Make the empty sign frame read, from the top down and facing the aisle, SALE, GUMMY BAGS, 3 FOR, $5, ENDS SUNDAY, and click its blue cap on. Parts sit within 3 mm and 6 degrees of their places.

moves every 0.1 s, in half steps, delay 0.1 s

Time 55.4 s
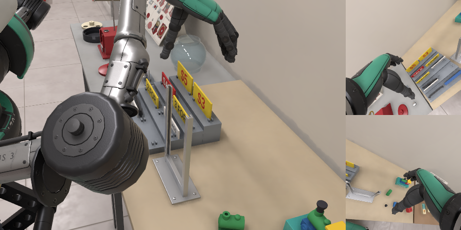C534 R513570407500600500599500512096t515488623i521606624m504606625r487607622l472604602e481564330 L474574514500600500401500489096t515512623i521394624m504394625r487393622l472396602e397590520

hold
B497502500
B490505500
R496498502 B480511500
B470516500
B462520500
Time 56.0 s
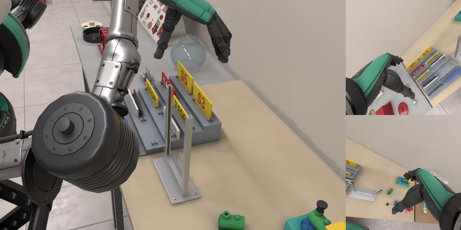C534 R509571409499600500599501511096t515488623i521606624m504606625r487607622l472604602e476564332 L470575516500600500401500489096t515512623i521394624m504394625r487393622l472396602e392590521

B458522500
L496498500 B455524500
B455524500
B458522499
B463520499
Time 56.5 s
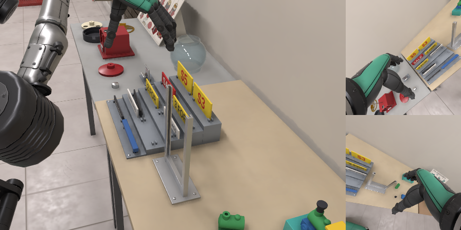C534 R483570419500600500599500512096t515488623i521606624m504606625r487607622l472604602e453564341 L444574526500600500401500489096t515512623i521394624m504394625r487393622l472396602e369590530

B470516500
B480511500
B490505500
hold
hold
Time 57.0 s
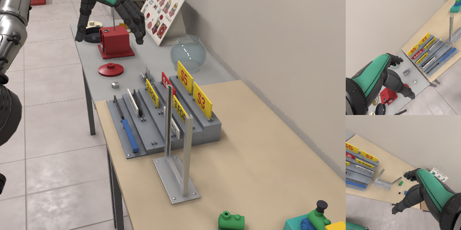C534 R471570423500600500599500511096t515488623i521606624m504606625r487607622l472604602e439564346 L432574531501600500401501489096t515512623i521394624m504394625r487393622l472396602e355590536

hold
hold
hold
hold
hold
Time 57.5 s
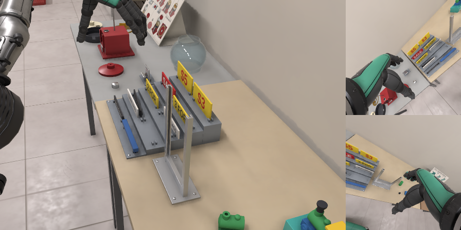C534 R471570423500600500599500511096t515488623i521606624m504606625r487607622l472604602e439564346 L432574531500600500401500489096t515512623i521394624m504394625r487393622l472396602e355590536

hold
hold
Li501500500r500516501l500505502
Li502500500m501500500r500543492l502529507
Li502500500m502500500r502562465l506558491
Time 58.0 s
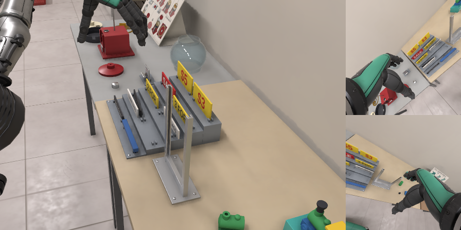C534 R472570423500600500599500511096t515488623i521606624m504606625r487607622l472604602e439564346 L433574530500600500401500489096t515512623i522395624m504394625r487403623l472400604e355590536

Lr503548448l507558463
Ll505533455
hold
Lr500500495l500500490
R498498498 L500502500t500499500i501505501m500502500r500499495l500499494
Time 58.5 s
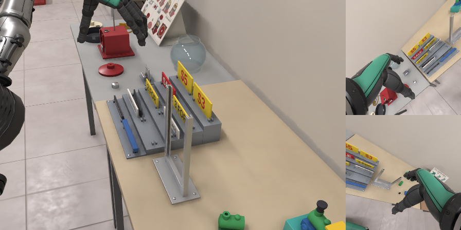C534 R472570423500600500599500511096t515488623i521606624m504606625r487607622l472604602e439564346 L433574530500600500401500489096t515512623i523394624m506394625r490461570l478461564e355590536

R495500473e493490469 L512528497500498498500t500493501i501510501m500507500r500499496
R490500443e484484432 L529562495500496496500t500489501i500514501m500512500
R489498418e472478408 L539586492501494494500t500485501i500512500m500512500
R489498406e459472399 L543598491503494494500t500487500i500511500m500512500
R489496404e451474400 L545600493503494494500t500488500i500511500m500512500
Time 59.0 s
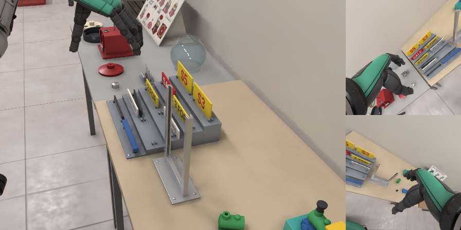C534 R470570410500600500599500511096t515488623i521606624m504606625r487607622l472604602e436561334 L439588530503600500401503486075t515499624i524411626m506407625r490460566l478460559e356599535

R485500406 L543604495501494494500t500487500i500512500m500512500
R486502408 L543606495501494494500t500487500i500512500m500512500
R490500410 L543604495503494494500t500489500i500512500m500512500
R491502418 L543604495503494494500t500490500i500513500m500512500
R490502432 L545602495501492492500t500491500i500513500m500512500
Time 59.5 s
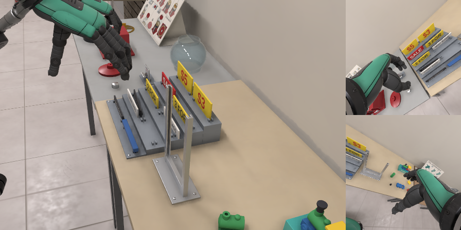C534 R467570386500600500599500511096t515488623i521606624m504606625r487607622l472604602e424561311 L451616528508600502402508480038t515480624i524429626m506426625r490460566l478460559e355616529

R490500461 L545602495501492492500t500491500i500506500m500512500
R496498485 L543604497503494492500t500490500i500506500m500507500
L542606499503494492500t500491500m500505500
L540604501501494494500t500496500m500504500
L530592499500496496500i500502499m500502499
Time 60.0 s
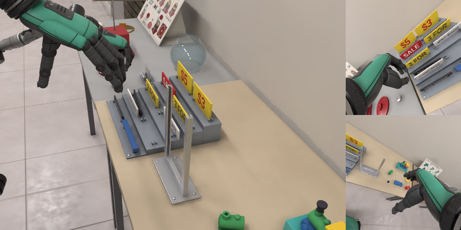C534 R465570379500600500599500511096t515488623i521606624m504606625r487607622l472604602e420564304 L463643527513599504404514475012t515467625i524441626m506439626r490460566l478460559e353626523

L520576498500496496500t500499500m500502500
L508548499
L502518500i500499500
hold
R500500500
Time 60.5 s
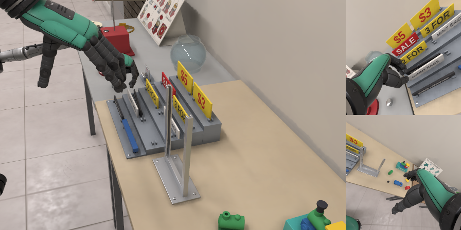C534 R465570379500600500599500511096t515488623i521606624m504606625r487607622l472604602e420564304 L466657527515599504405516473009t515465625i524442625m506442626r490460566l478460559e353632519

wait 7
L502508500
L504516500
L502518500
L500516500
L500516498
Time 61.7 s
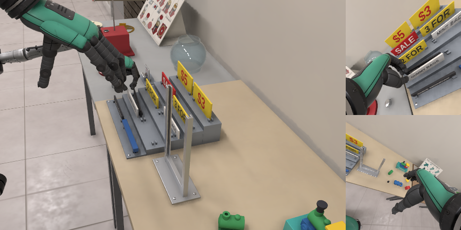C534 R465570379500600500599500511096t515488623i521606624m504606625r487607622l472604602e420564304 L467659527515599504405516473009t515465625i524441625m506442626r490460566l478460559e354633518

L500516498
hold
hold
hold
Lt500494500i500504501m501505500
hold
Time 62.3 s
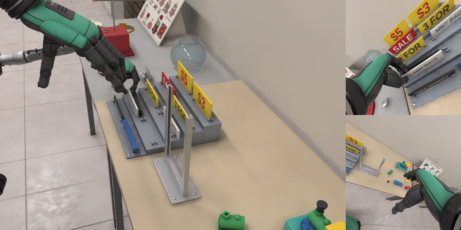C534 R465570379500600500599500511096t515488623i521606624m504606625r487607622l472604602e420564304 L467662527515599504405516473009t515465625i524441625m506442626r490460566l478460559e353634518

Lt500494500i500505500m500506500
L500500500t500497499m500502499
Lt500493497i499504498m499503497r500500498l501500499
Lm499503498r500500497l501500497
Lt501491498i499504499m500505499r500500497
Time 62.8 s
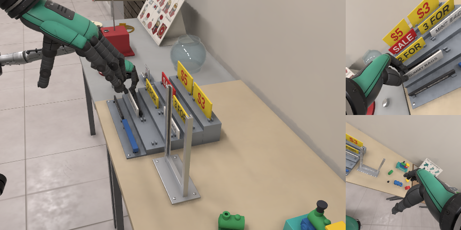C534 R465570379500600500599500511096t515488623i521606624m504606625r487607622l472604602e420564304 L467662527515599504405516473002t515462625i524445626m507446626r490460566l479460559e353634518

Lt501492498r500500497
Lr500500497l500500498
hold
hold
Lm499504498r500499498l500499498
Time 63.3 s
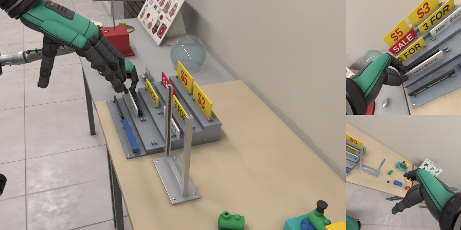C534 R465570379500600500599500511096t515488623i521606624m504606625r487607622l472604602e420564304 L467662527515599504405516473001t515462625i524445626m507446626r490460561l479460555e353634518

L500500502
L497500510
L492498519
L488498531500502502500
L485500541
L485498547500500504500
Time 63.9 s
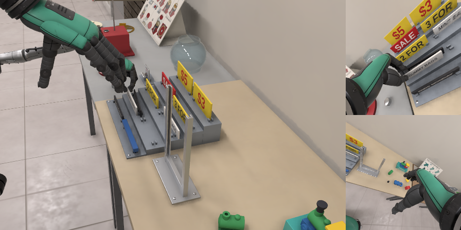C534 R465570379500600500599500511096t515488623i521606624m504606625r487607622l472604602e420564304 L466662531515599504405515473001t515462625i524445626m506446626r490459559l479459553e352632519

L484498549499500506500
L485498547499500506500
L486500539
L491498523500500502500
hold
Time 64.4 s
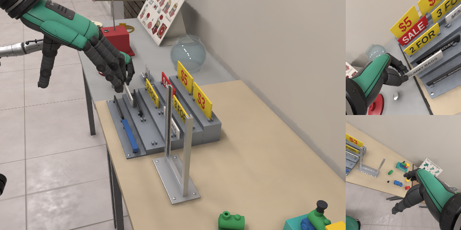C534 R465570379500600500599500511096t515488623i521606624m504606625r487607622l472604602e420564304 L462662543511599504404512473001t515462625i524445626m506446626r490459559l479459553e351629521

hold
hold
L500500500
hold
L500502500
hold
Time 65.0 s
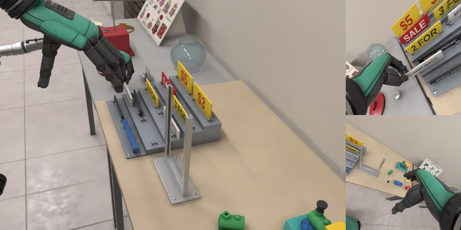C534 R465570379500600500599500511096t515488623i521606624m504606625r487607622l472604602e420564304 L461662544510599503404511473001t515462625i524445626m506446626r490459559l479459553e351628522

hold
hold
Lt500496499i500502500m500502499
Lt501500500i500501500m500501500
Lt500501500i500499500m500499500
Lt500502500i500498500m500498500
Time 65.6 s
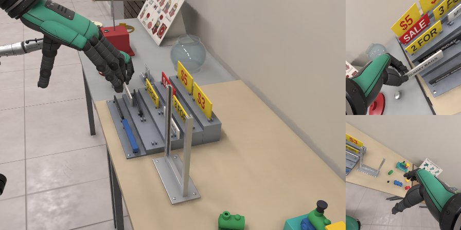C534 R465570379500600500599500511096t515488623i521606624m504606625r487607622l472604602e420564304 L461662544510599503404511473003t515463625i524445626m507446627r490459559l479459553e351628522

Lt500502500i500497500m500497500
Lt500503500i500497500m500497500
Lt500504499i499494499m500494499r500500502l500500502
Li499496499l500501504
Lm500497499
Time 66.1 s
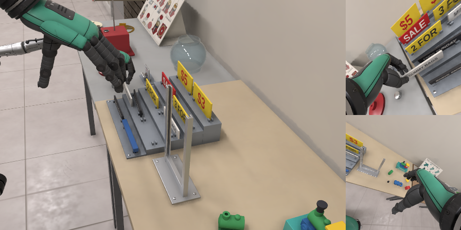C534 R465570379500600500599500511096t515488623i521606624m504606625r487607622l472604602e420564304 L461662544510599503404511473012t515467625i524440626m507440626r490459560l478459554e351628522

Lr500500502l501502503
Lt500499500l501501502
Lt500499500r500500502l500500502
Lr499500502
hold
Lr500500502
L500482496r500500502
L505454491e506482515
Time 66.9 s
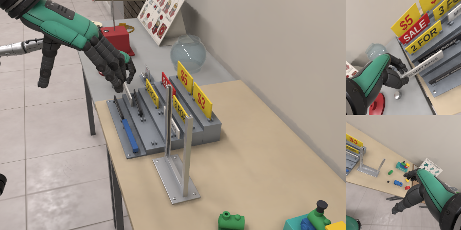C534 R465570379500600500599500511096t515488623i521606624m504606625r487607622l472604602e420564304 L461662544510599503404511473014t515467624i523439625m507439625r490459564l478461559e351628522

L513442471
L525456442
L531476421500502502500
L536492412498504502500
L536498410
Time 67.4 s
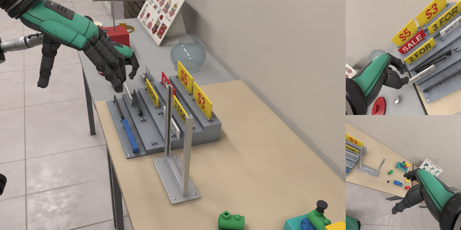C534 R465570379500600500599500511096t515488623i521606624m504606625r487607622l472604602e420564304 L466652533510599504404510474014t515467624i523439625m507439625r490459566l478461559e355626524

L538500410500502500500
L538500410500504500500
L538502412
L530514429
L519532458500502500500
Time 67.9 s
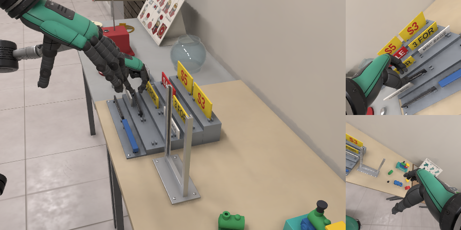C534 R465570379500600500599500511096t515488623i521606624m504606625r487607622l472604602e420564305 L476652509509600503403510476014t515467624i523439625m507439625r490459566l478461559e368630519

L508536481
hold
hold
hold
hold
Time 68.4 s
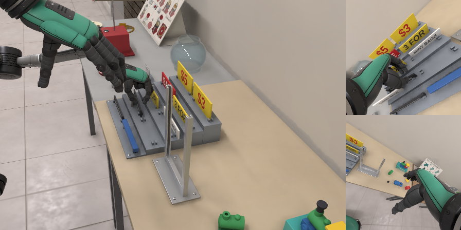C534 R465570379500600500599500511096t515488623i521606624m504606625r487607622l472604602e420564304 L479658503509600503403510477014t515467624i523439625m507439625r490459566l478461559e370634516

hold
hold
L498516502t500496500i500505500m500504500
L498532502498500502500t500496499i500502499m500502499
L498538500t500499500i500502500m500502500
L500530500t500499500i500501500m500501500
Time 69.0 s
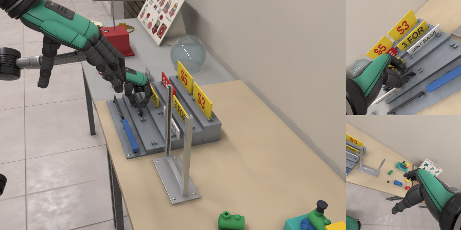C534 R465570379500600500599500511096t515488623i521606624m504606625r487607622l472604602e420564304 L478662503508600502403509477008t515464624i523442625m507441625r490459566l478461559e369634516

L500518500t500494498i500504499m499503499r500500499l501500499
Lt500501500i501500500m499500500r500501500l501500500
Lt500496499i500502499m500502499r500500499l500500499
Lt501492498i499503499m500504499r500500497l500500498
Lt501488496i499506498m500506498
Lr500500497l501499497
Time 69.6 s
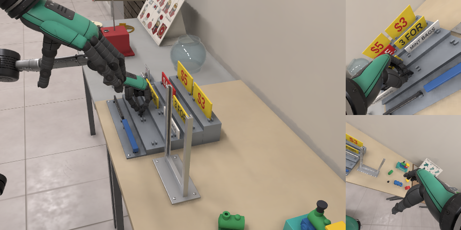C534 R465570379500600500599500511096t515488623i521606624m504606625r487607622l472604602e420564304 L478665503508600502403509477003t515461623i523444624m506444624r490460564l478461558e369635515

L500498500r500500497
Ll501499498
Lr500500497l500500498
Ll500500498
Lt501490497r500499497l500500498
hold
Lt501492497i499504499r500499498l500499498
Lt501494498i499503499m500503499r500499498
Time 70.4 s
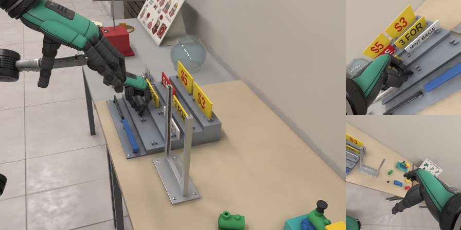C534 R465570379500600500599500511096t515488623i521606624m504606625r487607622l472604602e420564304 L478665503508600502403509477001t515461623i524445624m506445624r490459557l478460553e369635515

Lt501495498i499502499m500502499
Lt500496499i499502500r499498499
Li500501500
Lt500496499m500501500r500499501
Lr500500501
L501498494r500501501l501500501
L504500484m500502499r500501501
L507500475
L507500471i500502499r500500501l500500501
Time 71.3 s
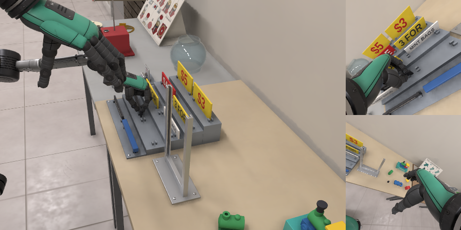C534 R465570379500600500599500511096t515488623i521606624m504606625r487607622l472604602e420564304 L479665502509600502403509477002t514461624i524444625m506444625r490458557l479459552e369636515

L505498476
hold
hold
Lt502497499
hold
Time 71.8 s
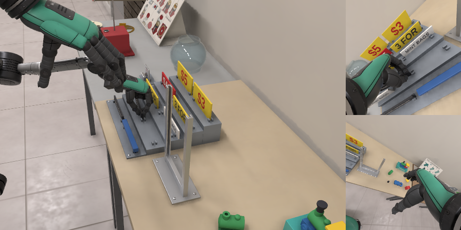C534 R465570379500600500599500511096t515488623i521606624m504606625r487607622l472604602e420564304 L480665498509600502403509477002t514461623i524444625m506444624r490458558l478459553e371637513

Lt501498500i500501500m500501500
Lt499500500i500499500m500500501
Lt500501500m500499500
Lt500502500i500498500m500498500
Lt500502500i500498500m500497499
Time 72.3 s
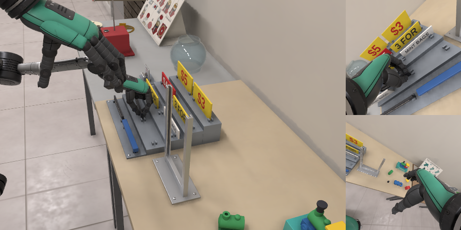C534 R465570379500600500599500511096t515488623i521606624m504606625r487607622l472604602e420564304 L480665498508600502403509477004t514462624i524443625m506444625r490458558l478459553e371637513

Lt500502500i500498500
Lt500502500i500498500m500497500r500501502l500501502
Lt501503500r500502503l501502503
Li500498501r500501503l500501502
Ll500500502
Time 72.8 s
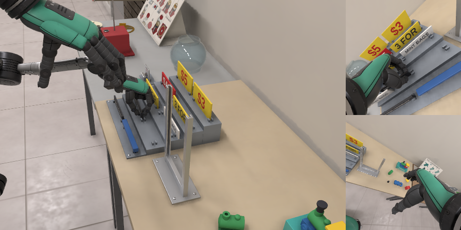C534 R465570379500600500599500511096t515488623i521606624m504606625r487607622l472604602e420564304 L480665498508600502403509477010t514465624i524441625m506440625r490459560l478460555e371637513

Lr500500502l500500502
Lr500500502
Lr500500502l501500502
L500486500t500501501r500500502
L500460502r500500502l500500502
L496444518r500500502
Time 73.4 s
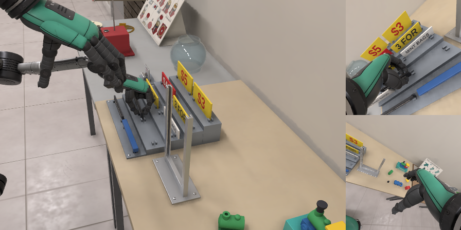C534 R465570379500600500599500511096t515488623i521606624m504606625r487607622l472604602e420564304 L480663498508600502403509477013t515468624i524439626m506439625r490459564l479460558e371637513

L491444539
L489470545r500501501
L490506531
L494524515
L497516506
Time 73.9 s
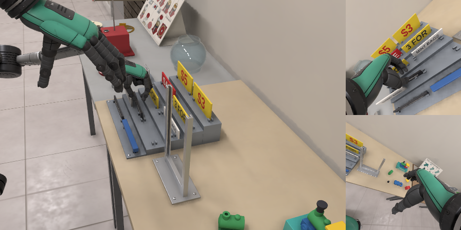C534 R465570379500600500599500511096t515488623i521606624m504606625r487607622l472604602e420564304 L478657506508600502403509477014t515468625i524439626m506439625r490460566l478460559e370633517

hold
hold
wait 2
L500508504502496498500
L499518508
L497524508500496498500
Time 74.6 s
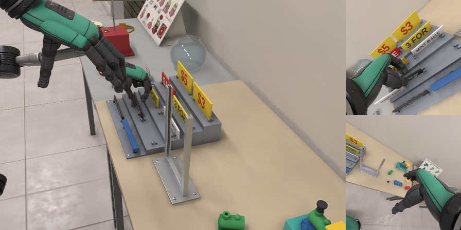C534 R465570379500600500599500511096t515488623i521606624m504606625r487607622l472604602e420564304 L477658506509600502403509476014t515468625i524439626m506439625r490460566l478460559e369633517

L498524504
L500524502
L500522500
L498514500
hold
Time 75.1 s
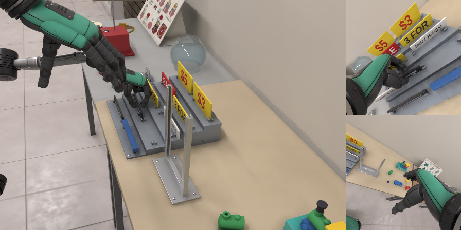C534 R465570379500600500599500511096t515488623i521606624m504606625r487607622l472604602e420564304 L477665507510599503404510474014t515468625i524439626m506439625r490460566l478460559e367635516

hold
hold
Lt500496500i500504500m500502501
Lt501496499i500502499m499500500
Lt501492498i499504499m500503499r500500499l501500499
Lt500499500i500501500m500501500r500499500l501500500
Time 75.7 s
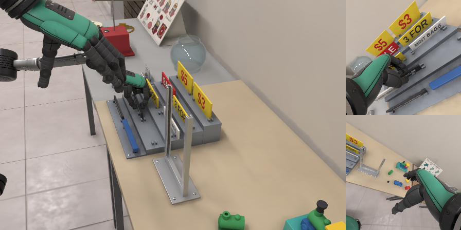C534 R465570379500600500599500511096t515488623i521606624m504606625r487607622l472604602e420564304 L477665507510599503404510474009t515465625i524442626m506440625r490460566l478460559e366635516

Lt500495499i499503500m500503500r500500499
Lt501491497i499505498m500504498r500500497l500500498
Lt501487495i499507497m500506497r500500497
Lt501490496i499506498r500500497l501500497
Lt501490497r500500497l501499498
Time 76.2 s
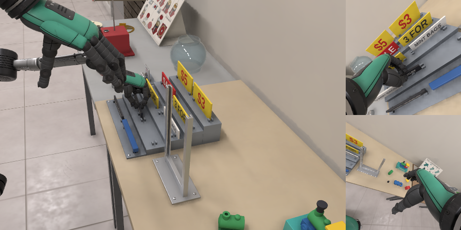C534 R465570379500600500599500511096t515488623i521606624m504606625r487607622l472604602e420564304 L477665507510599503404510474001t515460623i523444625m506444624r490460563l479460557e366635516

Ll501499498
Lr500500497l500500498
Lt500493498i498506498m499506497l500500498
Lt502485494
hold
hold
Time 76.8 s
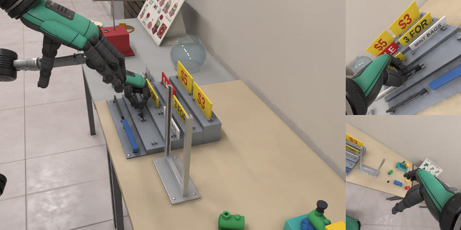C534 R465570379500600500599500511096t515488623i521606624m504606625r487607622l472604602e420564304 L477665507510599503404510474001t515460624i522445625m506444624r490460559l479460554e366635516

hold
hold
Lt502486494
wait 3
L502480498
L504456496
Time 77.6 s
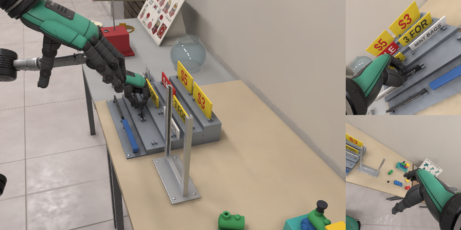C534 R465570379500600500599500511096t515488623i521606624m504606625r487607622l472604602e420564304 L477665507510600503404510474000t515459623i522444625m506444624r490460559l479460553e366635516

L508430485
L512414467502500502500
L518408450
L525410438502500500500
L528414431502500500500
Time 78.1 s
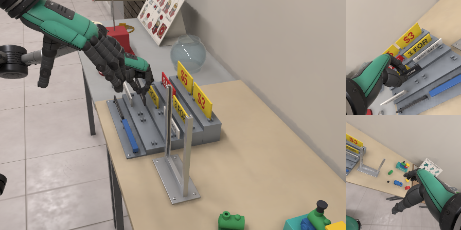C534 R465570379500600500599500511096t515488623i521606624m504606625r487607622l472604602e420564304 L480645499509600504404510474000t515459623i522444625m506444624r490460559l479460553e375632516

L528414429502500502500
L528414429502500502500
L530414431502500500500
L530414433502500500500
L530412433502500500500
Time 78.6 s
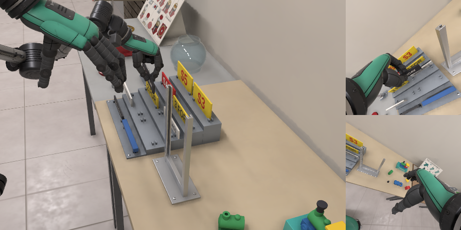C534 R465570379500600500599500511096t515488623i521606624m504606625r487607622l472604602e420564305 L488623481508599506404510474000t515459623i522444625m506444624r490460559l479460553e397627507

L530412429502500500500
L533416425502500500500
L533428419504500500500
L536442412
L537464402502498500500
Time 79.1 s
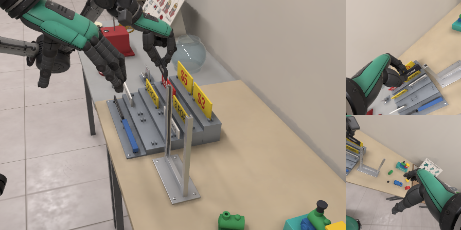C534 R465570379500600500599500511096t515488623i521606624m504606625r487607622l472604602e420564304 L497602462507599508404509474000t515459623i522444625m506444624r490460559l479460553e417613493

L540484394502498500500e538448434
L539500390504500500500e530440447
L536506395504500500500e526434453
L530518417e516450466
L520524444e508466481
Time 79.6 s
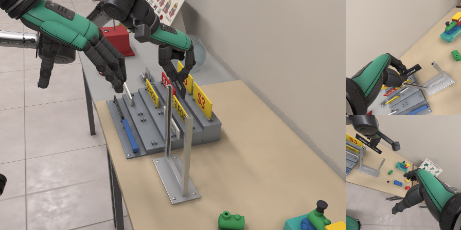C534 R465571379500600500599500511096t515488623i521606624m504606625r487607622l472604602e420564304 L506599434506599512404509474000t515459623i522444625m506444624r490460559l479460553e428598476

L511520473e503486494
hold
hold
hold
hold
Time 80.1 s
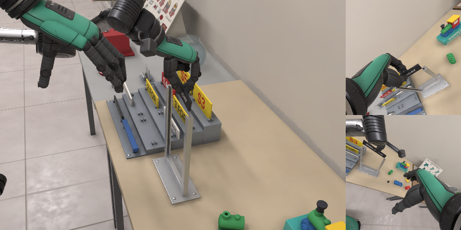C534 R465570379500600500599500511096t515488623i521606624m504606625r487607622l472604602e420564304 L509603429506599511404509474000t515459623i522444625m506444624r490460559l479460553e429593473

L498508502496498496500
L496512504493496491500
L496510504493498491500
L496504502
L498502500500500500500
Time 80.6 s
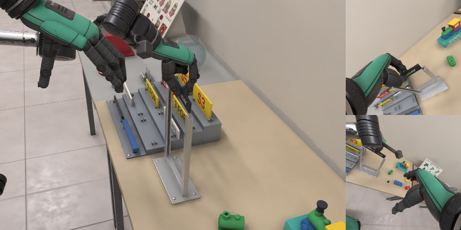C534 R465570379500600500599500511096t515488623i521606624m504606625r487607622l472604602e420564304 L508605430511599507405513472000t515459623i522444625m506444624r490460559l479460553e428596476

hold
hold
hold
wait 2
L500500498
L500506498
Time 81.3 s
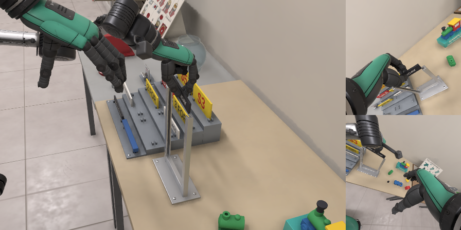C534 R465570379500600500599500511096t515488623i521606624m504606625r487607622l472604602e420564304 L508605429510599508405512472000t515459623i522444625m506444624r490460559l479460553e428597476

L500512498
L502514496
L503514494498500500500
L500510496496500500500
L500506500494500497500
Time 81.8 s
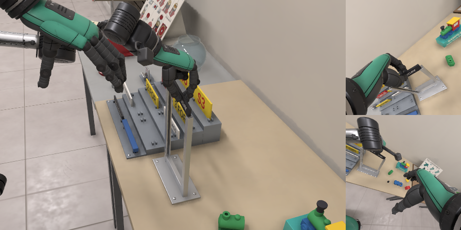C534 R465570379500600500599500511096t515488623i521606624m504606625r487607622l472604602e420564304 L509608428510599507405512472000t515459623i522444625m506444624r490460559l479460553e428598476

L500506500492500497500
L500510500492500497500
L498512502494500497500
L498512504494500499500
L500508504
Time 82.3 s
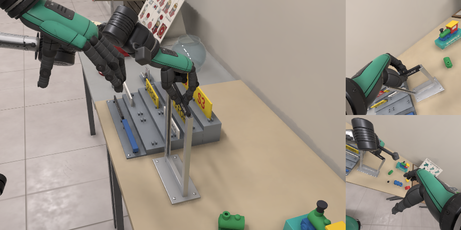C534 R465570379500600500599500511096t515488623i521606624m504606625r487607622l472604602e420564304 L508610429513599501405513471000t515459623i522444625m506444624r490460559l479460553e426601478

L500502502498500500500
L500500500
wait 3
L500488500
L500474500
L500470500498498500500
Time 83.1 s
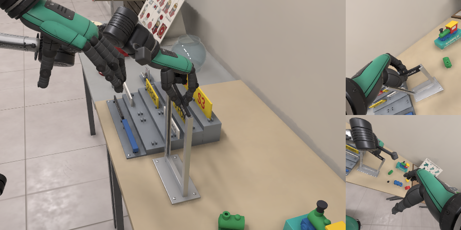C534 R465570379500600500599500511096t515488623i521606624m504606625r487607622l472604602e420564304 L508610429513599500405512471000t515459623i522444625m506444624r490460559l479460553e426602479

L500474502494498499500
L500482504492498497500
L500488504490498497500
L498490504490498497500e499496512
L498490504492498499500e498490516
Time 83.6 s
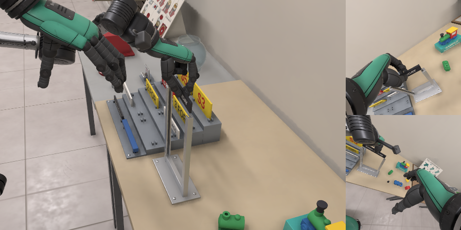C534 R465570379500600500599500511096t515488623i521606624m504606625r487607622l472604602e420564304 L509604429514599495406512469000t515459623i522444625m506444624r490460559l479460553e426600479

L500494502496498500500
L500498500
hold
hold
hold
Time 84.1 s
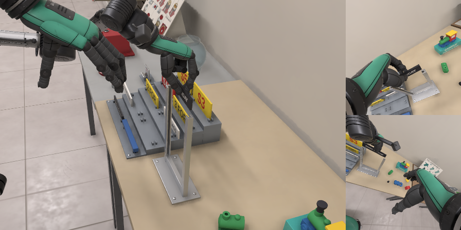C534 R465570379500600500599500511096t515488623i521606624m504606625r487607622l472604602e420564304 L508603429515599492406511467000t515459623i522444625m506444624r490460559l479460553e426599481

L498502498508502503500
L498506496515504506500
L498508496514502504500
L498510498
L498512500
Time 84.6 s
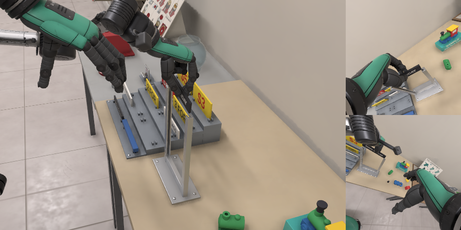C534 R465570379500600500599500511096t515488623i521606624m504606625r487607622l472604602e420564304 L508604429513599499406512469000t515459623i522444625m506444624r490460559l479460553e427597479

L500514502
L502512498
L503510494498500500500
L501508494496500500500
L500508498494500497500
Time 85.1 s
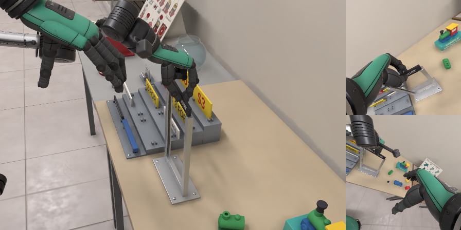C534 R465570379500600500599500511096t515488623i521606624m504606625r487607622l472604602e420564304 L508608428513599498406511469000t515459623i522444625m506444624r490460559l479460553e427599479

L500508500492500497500
L500508500492500497500
L500510502492500497500
L500514504494500499500
L500510502496500500500
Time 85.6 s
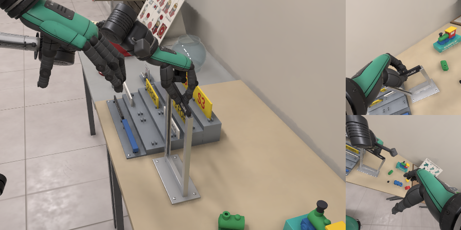C534 R465570379500600500599500511096t515488623i521606624m504606625r487607622l472604602e420564304 L508610429515599492406512469000t515459623i522444625m506444624r490460559l479460553e425602481

hold
L500500500
hold
L500504500
L500524502500500498500
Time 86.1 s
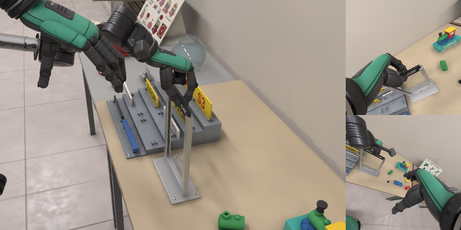C534 R465570379500600500599500511096t515488623i521606624m504606625r487607622l472604602e420564304 L508611429515598491406512468000t515459623i522444625m506444624r490460559l479460553e425604482

L498550502500500496500
L498574502
L500586500e482538514
L500590500e481536512
L500590500e481536508
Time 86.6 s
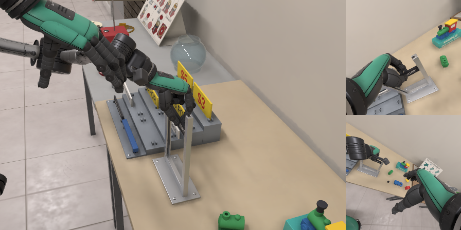C534 R465571379500600500599500511096t515488623i521606624m504606625r487607622l472604602e420564304 L508627429517598491406513469000t515459623i522444625m506444624r490460559l479460553e422611484

L498592500
L498594500
L500592500
L500586500
L500574500
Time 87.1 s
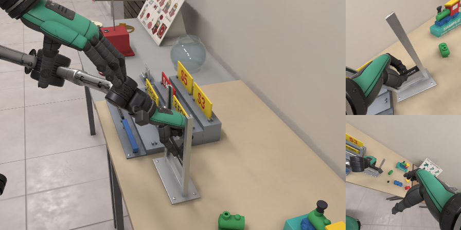C534 R465571379500600500599500511096t515488623i521606624m504606625r487607622l472604602e420564304 L508652429517598491406513468000t515459623i522444625m506444624r490460559l479460553e417621485

L500560502e490516499
L500544502
L500528502
L500512502
hold
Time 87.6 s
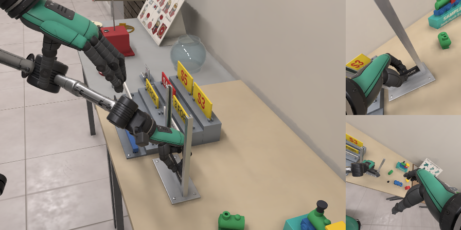C534 R465570379500600500599500511096t515488623i521606624m504606625r487607622l472604602e420564304 L508664429517598491406513469000t515459623i522444625m506444624r490460559l479460553e414625485

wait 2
Lt501493498i500503499m500503499
Lt500499500i500500501m500501500
Lt500501500i500499500m500499500
L500506500t500501500i500498500m500498500
Lt500502499i500498499m500498499
Lm500498500
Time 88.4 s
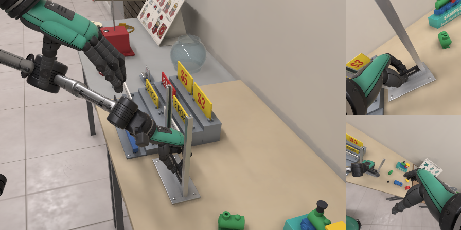C534 R465571379500600500599500511096t515488623i521606624m504606625r487607622l472604602e420564304 L508665429517598491406513468004t515461623i522442626m506442624r490460559l479460553e414626485

Lm500499500
Lt500501500i500499500m500501500
L500498500t500503501i500498500m500500501r500500503l500501502
Lt500504501i501498500m500499501r500500504l500501504
Lt500504501m500498501
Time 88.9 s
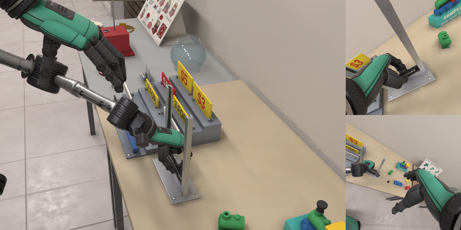C534 R465570379500600500599500511096t515488623i521606624m504606625r487607622l472604602e420564304 L508665429517598491406513468008t515464623i522440625m506441624r490460561l479460555e414626485

Lt500503501r500500502l500500504
Lr500500502l500500502
L500486500r500500502
L500462500l501500501
L500434500r500500502
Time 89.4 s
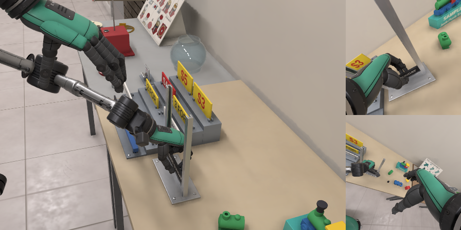C534 R465570379500600500599500511096t515488623i521606624m504606625r487607622l472604602e420564304 L508663429517598491406513468013t515467624i523439625m506440625r490460565l478461559e414625485

L500410502
L500396502e521460506
L504392502e524454503
L504392500e525454497
L502392498e525454493
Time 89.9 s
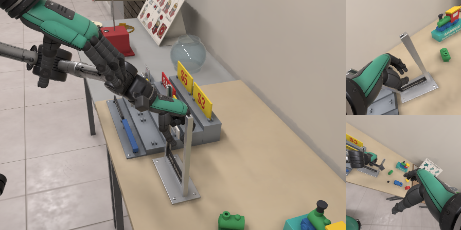C534 R465570379500600500599500511096t515488623i521606624m504606625r487607622l472604602e420564304 L509638430517598491406513468013t515467624i523439625m506440625r490460566l479461560e418617486

L502392500e523452491
L502392502e521450490
L506404521
L514426556502500502500
L524452587504500502500
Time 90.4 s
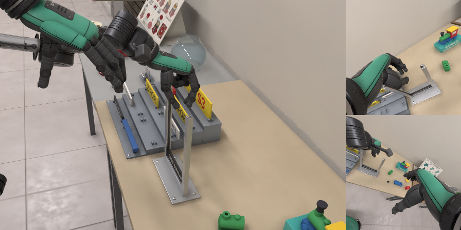C534 R465570379500600500599500511096t515488623i521606624m504606625r487607622l472604602e420564304 L510611432517598491406513469013t515467624i523439625m506440625r490460566l479461560e424605484

L529478602504500502500
L528494608504498502500
L526500608504498502500
L522504605504500502500e483490540
L520510603504500502500e482492538
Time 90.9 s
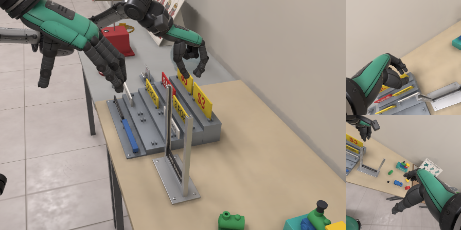C534 R465571379500600500599500511096t515488623i521606624m504606625r487607622l472604602e420564304 L517607459514599494406512468013t515467624i523439625m506440625r490460566l479461560e421601493

L514520604504498502500e480498536
L508528604504498502500
L503534601504500502500
L499538600504500502500
L495542600
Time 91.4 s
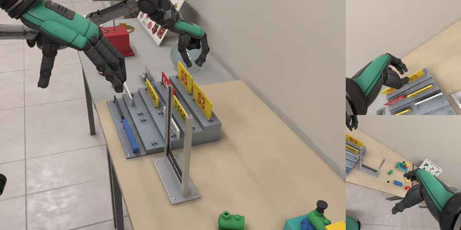C534 R465570379500600500599500511096t515488623i521606624m504606625r487607622l472604602e420564304 L519614487511599498406510468013t515467624i523439625m506440625r490460566l479461560e416600503

L493544600504498500500
L495542600504498500500
L497542600504500502500
L497542596504500502500
L498544592504500502500
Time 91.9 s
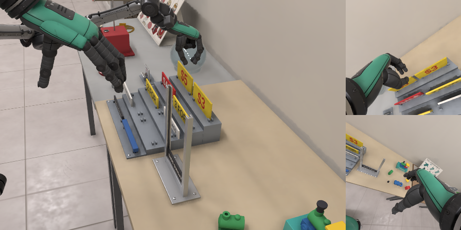C534 R465570379500600500599500511096t515488623i521606624m504606625r487607622l472604602e420564304 L518625514509600501406509468013t515467624i523439625m506440625r490460566l479461560e410603510

L498550574
L499554548502498500500
L499544522e493508505
L499522506
hold
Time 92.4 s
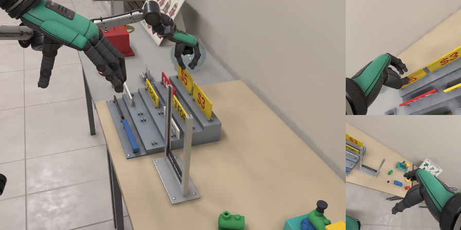C534 R465571379500600500599500511096t515488623i521606624m504606625r487607622l472604602e420564304 L518638527508600502406508468013t515467624i523439625m506440625r490460566l479461560e408605511

hold
hold
L500500500
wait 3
L498510500502502500500t500496500i500504500m500504500
L496524500
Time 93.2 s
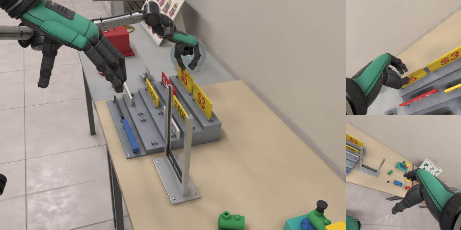C534 R465570379500600500599500511096t515488623i521606624m504606625r487607622l472604602e420564304 L518638527508600503406509468013t515467624i523439625m506440625r490460566l479461560e407605512

L496530502t500499500i501500500m500499500
L498526502500500498500t500495498i500502499m500501499r500499499l500500499
L500514502t500499500i500501500m500501500r500499500l500501500
L500504500t500497500m500502500l500500499
Lt501494498i499503499m500503499r499500498l500500498
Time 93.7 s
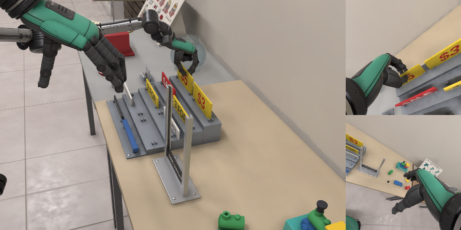C534 R465570379500600500599500511096t515488623i521606624m504606625r487607622l472604602e420564304 L517644528509600503406509469005t515462623i524442625m506443625r491460566l479461559e406608512

Lt501488496i499506498m500506498r500500497
Lt499499501i498506498m499506497l501500498
Lt502487495i498506498r500500499
Lt502485493
Lt503484493
Lt502486494
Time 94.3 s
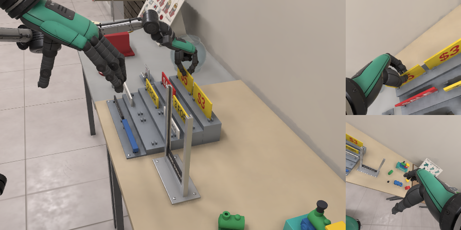C534 R465570379500600500599500511096t515488623i521606624m504606625r487607622l472604602e420564304 L517644528509600503405509469000t515460623i522445624m505444624r490460563l479461557e406608512

hold
hold
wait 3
L500482500
L500460500
L499432494
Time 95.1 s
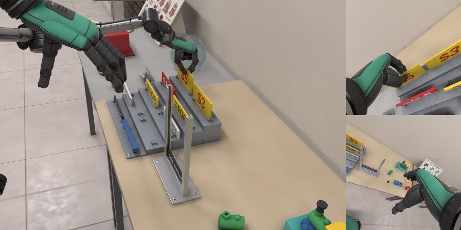C534 R465571379500600500599500511096t515488623i521606624m504606625r487607622l472604602e420564304 L518642528509600503405509469000t515460623i522444625m505444624r490460563l479461557e406607512

L494416485
L488416462
L483422440502500502500
L481432419502502502500
L480440407502502502500
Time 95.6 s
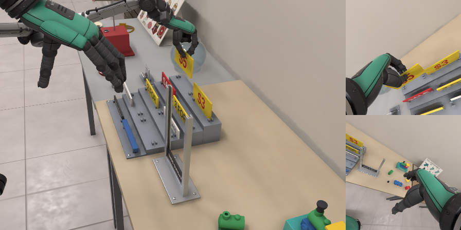C534 R465570379500600500599500511096t515488623i521606624m504606625r487607622l472604602e420564304 L515622518509600504405510469000t515459623i522444625m505444624r490460563l479461557e407602513

L479448401502502502500e511488493
L479450401502502502500
L477448403
L477448403502502502500
L479446403
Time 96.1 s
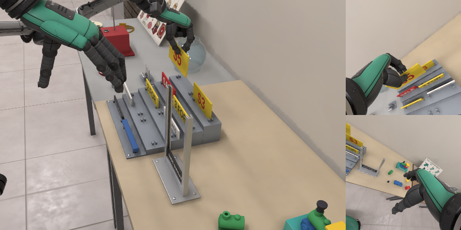C534 R465570379500600500599500511096t515488623i521606624m504606625r487607622l472604602e420564304 L509608493508599506405510470000t515459623i522444625m505444624r490460563l479461557e410600511

L481448403502502502500
L483450403
L483454399502502502500
L490460396504502502500e536468448
L496466393
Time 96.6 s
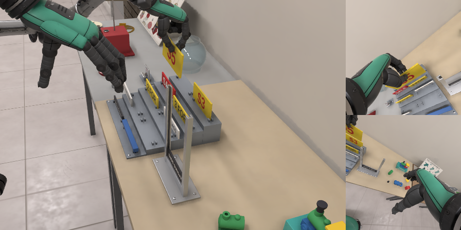C534 R465570379500600500599500511096t515488623i521606624m504606625r487607622l472604602e420564304 L504595468507599508404509472000t515459623i522444625m505444624r490460563l479461557e418595501

L502480392502502502500
L508492390502502502500
L514496391504502500500
L516496393504502500500e520460430
L512508415e512466449
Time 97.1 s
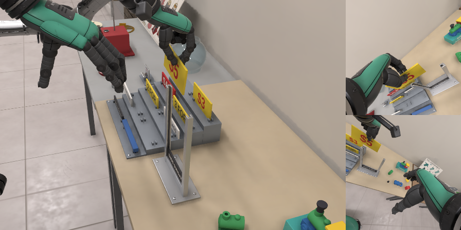C534 R465571379500600500599500511096t515488623i521606624m504606625r487607622l472604602e420564304 L506591439506599511404508474000t515459623i522444625m505444624r490460563l479461557e427588483

L506516444
L503514474
hold
hold
hold
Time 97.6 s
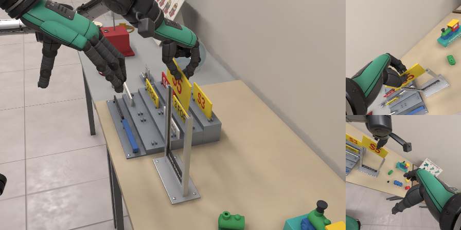C534 R465570379500600500599500511096t515488623i521606624m504606625r487607622l472604602e420564304 L508594429505599511404508474000t515459623i522444625m505444624r490460563l479461557e429584474

hold
L500502498503500494500
L502506498505500489500
L500508498505500491500
L500508500
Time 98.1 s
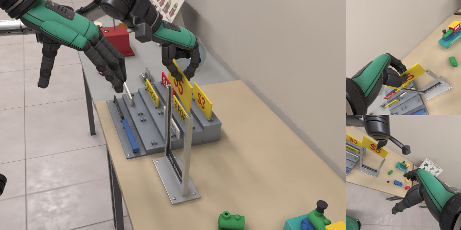C534 R465570379500600500599500511096t515488623i521606624m504606625r487607622l472604602e420564304 L508595428511599514404514474000t515459623i522444625m505444624r490460563l479461557e429585475

L500510500
L500512498
L500514496
L501512494498500500500
L500510498494500499500
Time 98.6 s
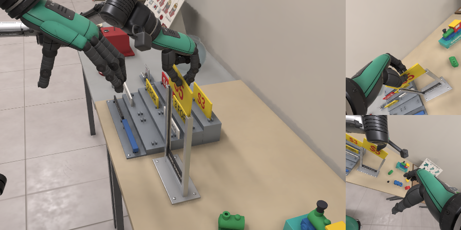C534 R465570379500600500599500511096t515488623i521606624m504606625r487607622l472604602e420564304 L509598428511598514404514474000t515459623i522444625m505444624r490460563l479461557e429587475

L500506502494500497500
L500506504494500497500
L498506504492500497500
L497510506492500497500
L497510508494500497500
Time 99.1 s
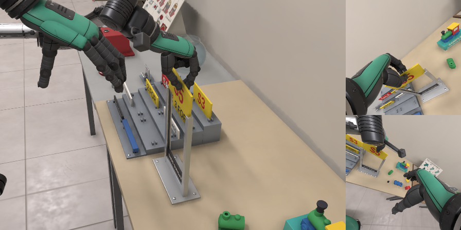C534 R465570379500600500599500511096t515488623i521606624m504606625r487607622l472604602e420564304 L508600428513599508405515473000t515459623i522444625m505444624r490460563l479461557e428590478

L497506506496500500500
hold
hold
hold
L498518500498500498500
L496542502498500496500
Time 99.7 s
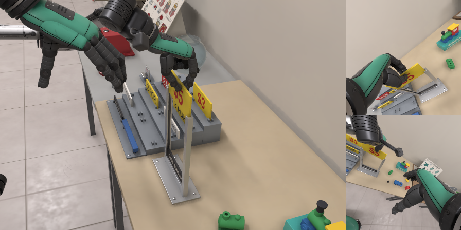C534 R465570379500600500599500511096t515488623i521606624m504606625r487607622l472604602e420564304 L508601429514599506405515473000t515459623i522444625m505444624r490460563l479461557e428592480

L498564502
L500576500
L500582500e488538513
L498582500e486536515
L498580500e487536511
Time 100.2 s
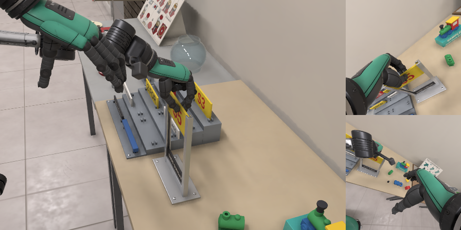C534 R465571379500600500599500511096t515488623i521606624m504606625r487607622l472604602e420564304 L508618429515599505405516473000t515459623i522444625m505444624r490460563l479461557e425601483

L500580502e487536509
L500578502e487534507
L500576502e487532505
L498562500e488526503
L498548500
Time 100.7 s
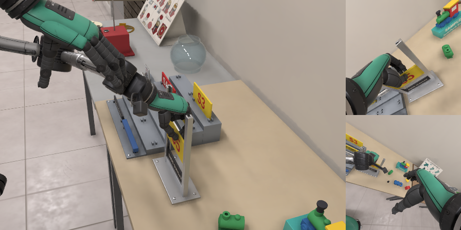C534 R465570379500600500599500511096t515488623i521606624m504606625r487607622l472604602e420564304 L508639429515599505405516473000t515459623i522444625m505444624r490460563l479461557e422610485

L498532502
L498524502
L500512502
hold
hold
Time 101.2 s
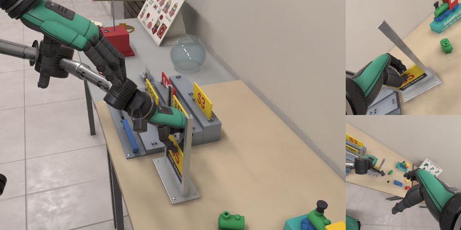C534 R465571379500600500599500511096t515488623i521606624m504606625r487607622l472604602e420564304 L508647429516599505405516473000t515459623i522443625m505444624r490460563l479461557e420614485

Lt501490496i500505498m500504498
Lt500497499i500502500m500501500
Lt500501500i500499500m500499500
Lt500501500m500499500
Lt500502500i499498500m500498500
L500500500
Li500499500
Lt500502500
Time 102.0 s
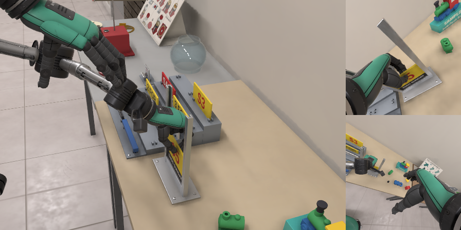C534 R465571379500600500599500511096t515488623i521606624m504606625r487607622l472604602e420564304 L508648430515599505405516473005t516461623i521441625m505441624r490460563l479461557e420614485

Lt500504501i501499500m500499500r500500502l500500502
Lt500504501i502499500
Lt500504501m501498501r500500502
L500494500i501499500l500500501
L500474500r500500501l500500501
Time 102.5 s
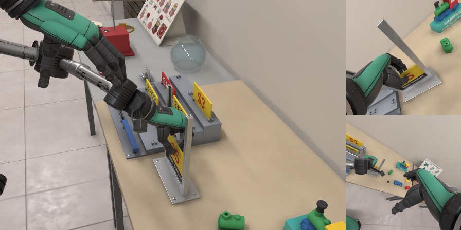C534 R465570379500600500599500511096t515488623i521606624m504606625r487607622l472604602e420564304 L508647430515599505405516473011t515466624i523440625m506440625r490460565l479461559e420614485

L500448500
L500420500
L498400498e516456500
L496390498e519448496
L496388500500500500500e517448494
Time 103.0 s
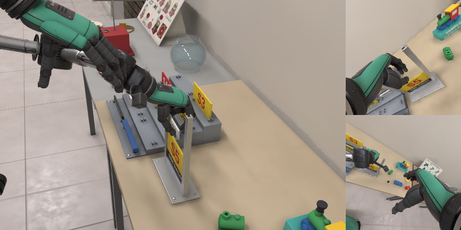C534 R465571379500600500599500511096t515488623i521606624m504606625r487607622l472604602e420564304 L508629429516599505405517473013t515467624i523439625m506439625r490460566l479461559e423608485

L497388510e513450495
L497396524e507452505
L493422558500498502500
L490454591500498504500
L494490608498498504500
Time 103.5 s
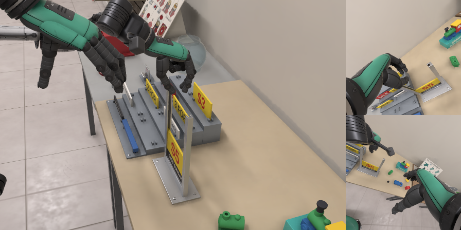C534 R465571379500600500599500511096t515488623i521606624m504606625r487607622l472604602e420564304 L506604438515599505405516472013t515467624i523439625m506439625r490460566l479461559e425596487

L497520610498498504500
L502544603500498504500
L507558593500498504500e462522554
L513574580500498504500
L518584571500498504500
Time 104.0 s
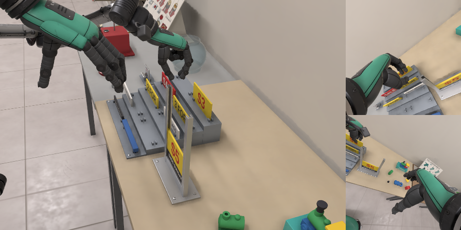C534 R465570379500600500599500511096t515488623i521606624m504606625r487607622l472604602e420564304 L507613464512599504405512470013t515467624i523439625m506439625r490460566l479461559e416600503

L521588565500498502500
L521586563498498502500
L519586563498498502500
L516586558500498502500
L510580539e485520508
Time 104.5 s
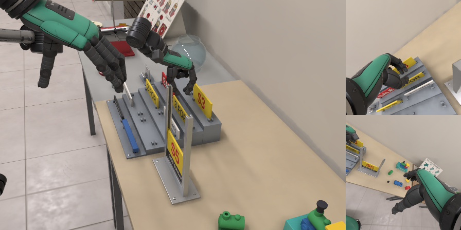C534 R465570379500600500599500511096t515488623i521606624m504606625r487607622l472604602e420564304 L512636481509600503405509469013t515467624i523439625m506439625r490460566l479461559e409608508

L504566519e490516503
L501538506
hold
hold
hold
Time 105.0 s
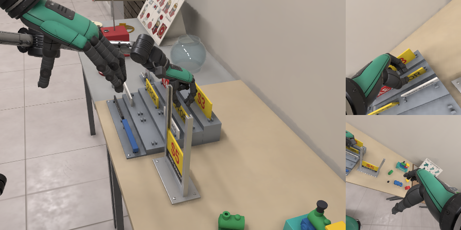C534 R465570379500600500599500511096t515488623i521606624m504606625r487607622l472604602e420564304 L513648485508600503406509468013t515467624i523439625m506439625r490460566l479461559e407611509

hold
L500512498t500499501i500502500m500503500
L500526498t500497501i500504500m500504500
L500532498t500499500i500501500m500501500
L502526500t500493498i500503499m500504499r500500499l500500499
L500516500t500498500i500501500m500501500r499500500l500500501
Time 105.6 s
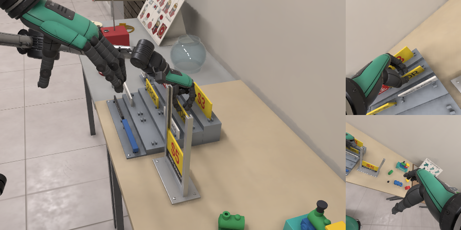C534 R465570379500600500599500511096t515488623i521606624m504606625r487607622l472604602e420564304 L513652485508600503405509469008t515465625i524442625m506442625r490460566l479461559e407613508

Lt500493499i500503500m500503499r500500499l500500499
L500500500t501490497i499504499m500505498r500500497l501500497
Lt501488496i499506498m500506497l501500497
Lt500492498i498506498m499506497
Lt502485494i498506498
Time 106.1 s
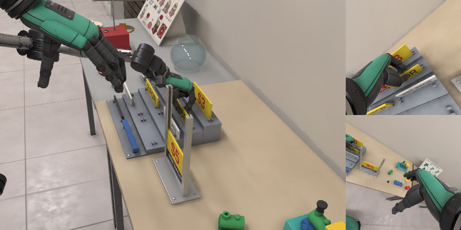C534 R465570379500600500599500511096t515488623i521606624m504606625r487607622l472604602e420564304 L513654485508600503406509468001t516460624i523444625m507444625r490460563l479461557e406614508

hold
hold
Lt502486494
hold
hold
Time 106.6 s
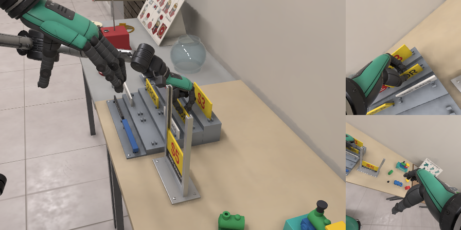C534 R465570379500600500599500511096t515488623i521606624m504606625r487607622l472604602e420564304 L513654485508600503406509468000t515459623i522444625m506444625r490460563l479461557e406614508

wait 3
L498480498
L498456496
L497428490
L494410481502500500500
L493400469e521462496
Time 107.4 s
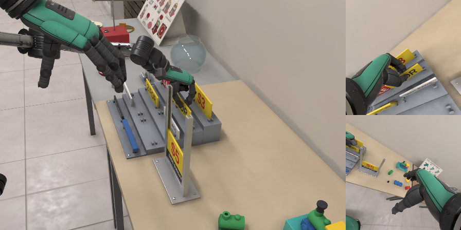C534 R465570379500600500599500511096t515488623i521606624m504606625r487607622l472604602e420564304 L513646484509600503406509468000t515459623i522443625m506444625r490460563l479461557e407611508

L492398461504502502500e525458491
L493396459e530458483
L491392459504502502500e531458479
L491392457504502502500e531454475
L490396450504502502500e532450469
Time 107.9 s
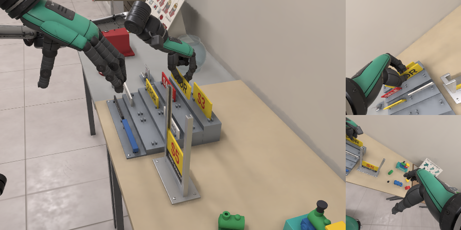C534 R465571379500600500599500511096t515488623i521606624m504606625r487607622l472604602e420564304 L511619475508600506405509470000t515459623i522443625m506444625r490460563l479461557e414601506

L492408433504502502500
L494424415504502500500
L495454399504502502500
L497478389504502502500
L497492385504502500500
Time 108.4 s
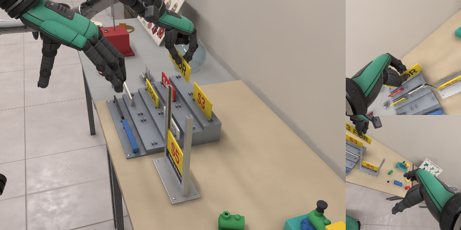C534 R465570379500600500599500511096t515488623i521606624m504606625r487607622l472604602e420564304 L509598456506599509404509472000t515459623i522443625m506444625r490460563l479461557e423590493

L498498391504502500500
L498508413
L499518439e508496463
L499516470
hold
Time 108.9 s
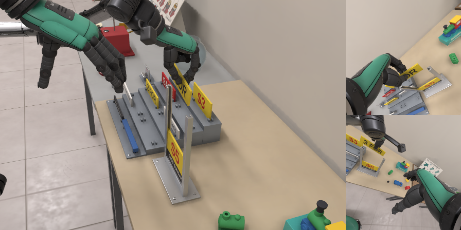C534 R465570379500600500599500511096t515488623i521606624m504606625r487607622l472604602e420564304 L508599431505599511404508473000t515459623i522443625m506444625r490460563l479461557e429587476

hold
L500498500
L500498498500502500500
hold
hold
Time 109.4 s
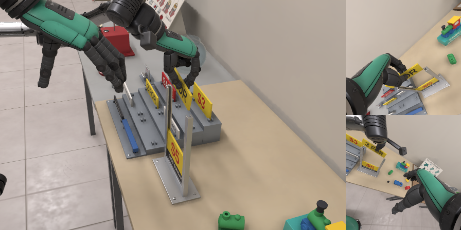C534 R465570379500600500599500511096t515488623i521606624m504606625r487607622l472604602e420564304 L509600430506599511404508474000t515459623i522443625m506444625r490460563l479461557e429587476

hold
L496504498503498492500
L493508495504498484500
L493510495503498488500
L496510498
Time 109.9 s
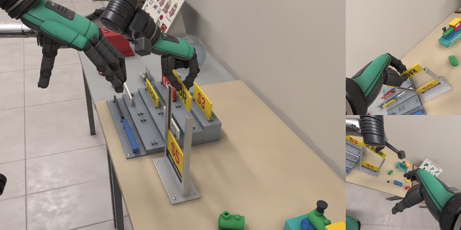C534 R465571379500600500599500511096t515488623i521606624m504606625r487607622l472604602e420564304 L508601429512598513405515473000t515459623i522443625m506444625r490460563l479461557e428589477

L500512498
L500514498
L500514496
L501512494498500500500
L500508496496500498500
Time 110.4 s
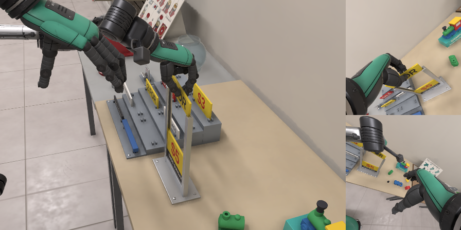C534 R465570379500600500599500511096t515488623i521606624m504606625r487607622l472604602e420564304 L508604428513598513405516473000t515459623i522443625m506444625r490460563l479461557e428591478

L500506498494500497500
L500506500492500497500
L500506502492502497500
L498510504492502497500
L498512504494500499500
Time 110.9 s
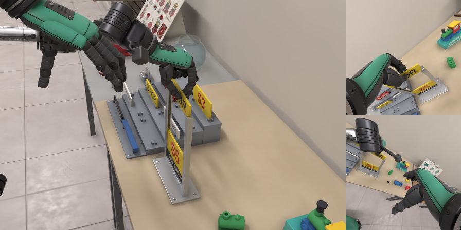C534 R465570379500600500599500511096t515488623i521606624m504606625r487607622l472604602e420564304 L508606428515599507405517472000t515459623i522443625m506444625r490460563l479461557e427593480

L500508502496500500500
hold
hold
L500522502500498500500
L500546502500496502500
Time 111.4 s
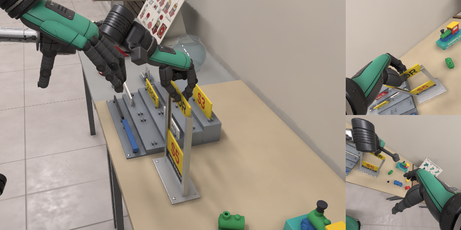C534 R465570379500600500599500511096t515488623i521606624m504606625r487607622l472604602e420564304 L508608428516599505405516472000t515459623i522443625m506444625r490460563l479461557e427595481

L500566502
L500574502e490532513
L500580500e488534513
L500578498e489534507
L498564498
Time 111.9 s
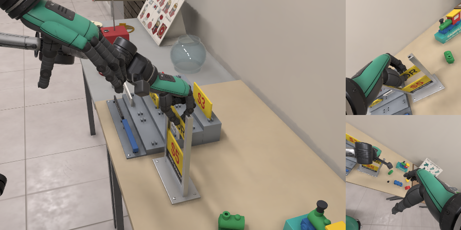C534 R465571379500600500599500511096t515488623i521606624m504606625r487607622l472604602e420564304 L508627429515599505406516470000t515459623i522443625m506444625r490460563l479461557e425603483

L498552500
L498538500
L500526502
L500512502
hold
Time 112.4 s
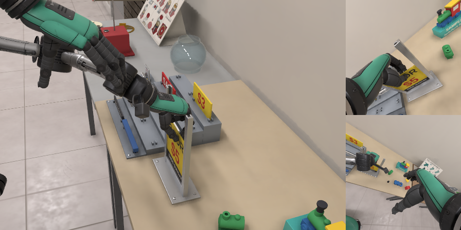C534 R465570379500600500599500511096t515488623i521606624m504606625r487607622l472604602e420564304 L508637429515599505406516471000t515458623i522443625m506444625r490460563l479461557e423609484

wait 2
Lt501490496i499505498m500505498
L500504500t500497499i500502500m500502500
Lt500501500i500499500m500499500
Lt500501500i500499500m500499500
Lt500502500i500498499m500498499
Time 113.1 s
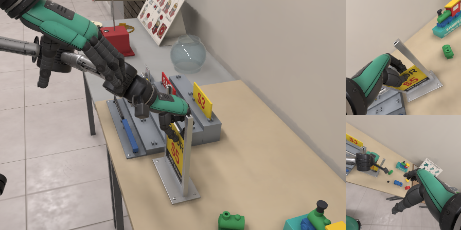C534 R465570379500600500599500511096t515488623i521606624m504606625r487607622l472604602e420564304 L508638429515599505406516470003t515460623i522442626m506442625r490460563l479461557e423609484

Lt500502500i500498500m500498500
Lt500502500i500498500m500498500
Lt500503500m500499500
Lt500504501i501499500m500499500r500500502l500500502
Lt500504501
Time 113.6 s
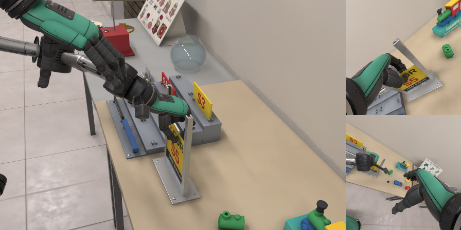C534 R465570379500600500599500511096t515488623i521606624m504606625r487607622l472604602e420564304 L508638429515599505406515470008t515463623i522440625m506440625r490460563l479461557e423609484

Lt500503501r500500502
Li501500500r500500501l500500501
Lt500502500r500500501l500500501
L500496500t500501500
L500476502
L500450502
L498422502
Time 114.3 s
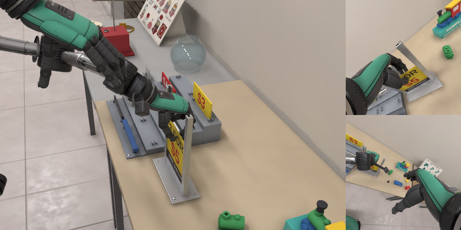C534 R465571379500600500599500511096t515488623i521606624m504606625r487607622l472604602e420564304 L508635429515599505406516470013t515467624i524439625m506439625r490460566l479461559e423609484

L496404502e512454497
L495394509e512448501
L491400523e507454511
L482426554500500502500e492474537
L470452583498500502500e477490564
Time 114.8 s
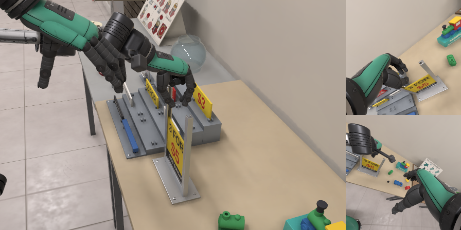C534 R465571379500600500599500511096t515488623i521606624m504606625r487607622l472604602e420564304 L506610432515599505406516470013t515467624i524439625m506439625r490460566l479461559e426598484

L462478600498500502500e463504580
L460496604500500504500
L460512602
L463522598500500504500
L463532596
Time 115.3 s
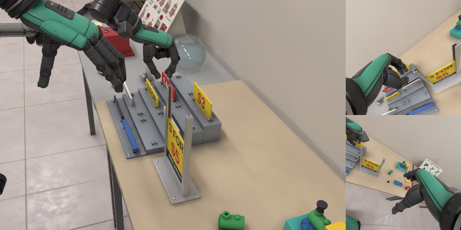C534 R465570379500600500599500511096t515488623i521606624m504606625r487607622l472604602e420564304 L497608458513599504405514470013t515467624i524439625m506439625r490460566l479461559e416599504

L461538592500500504500
L462548588e424512566
L462556586
L462560584500500502500
L462558582
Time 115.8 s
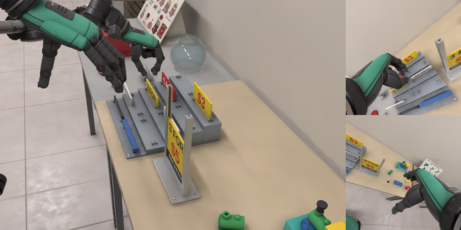C534 R465571379500600500599500511096t515488623i521606624m504606625r487607622l472604602e420564304 L487620482511599504405512470013t515467624i524439625m506439625r490460566l479461559e396603521

L460560582
L460558582500500502500
L460558582
L462558584498500502500
L464558586
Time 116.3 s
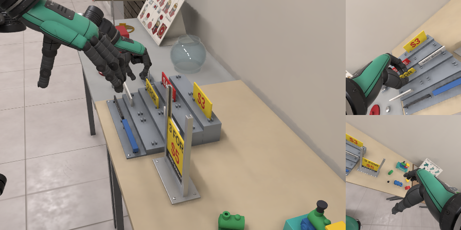C534 R465570379500600500599500511096t515488623i521606624m504606625r487607622l472604602e420564304 L477636504510599503405511471013t515467624i524439625m506439625r490460566l479461559e374601532

L464558584500498502500
L465560581
L468562573500500502500
L476560552
L487558527
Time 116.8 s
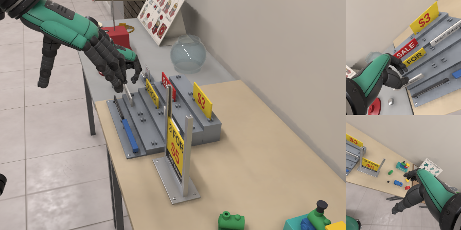C534 R465570379500600500599500511096t515488623i521606624m504606625r487607622l472604602e420564304 L468652524508600503405509470013t515467624i524439625m506439625r490460566l479461559e359591536

L495536509
hold
L500500500
hold
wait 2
L500512500t500498500i500502500m500501500
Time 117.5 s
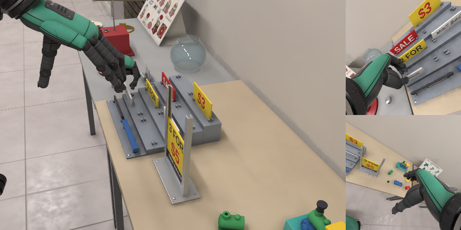C534 R465570379500600500599500511096t515488623i521606624m504606625r487607622l472604602e420564304 L467658527508600503405509470013t515467624i524439625m506439625r490460566l479461559e358591536

L498522498t501496499
L498528498t500499500
L500524498t500499500
L500516500t501494499i499503499m500503499r500500499l500500499
Lt500500501i500501500m500501500r500500501l500500501
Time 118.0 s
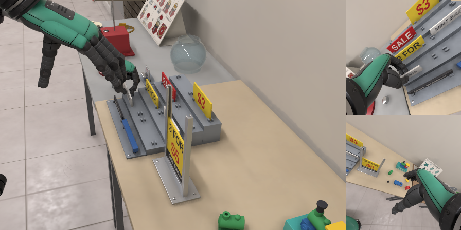C534 R465570379500600500599500511096t515488623i521606624m504606625r487607622l472604602e420564304 L467663526508600503405509470009t515465624i524441625m506440625r490460566l479461559e359593536

Lt500497499i500502499m500502499r500500499l501500500
Lt500492498i499505499m500504499r500500497l501499498
Lt501487495i499507498m500506498r500500497l501500497
Lt499499501i498506498m499506497
Lt502486494r500500499
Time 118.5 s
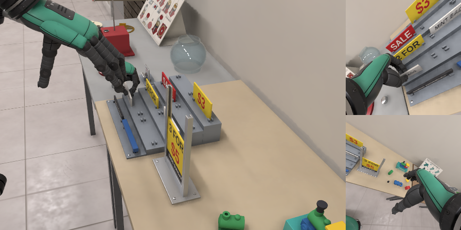C534 R465570379500600500599500511096t515488623i521606624m504606625r487607622l472604602e420564304 L467664526508600503405509470001t515460623i523444625m506444624r490460563l479460557e359594535

hold
Lt503484493
Lt502487495i499506498
hold
hold
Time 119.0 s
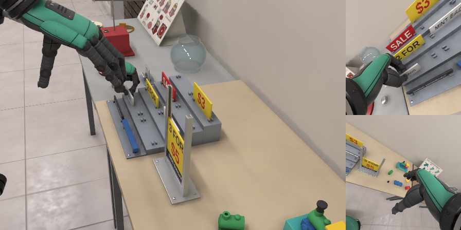C534 R465570379500600500599500511096t515488623i521606624m504606625r487607622l472604602e420564304 L467664526508600503405509470000t515459623i522444625m505444623r490460563l479461557e359594535

hold
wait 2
L500482498
L500460496
L506438485
L514426467
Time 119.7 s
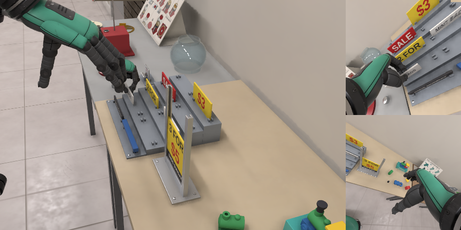C534 R465570379500600500599500511096t515488623i521606624m504606625r487607622l472604602e420564304 L467660526508600503405509470000t515459623i522444625m505444623r490460563l479461557e359592536

L522426448
L528430433502500500500
L533432423e551530492
L533432421502500502500e564530487
L533432419502502502500
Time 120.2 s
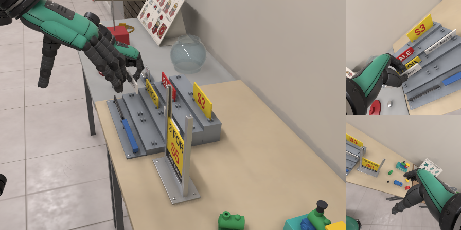C534 R465571379500600500599500511096t515488623i521606624m504606625r487607622l472604602e420564304 L472642512509600504405509470000t515459623i522444625m505444623r490460563l479461557e365596535

L533432419
L533432419502500500500
L533430421502500500500
L533430421502502500500
L531432421502502500500
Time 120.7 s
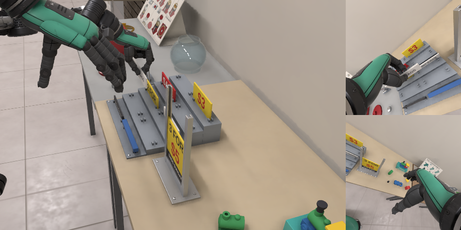C534 R465570379500600500599500511096t515488623i521606624m504606625r487607622l472604602e420564304 L481624491508600505405509471000t515459623i522444625m505444623r490460563l479461557e386603528

L531434421
L531436423502500500500
L531440421504500500500e575470440
L534446415e572464436
L538454410502502500500
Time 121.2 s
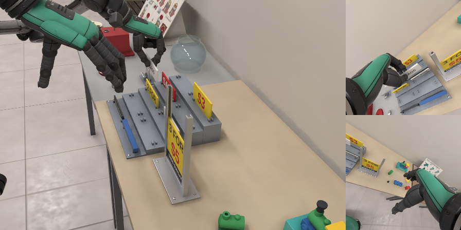C534 R465570379500600500599500511096t515488623i521606624m504606625r487607622l472604602e420564304 L490607470507600507404509472000t515459623i522444625m505444623r490460563l479461557e408599513

L543466406502502500500
L545476406504502500500
L545486406
L547494405502500500500
L547500407502500498500
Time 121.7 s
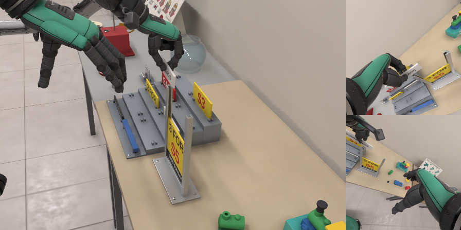C534 R465570379500600500599500511096t515488623i521606624m504606625r487607622l472604602e420564304 L501598446505599510404508473000t515459623i522444625m505444623r490460563l479461557e424591492

L537510426502502498500
L524518448
L513514477500500498500
L503506494
hold
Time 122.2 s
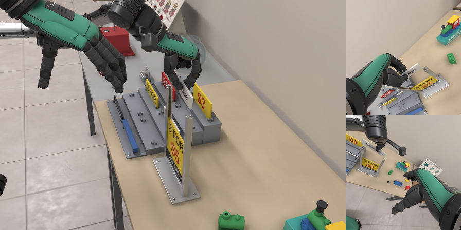C534 R465571379500600500599500511096t515488623i521606624m504606625r487607622l472604602e420564304 L509601429505599511404508474000t515459623i522444625m505444623r490460563l479461557e429588475

hold
hold
L498508498498502498500e497502512
L494518497496504498500
L494520499
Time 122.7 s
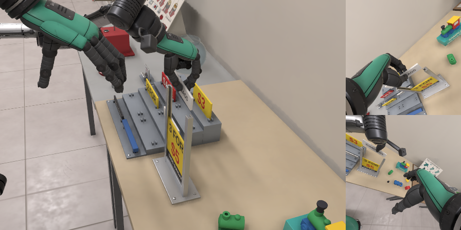C534 R465570379500600500599500511096t515488623i521606624m504606625r487607622l472604602e420564304 L509601429507599511404509474000t515459623i522444625m505444623r490460563l479461557e429588476

L498518502
L500514498
L501512494498500500500
L501508494496502500500
L498506498494500497500
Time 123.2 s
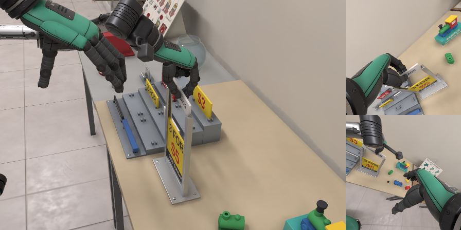C534 R465571379500600500599500511096t515488623i521606624m504606625r487607622l472604602e420564304 L508606428507599509404509475000t515459623i522444625m505444623r490460563l479461557e428591478

L498506502492500497500
L498508502492500497500
L500510504492500497500
L499510506494500497500
L500506504496500500500
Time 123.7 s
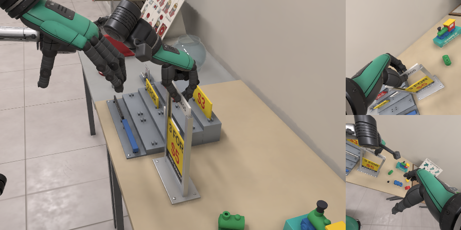C534 R465570379500600500599500511096t515488623i521606624m504606625r487607622l472604602e420564304 L508608428510599503404510475000t515459623i522444625m505444623r490460563l479461557e427594481

hold
hold
L500520500
L498544500
L498564502
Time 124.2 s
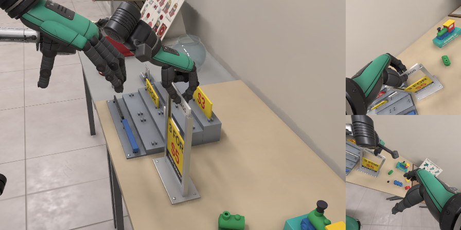C534 R465570379500600500599500511096t515488623i521606624m504606625r487607622l472604602e420564304 L508610429510600501404510474000t515459623i522444625m505444623r490460563l479461557e426596482

L498568502
L498560500
L498548502
L498532500
L498520500e497504506
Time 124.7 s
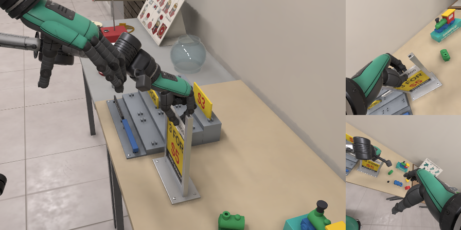C534 R465570379500600500599500511096t515488623i521606624m504606625r487607622l472604602e420564304 L508626429510600501404510474000t516459623i522444625m505444623r490460563l479461557e424604484

L498510500
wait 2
Lt501491496i499505498m500504498
Lt500497499i500502499m500501499
Lt500501500i500499500m500499500
L500502500t500501500i500499500m500499500
Lt500502500i500498500m500498500
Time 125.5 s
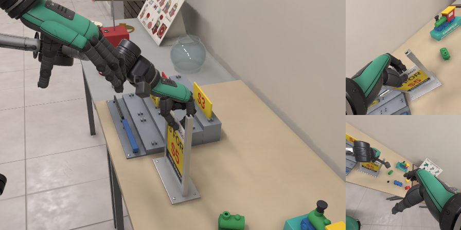C534 R465570379500600500599500511096t515488623i521606624m504606625r487607622l472604602e420564304 L508629429510599501404510474002t516460623i522442625m505443623r490460563l479461557e424605484

hold
hold
Lt500503500r500500501l500500501
Lt500504501i501499500m501499501r500500502l500500502
Lt500504501
Lt500503501m501498501r500500502l500500502
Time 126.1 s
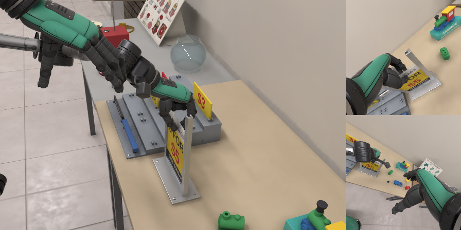C534 R465570379500600500599500511096t515488623i521606624m504606625r487607622l472604602e420564304 L508629429510600501404510474009t515464623i522440625m505441624r490460564l479461558e424605484

L500496500t500502501i501499500m501499501
L500476500
L502450500
L504424504t500501500
L505412513
L508418539500498500500
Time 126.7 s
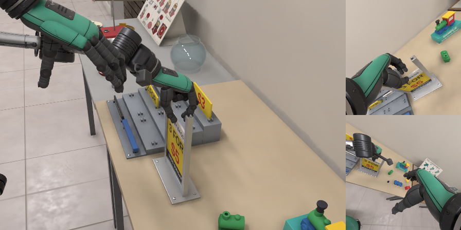C534 R465570379500600500599500511096t515488623i521606624m504606625r487607622l472604602e420564304 L508620429510600501404510474013t515467624i524439625m506439625r490460565l479461559e425601483

L510436568
L515466594500498500500e487482547
L516488605500498500500e480492554
L512506608500496500500e476504556
L506518607e472512555
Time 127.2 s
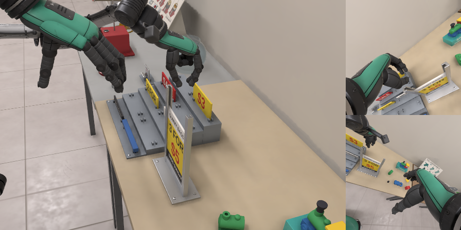C534 R465570379500600500599500511096t515488623i521606624m504606625r487607622l472604602e420564304 L512606448510600501404510473013t515468624i524439625m506439625r490460565l479461559e423595491

L500528603502498500500e465516556
L495532600502498500500
L489540597
L485546597500498500500
L481548596
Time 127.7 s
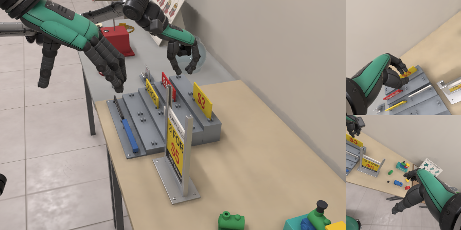C534 R465571379500600500599500511096t515488623i521606624m504606625r487607622l472604602e420564304 L511614475509600502405510471013t515468624i524439625m506439625r490460565l479461559e414599506

L481548596500498500500
L483550595500498502500
L485552593e456508537
L483552593500498500500e456504535
L483550593
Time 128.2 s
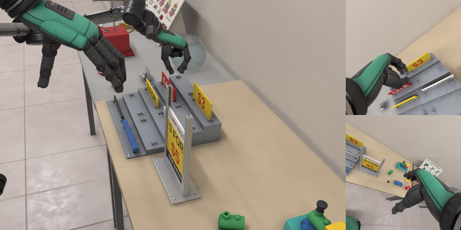C534 R465570379500600500599500511096t515488623i521606624m504606625r487607622l472604602e420564304 L507627500509600502405509470013t515468624i524439625m506439625r490460565l479461559e401604518

L484552591502498500500
L487556583
L491558557500498500500
L495556530
L497536510
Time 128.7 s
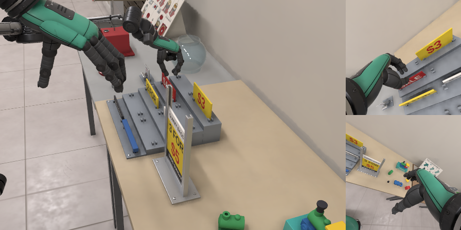C534 R465570379500600500599500511096t515488623i521606624m504606625r487607622l472604602e420564304 L503642522508600503406509468013t515468624i524439625m506439625r490460565l479461559e392606523

hold
hold
hold
hold
L498512500t500497500i500501500m500502500
L498526502t500496500i500504500m500504500
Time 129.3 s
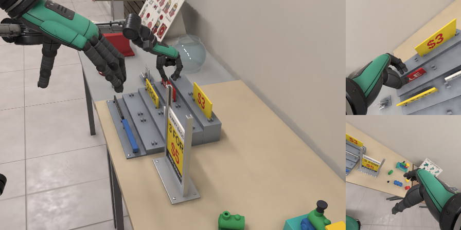C534 R465570379500600500599500511096t515488623i521606624m504606625r487607622l472604602e420564304 L503646523509600503406509468013t515468624i524439625m506439625r490460565l479461559e391608523

L498532502t500496500
L500528500t500498500i500499500m500501500
L500516498t500494498i499501499m500502499r500499499l500500499
Lt500498499i500501500m500501500r500500501l500500501
Lt500494498i500504499m500503499r500500499l500500499
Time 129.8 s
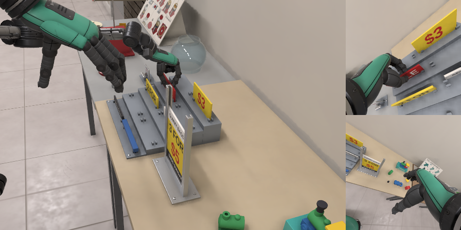C534 R465570379500600500599500511096t515488623i521606624m504606625r487607622l472604602e420564304 L503653523508600503406509468006t515463624i523441625m506443625r490460565l479461559e391610523

Lt501491497i499505499m499505498r500500497l501500497
Lt500493499i498506498m499506497l501500497
Lt502486495i498506498m499506497
Lm499506497
Li498506498
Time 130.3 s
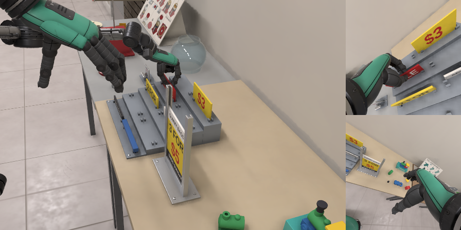C534 R465570379500600500599500511096t515488623i521606624m504606625r487607622l472604602e420564304 L503653523508600503406509468001t515460624i522444624m506444625r491460562l479461557e391610523

Lt502488495
hold
hold
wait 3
L500480500
L500458496
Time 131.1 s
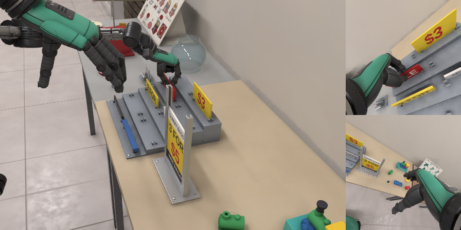C534 R465570379500600500599500511096t515488623i521606624m504606625r487607622l472604602e420564304 L503653523508600503406509468000t514460623i521444625m505444625r491460562l479461557e391610523

L499432478502500500500
L495420457e509474505
L496418433502502500500
L497424417502502502500
L498428407502502502500
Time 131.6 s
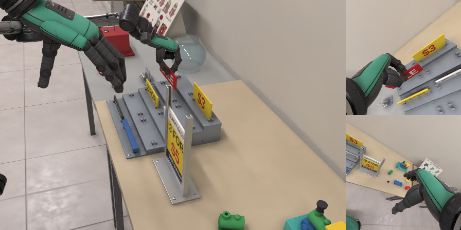C534 R465570379500600500599500511096t515488623i521606624m504606625r487607622l472604602e420564304 L502635512509600504405510469000t515459623i521444625m505444624r491460562l479461556e393605523

L499428405
L497428407502502502500
L496426409
L496430409502502502500
L498432409502502500500e549470461
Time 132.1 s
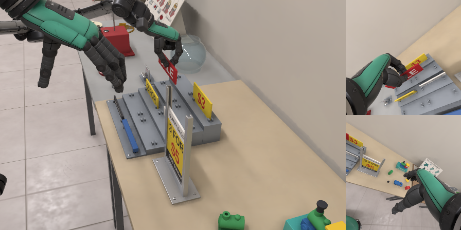C534 R465570379500600500599500511096t515488623i521606624m504606625r487607622l472604602e420564304 L502615488508600506405509470000t515459623i521444625m505445624r491460562l479461556e403601517

L498434409504502500500
L499434405
L503446400502502502500
L508454394502502502500
L515470389504502502500
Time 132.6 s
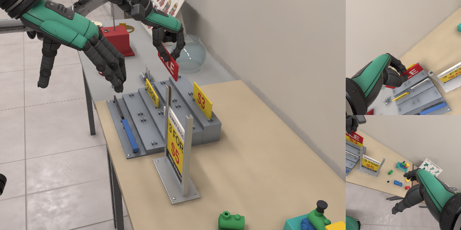C534 R465570379500600500599500511096t515488623i521606624m504606625r487607622l472604602e420564304 L502600463507599508404509472000t515459623i521444625m505445624r491460562l479461556e416594504

L519480385e544468416
L521490388504502500500e538470414
L520496394e530474417
L518510413502502500500
L515516439
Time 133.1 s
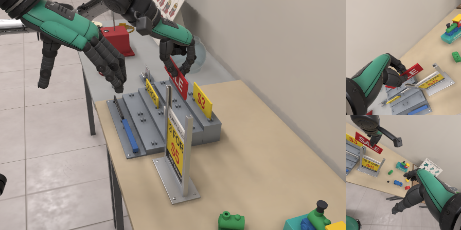C534 R465571379500600500599500511096t515488623i521606624m504606625r487607622l472604602e420564304 L507596434505599511404508473000t515459623i521444625m505445624r491460562l479461556e427586482

L509514471
hold
hold
hold
hold
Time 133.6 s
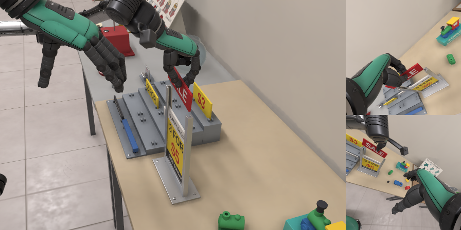C534 R465570379500600500599500511096t515488623i521606624m504606625r487607622l472604602e420564304 L508599429505599511404508474000t515459623i521444625m505445624r491460562l479461556e429586475

hold
L498506500498502498500
L496512500496504496500
L496516502
L498516502
L500514498
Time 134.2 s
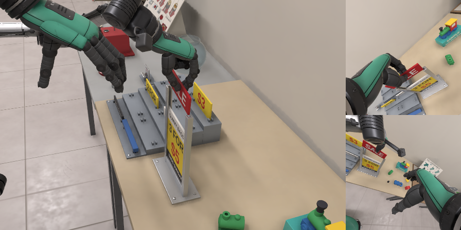C534 R465570379500600500599500511096t515488623i521606624m504606625r487607622l472604602e420564304 L508601429508599509404510475000t515459623i521444625m505445624r491460562l479461556e428588478

L501510494498500500500
L500508496496500498500
L500504500494500497500
L500504504492500497500
L498506504492500497500
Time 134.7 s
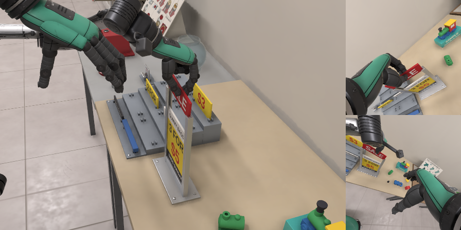C534 R465570379500600500599500511096t515488623i521606624m504606625r487607622l472604602e420564304 L508604428509599506404510475000t515459623i521444625m505445624r491460562l479461556e428591478

L497510506494500497500
L499510506494500497500
L500506504496500500500
hold
hold
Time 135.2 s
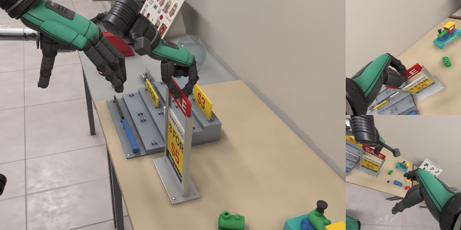C534 R465570379500600500599500511096t515488623i521606624m504606625r487607622l472604602e420564304 L508606429511599501404511474000t515459623i521444625m505445624r491460562l479461556e427594482

hold
L500520500498500500500
L500538500
L500546500498500500500
L500540500
L500532500
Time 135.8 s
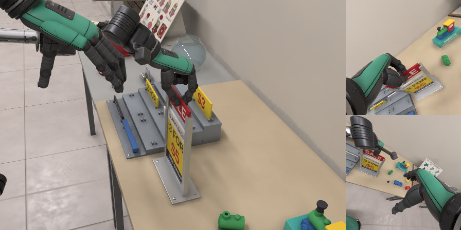C534 R465570379500600500599500511096t515488623i521606624m504606625r487607622l472604602e420564304 L508612429511599500404510474000t515459623i521444625m505445624r491460562l479461556e426597483

L500522500
L500510500
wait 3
Lt501491497i500505498m500504498
Lt500497499i500502499m500501499
Lt500501500i500499500m500499500
Lt500501500i500499500m500499500
Lt500502500i500498500m500498500
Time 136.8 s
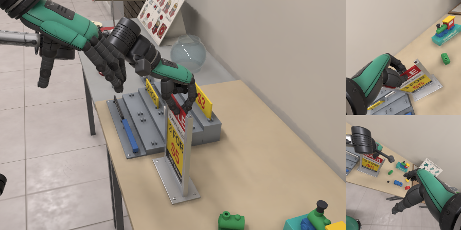C534 R465570379500600500599500511096t515488623i521606624m504606625r487607622l472604602e420564304 L508617429511599500404510474003t515461623i521443625m505443624r491460562l479461556e425600483

Lm500498500
Lt500501500
hold
Lt500503500m500499500r500500501l500500501
Lt500504501i502499501m501498501r500500502l500500502
hold
Lt500503501i502499501r500500502l500500502
Li501499500
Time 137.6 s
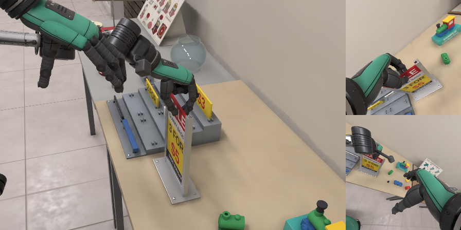C534 R465570379500600500599500511096t515488623i521606624m504606625r487607622l472604602e420564304 L508617429511599500404510474011t515466624i522440626m506440625r491460564l479461558e425600483

L500496500t501503500i501498500m501498500r499500501
L500476500t501506500i500494500m500494500
L496452504r500500501
L484432520i500496500m500496500e500468516
L467430541e494470536
L449452563500498502500e479490558
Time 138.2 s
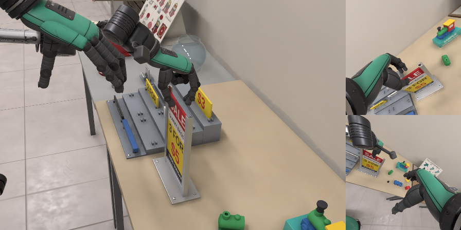C534 R466571379500600500599500511096t515488623i521606624m504606625r487607622l472604602e420564304 L507609431511599500404510474023t515472624i523434626m506434625r490460566l479461559e426596484

L435486575500496504500e468512573
L430514581
L433534579502498504500
L438554571502498504500
L447570562502496504500
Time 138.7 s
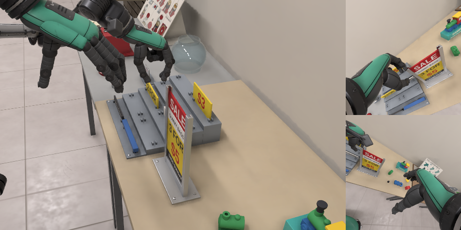C534 R465571379500600500599500511096t515488623i521606624m504606625r487607622l472604602e420564304 L491606449510600500404509472024t515473624i524434626m506434625r490460566l479461559e416599503

L458584552
L469592543502498504500
L474598535500498504500e443526538
L476598535500498504500
L472598537
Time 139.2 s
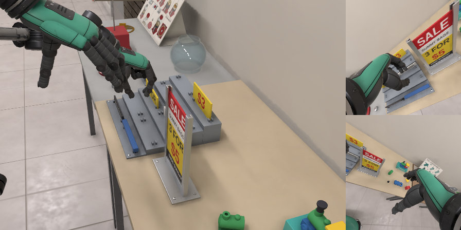C534 R465570379500600500599500511096t515488623i521606624m504606625r487607622l472604602e420564304 L481628462507600501405507470024t515473624i524434626m506434625r490460566l479461559e401609516

L470598537500498502500
L470596535
L472594531502498502500
L482582520
L493564511
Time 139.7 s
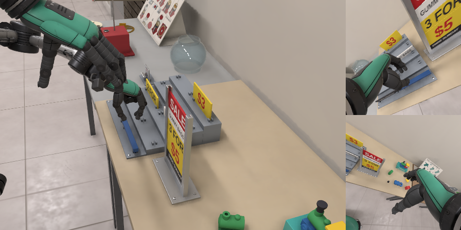C534 R465570379500600500599500511096t515488623i521606624m504606625r487607622l472604602e420564304 L473654472505600502405505469024t515473624i524434626m506434625r490460566l479461559e386614523

L498536504
hold
L500500500
hold
hold
L502512498t500497500i500504500m500503500e502498500
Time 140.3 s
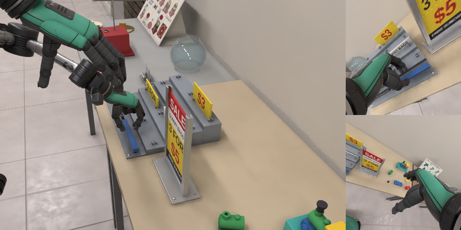C534 R465570379500600500599500511096t515488623i521606624m504606625r487607622l472604602e420564304 L472663473505600502405505468024t515473624i524434626m506434625r490460566l479461559e384616523

L502526496498498500500t500496499i500503499m500501499
L502532498t500492498i500505499m500504499r500499498l500500499
L500528500500500498500t500499500i500501500m500501500r499500500l500500501
L498516500t500496500i500503500m500503500r500500499l500500499
Lt501492498i499505499m500504499r500500497l500500498
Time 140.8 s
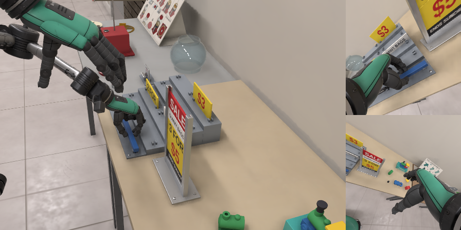C534 R465571379500600500599500511096t515488623i521606624m504606625r487607622l472604602e420564304 L473669473505600502405506468016t515468624i524438625m506437625r490460565l479461559e384617523

L500500500t501488496i499507498m500506498l501500497
Lt501491497i499505498m500504498r500500497l501499497
Lt499497501i498503500m499503500r500500498
Lt500493499i498506498m499506497
hold
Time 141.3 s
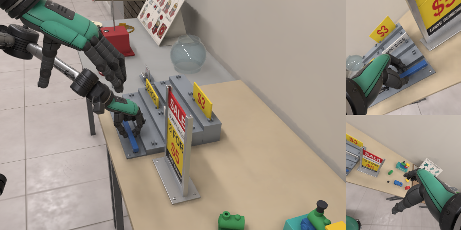C534 R465570379500600500599500511096t515488623i521606624m504606625r487607622l472604602e420564304 L473669473506600502405506468013t515467624i522439625m506439625r490460561l479460556e383617523

Li499505498m499505498
Lt501491498m499503499
hold
Li500503499
hold
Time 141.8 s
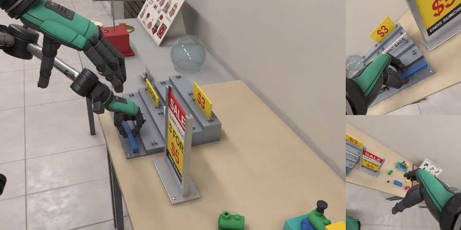C534 R465570379500600500599500511096t515488623i521606624m504606625r487607622l472604602e420564304 L473669473506600502405506468012t515467625i521441625m505440624r490460561l479460555e383617523

hold
hold
L500482500
L500460500
L504432496
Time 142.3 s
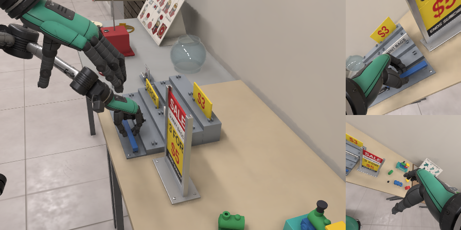C534 R465571379500600500599500511096t515488623i521606624m504606625r487607622l472604602e420564304 L473667473506600502405506468012t515467625i522440625m505440624r490460561l479460555e383617523

L509414491
L518402482500500502500
L523398472502502502500e552478484
L525396473
L525398475502500502500
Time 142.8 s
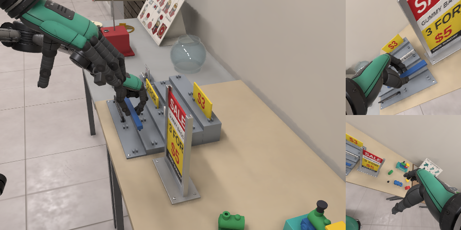C534 R465571379500600500599500511096t515488623i521606624m504606625r487607622l472604602e420564304 L477643469505600502405506469012t515467625i522440625m505440624r490460561l479460555e391613522

L527396477502500502500
L527394479
L527394477502502502500
L527398473e557452460
L535406460e560448450
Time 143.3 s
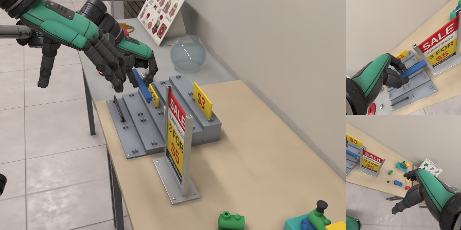C534 R465570379500600500599500511096t515488623i521606624m504606625r487607622l472604602e420564304 L484616463503600503405504469012t515467625i522440625m505440624r490460561l479460555e406605513

L544416449502500500500
L554442432
L564464419502502500500
L568482413502502500500
L566494417502500500500
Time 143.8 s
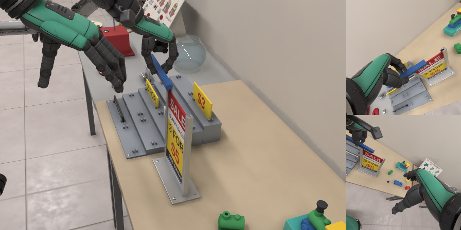C534 R465571379500600500599500511096t515488623i521606624m504606625r487607622l472604602e420564304 L497600446502600505405503470012t515467625i522440625m505440624r490460561l479460555e422593496

L552508433502500498500
L533520453
L517518478
hold
hold
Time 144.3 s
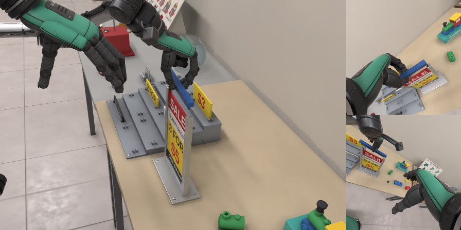C534 R465571379500600500599500511096t515488623i521606624m504606625r487607622l472604602e420564304 L507602433501600506405503470012t515467625i522440625m505440624r490460561l479460555e428589479

L500500502
hold
hold
L502508498498502502500
L502518496498502504500
L500518496
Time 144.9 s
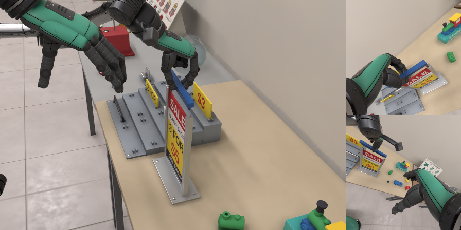C534 R465570379500600500599500511096t515488623i521606624m504606625r487607622l472604602e420564304 L507603433502600505404503471012t515467625i522440625m505440624r490460561l479460555e428590479

L500514498498500500500
L500510498
L500508496498500500500
L500506498496500500500
L500506502494500497500
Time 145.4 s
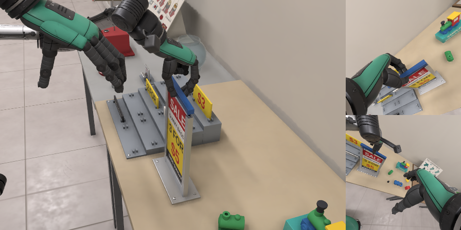C534 R465570379500600500599500511096t515488623i521606624m504606625r487607622l472604602e420564304 L508606432501600504404502471012t515467625i522440625m505440624r490460561l479460555e428592479

L498506504494500497500e496504516
L498506504494500499500
L500504502
L500502500
hold
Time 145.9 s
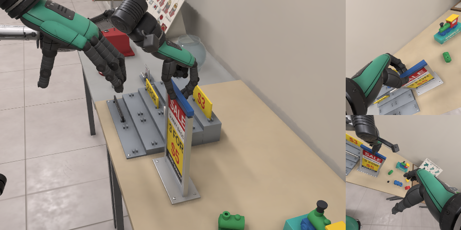C534 R465570379500600500599500511096t515488623i521606624m504606625r487607622l472604602e420564304 L508608432502600499404501471012t515467625i522440625m505440624r490460561l479460555e427593482

hold
hold
L500500502500500498500
hold
hold
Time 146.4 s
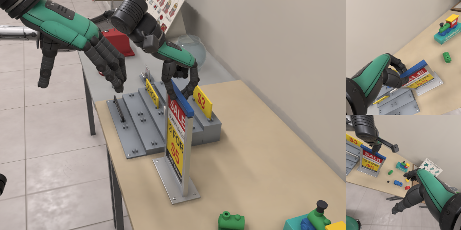C534 R465570379500600500599500511096t515488623i521606624m504606625r487607622l472604602e420564304 L508608432502600499404502471012t515467625i522440625m505440624r490460561l479460555e427593482

L500500500i499505499
hold
Li499505498
Lt501490498i499508499m500510498
Lt503477493i499517493m500516491
Lt503476492
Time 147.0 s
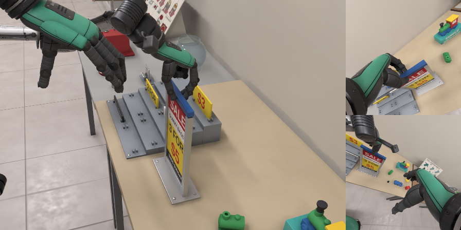C534 R465570379500600500599500511096t515488623i521606624m504606625r487607622l472604602e420564304 L508609432502600499404502471012t515467625i521440625m504441624r490460561l479460555e427593482

hold
Lt504475491m502512492
Li499514494
Lt503475491
hold
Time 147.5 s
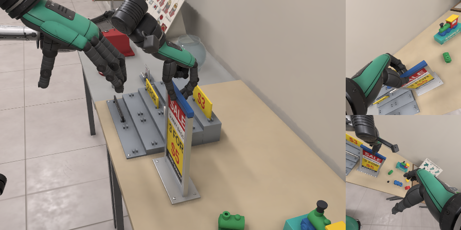C534 R465571379500600500599500511096t515488623i521606624m504606625r487607622l472604602e420564304 L508608432502600499404502471010t515468625i522442625m504443623r490460561l479460555e427593482

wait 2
L498502500
L498506500
L498512502
L498516502
L498520500
L500524500
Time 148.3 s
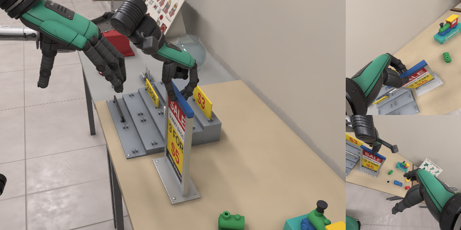C534 R465570379500600500599500511096t515488623i521606624m504606625r487607622l472604602e420564304 L508609432503600499404502471010t515467625i522442625m504442623r490460561l479460555e427594482

L500526500
L500526500
hold
hold
hold
L498512500
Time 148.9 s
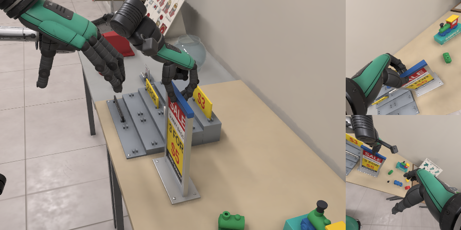C534 R465570379500600500599500511096t515488623i521606624m504606625r487607622l472604602e420564304 L508610432504600499404503471010t515467625i522442624m504442622r490460561l479460555e427595482

L498502500
L498496500
L498494498
hold
hold
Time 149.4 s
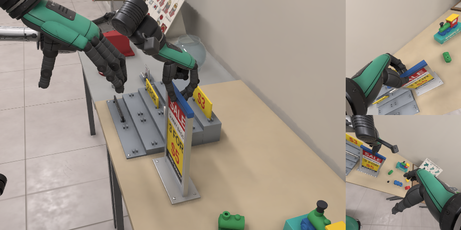C534 R466571379500600500599500511096t515488623i521606624m504606625r487607622l472604602e420564304 L508609432502600499404502471010t515467625i522442624m504442622r490460561l479460555e427594482

hold
L498492500
hold
hold
L496492500
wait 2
Lt501487497i499508498m500507497
Lt500499500i500501500m500501500
Lt500501500i500499500m500499500
Lt500501499i500499499m500499499
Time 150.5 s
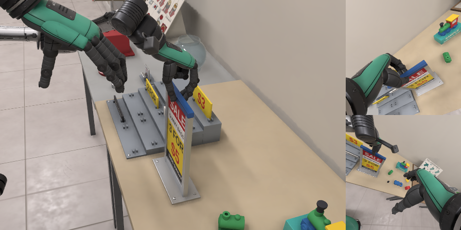C534 R466571379500600500599500511096t515488623i521606624m504606625r487607622l472604602e420564304 L508609432502600499404502471012t515468626i522441625m504442623r490460561l479460555e427594482

Lt500502499i500498499m500498499
Lt500503500i500498500m500498500
Lt500508500i500492500m501490501r500500502l500500502
L500500500t500506500i501492501m502490502
Li501495500r500500503l500501502
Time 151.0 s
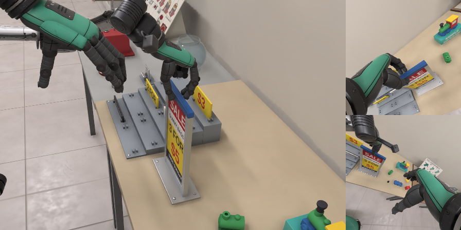C534 R465570379500600500599500511096t515488623i521606624m504606625r487607622l472604602e420564304 L508608432503600499404502471021t515472625i522436625m504436623r490460561l479460556e427594482

Lt500500499i501499500m502499501l500500502
Li501500500m501502500r500500502l500500502
Lm501502500r500500502
hold
hold
L498476500t500506500i500494500m500494500
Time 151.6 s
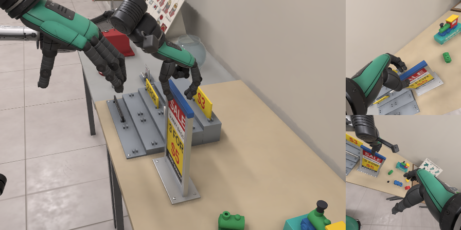C534 R465570379500600500599500511096t515488623i521606624m504606625r487607622l472604602e420564304 L508608432502600499404502471029t515475624i524431625m507431625r490460566l479460559e427594482

L492452497t500512500i500488500m500488500
L471446489t500516500i500485500m500484500
L448456482i500489500
L430464478t500506500
L424472477e496492514
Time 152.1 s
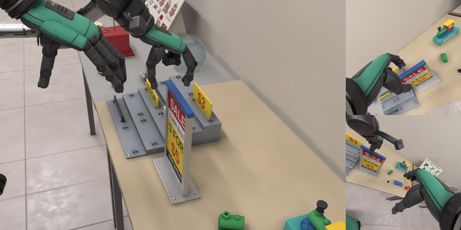C534 R465570379500600500599500511096t515488623i521606624m504606625r487607622l472604602e420564304 L500598430503600499404502471061t515491624i524415625m507415625r490460566l479460559e427590481

L430478478e496480518
L444482482e496468518
L467490488e496476514
L487496494
hold
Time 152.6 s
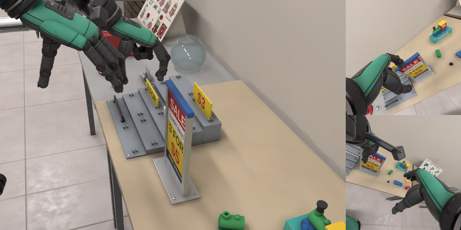C534 R465570379500600500599500511096t515488623i521606624m504606625r487607622l472604602e420564304 L486593425503600499404503471062t515492624i524415625m507414625r490460566l479460559e426586485

L500500500
hold
hold
hold
hold
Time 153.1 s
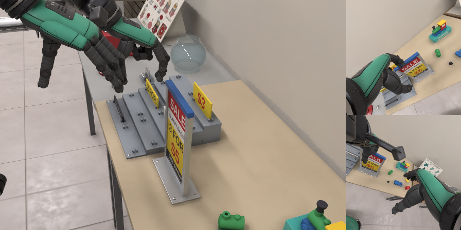C534 R465570379500600500599500511096t515488623i521606624m504606625r487607622l472604602e420564304 L486593425502600499404502471062t515492624i524415625m507414625r490460566l479460559e426585485

hold
hold
hold
hold
hold
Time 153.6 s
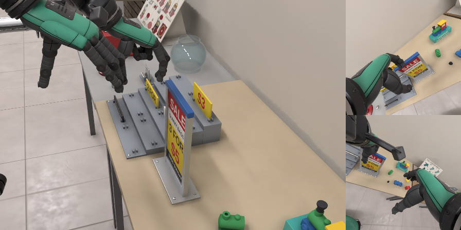C534 R465570379500600500599500511096t515488623i521606624m504606625r487607622l472604602e420564304 L486594425502600499404502471062t515492624i524415625m507414625r490460566l479460559e426585485

done
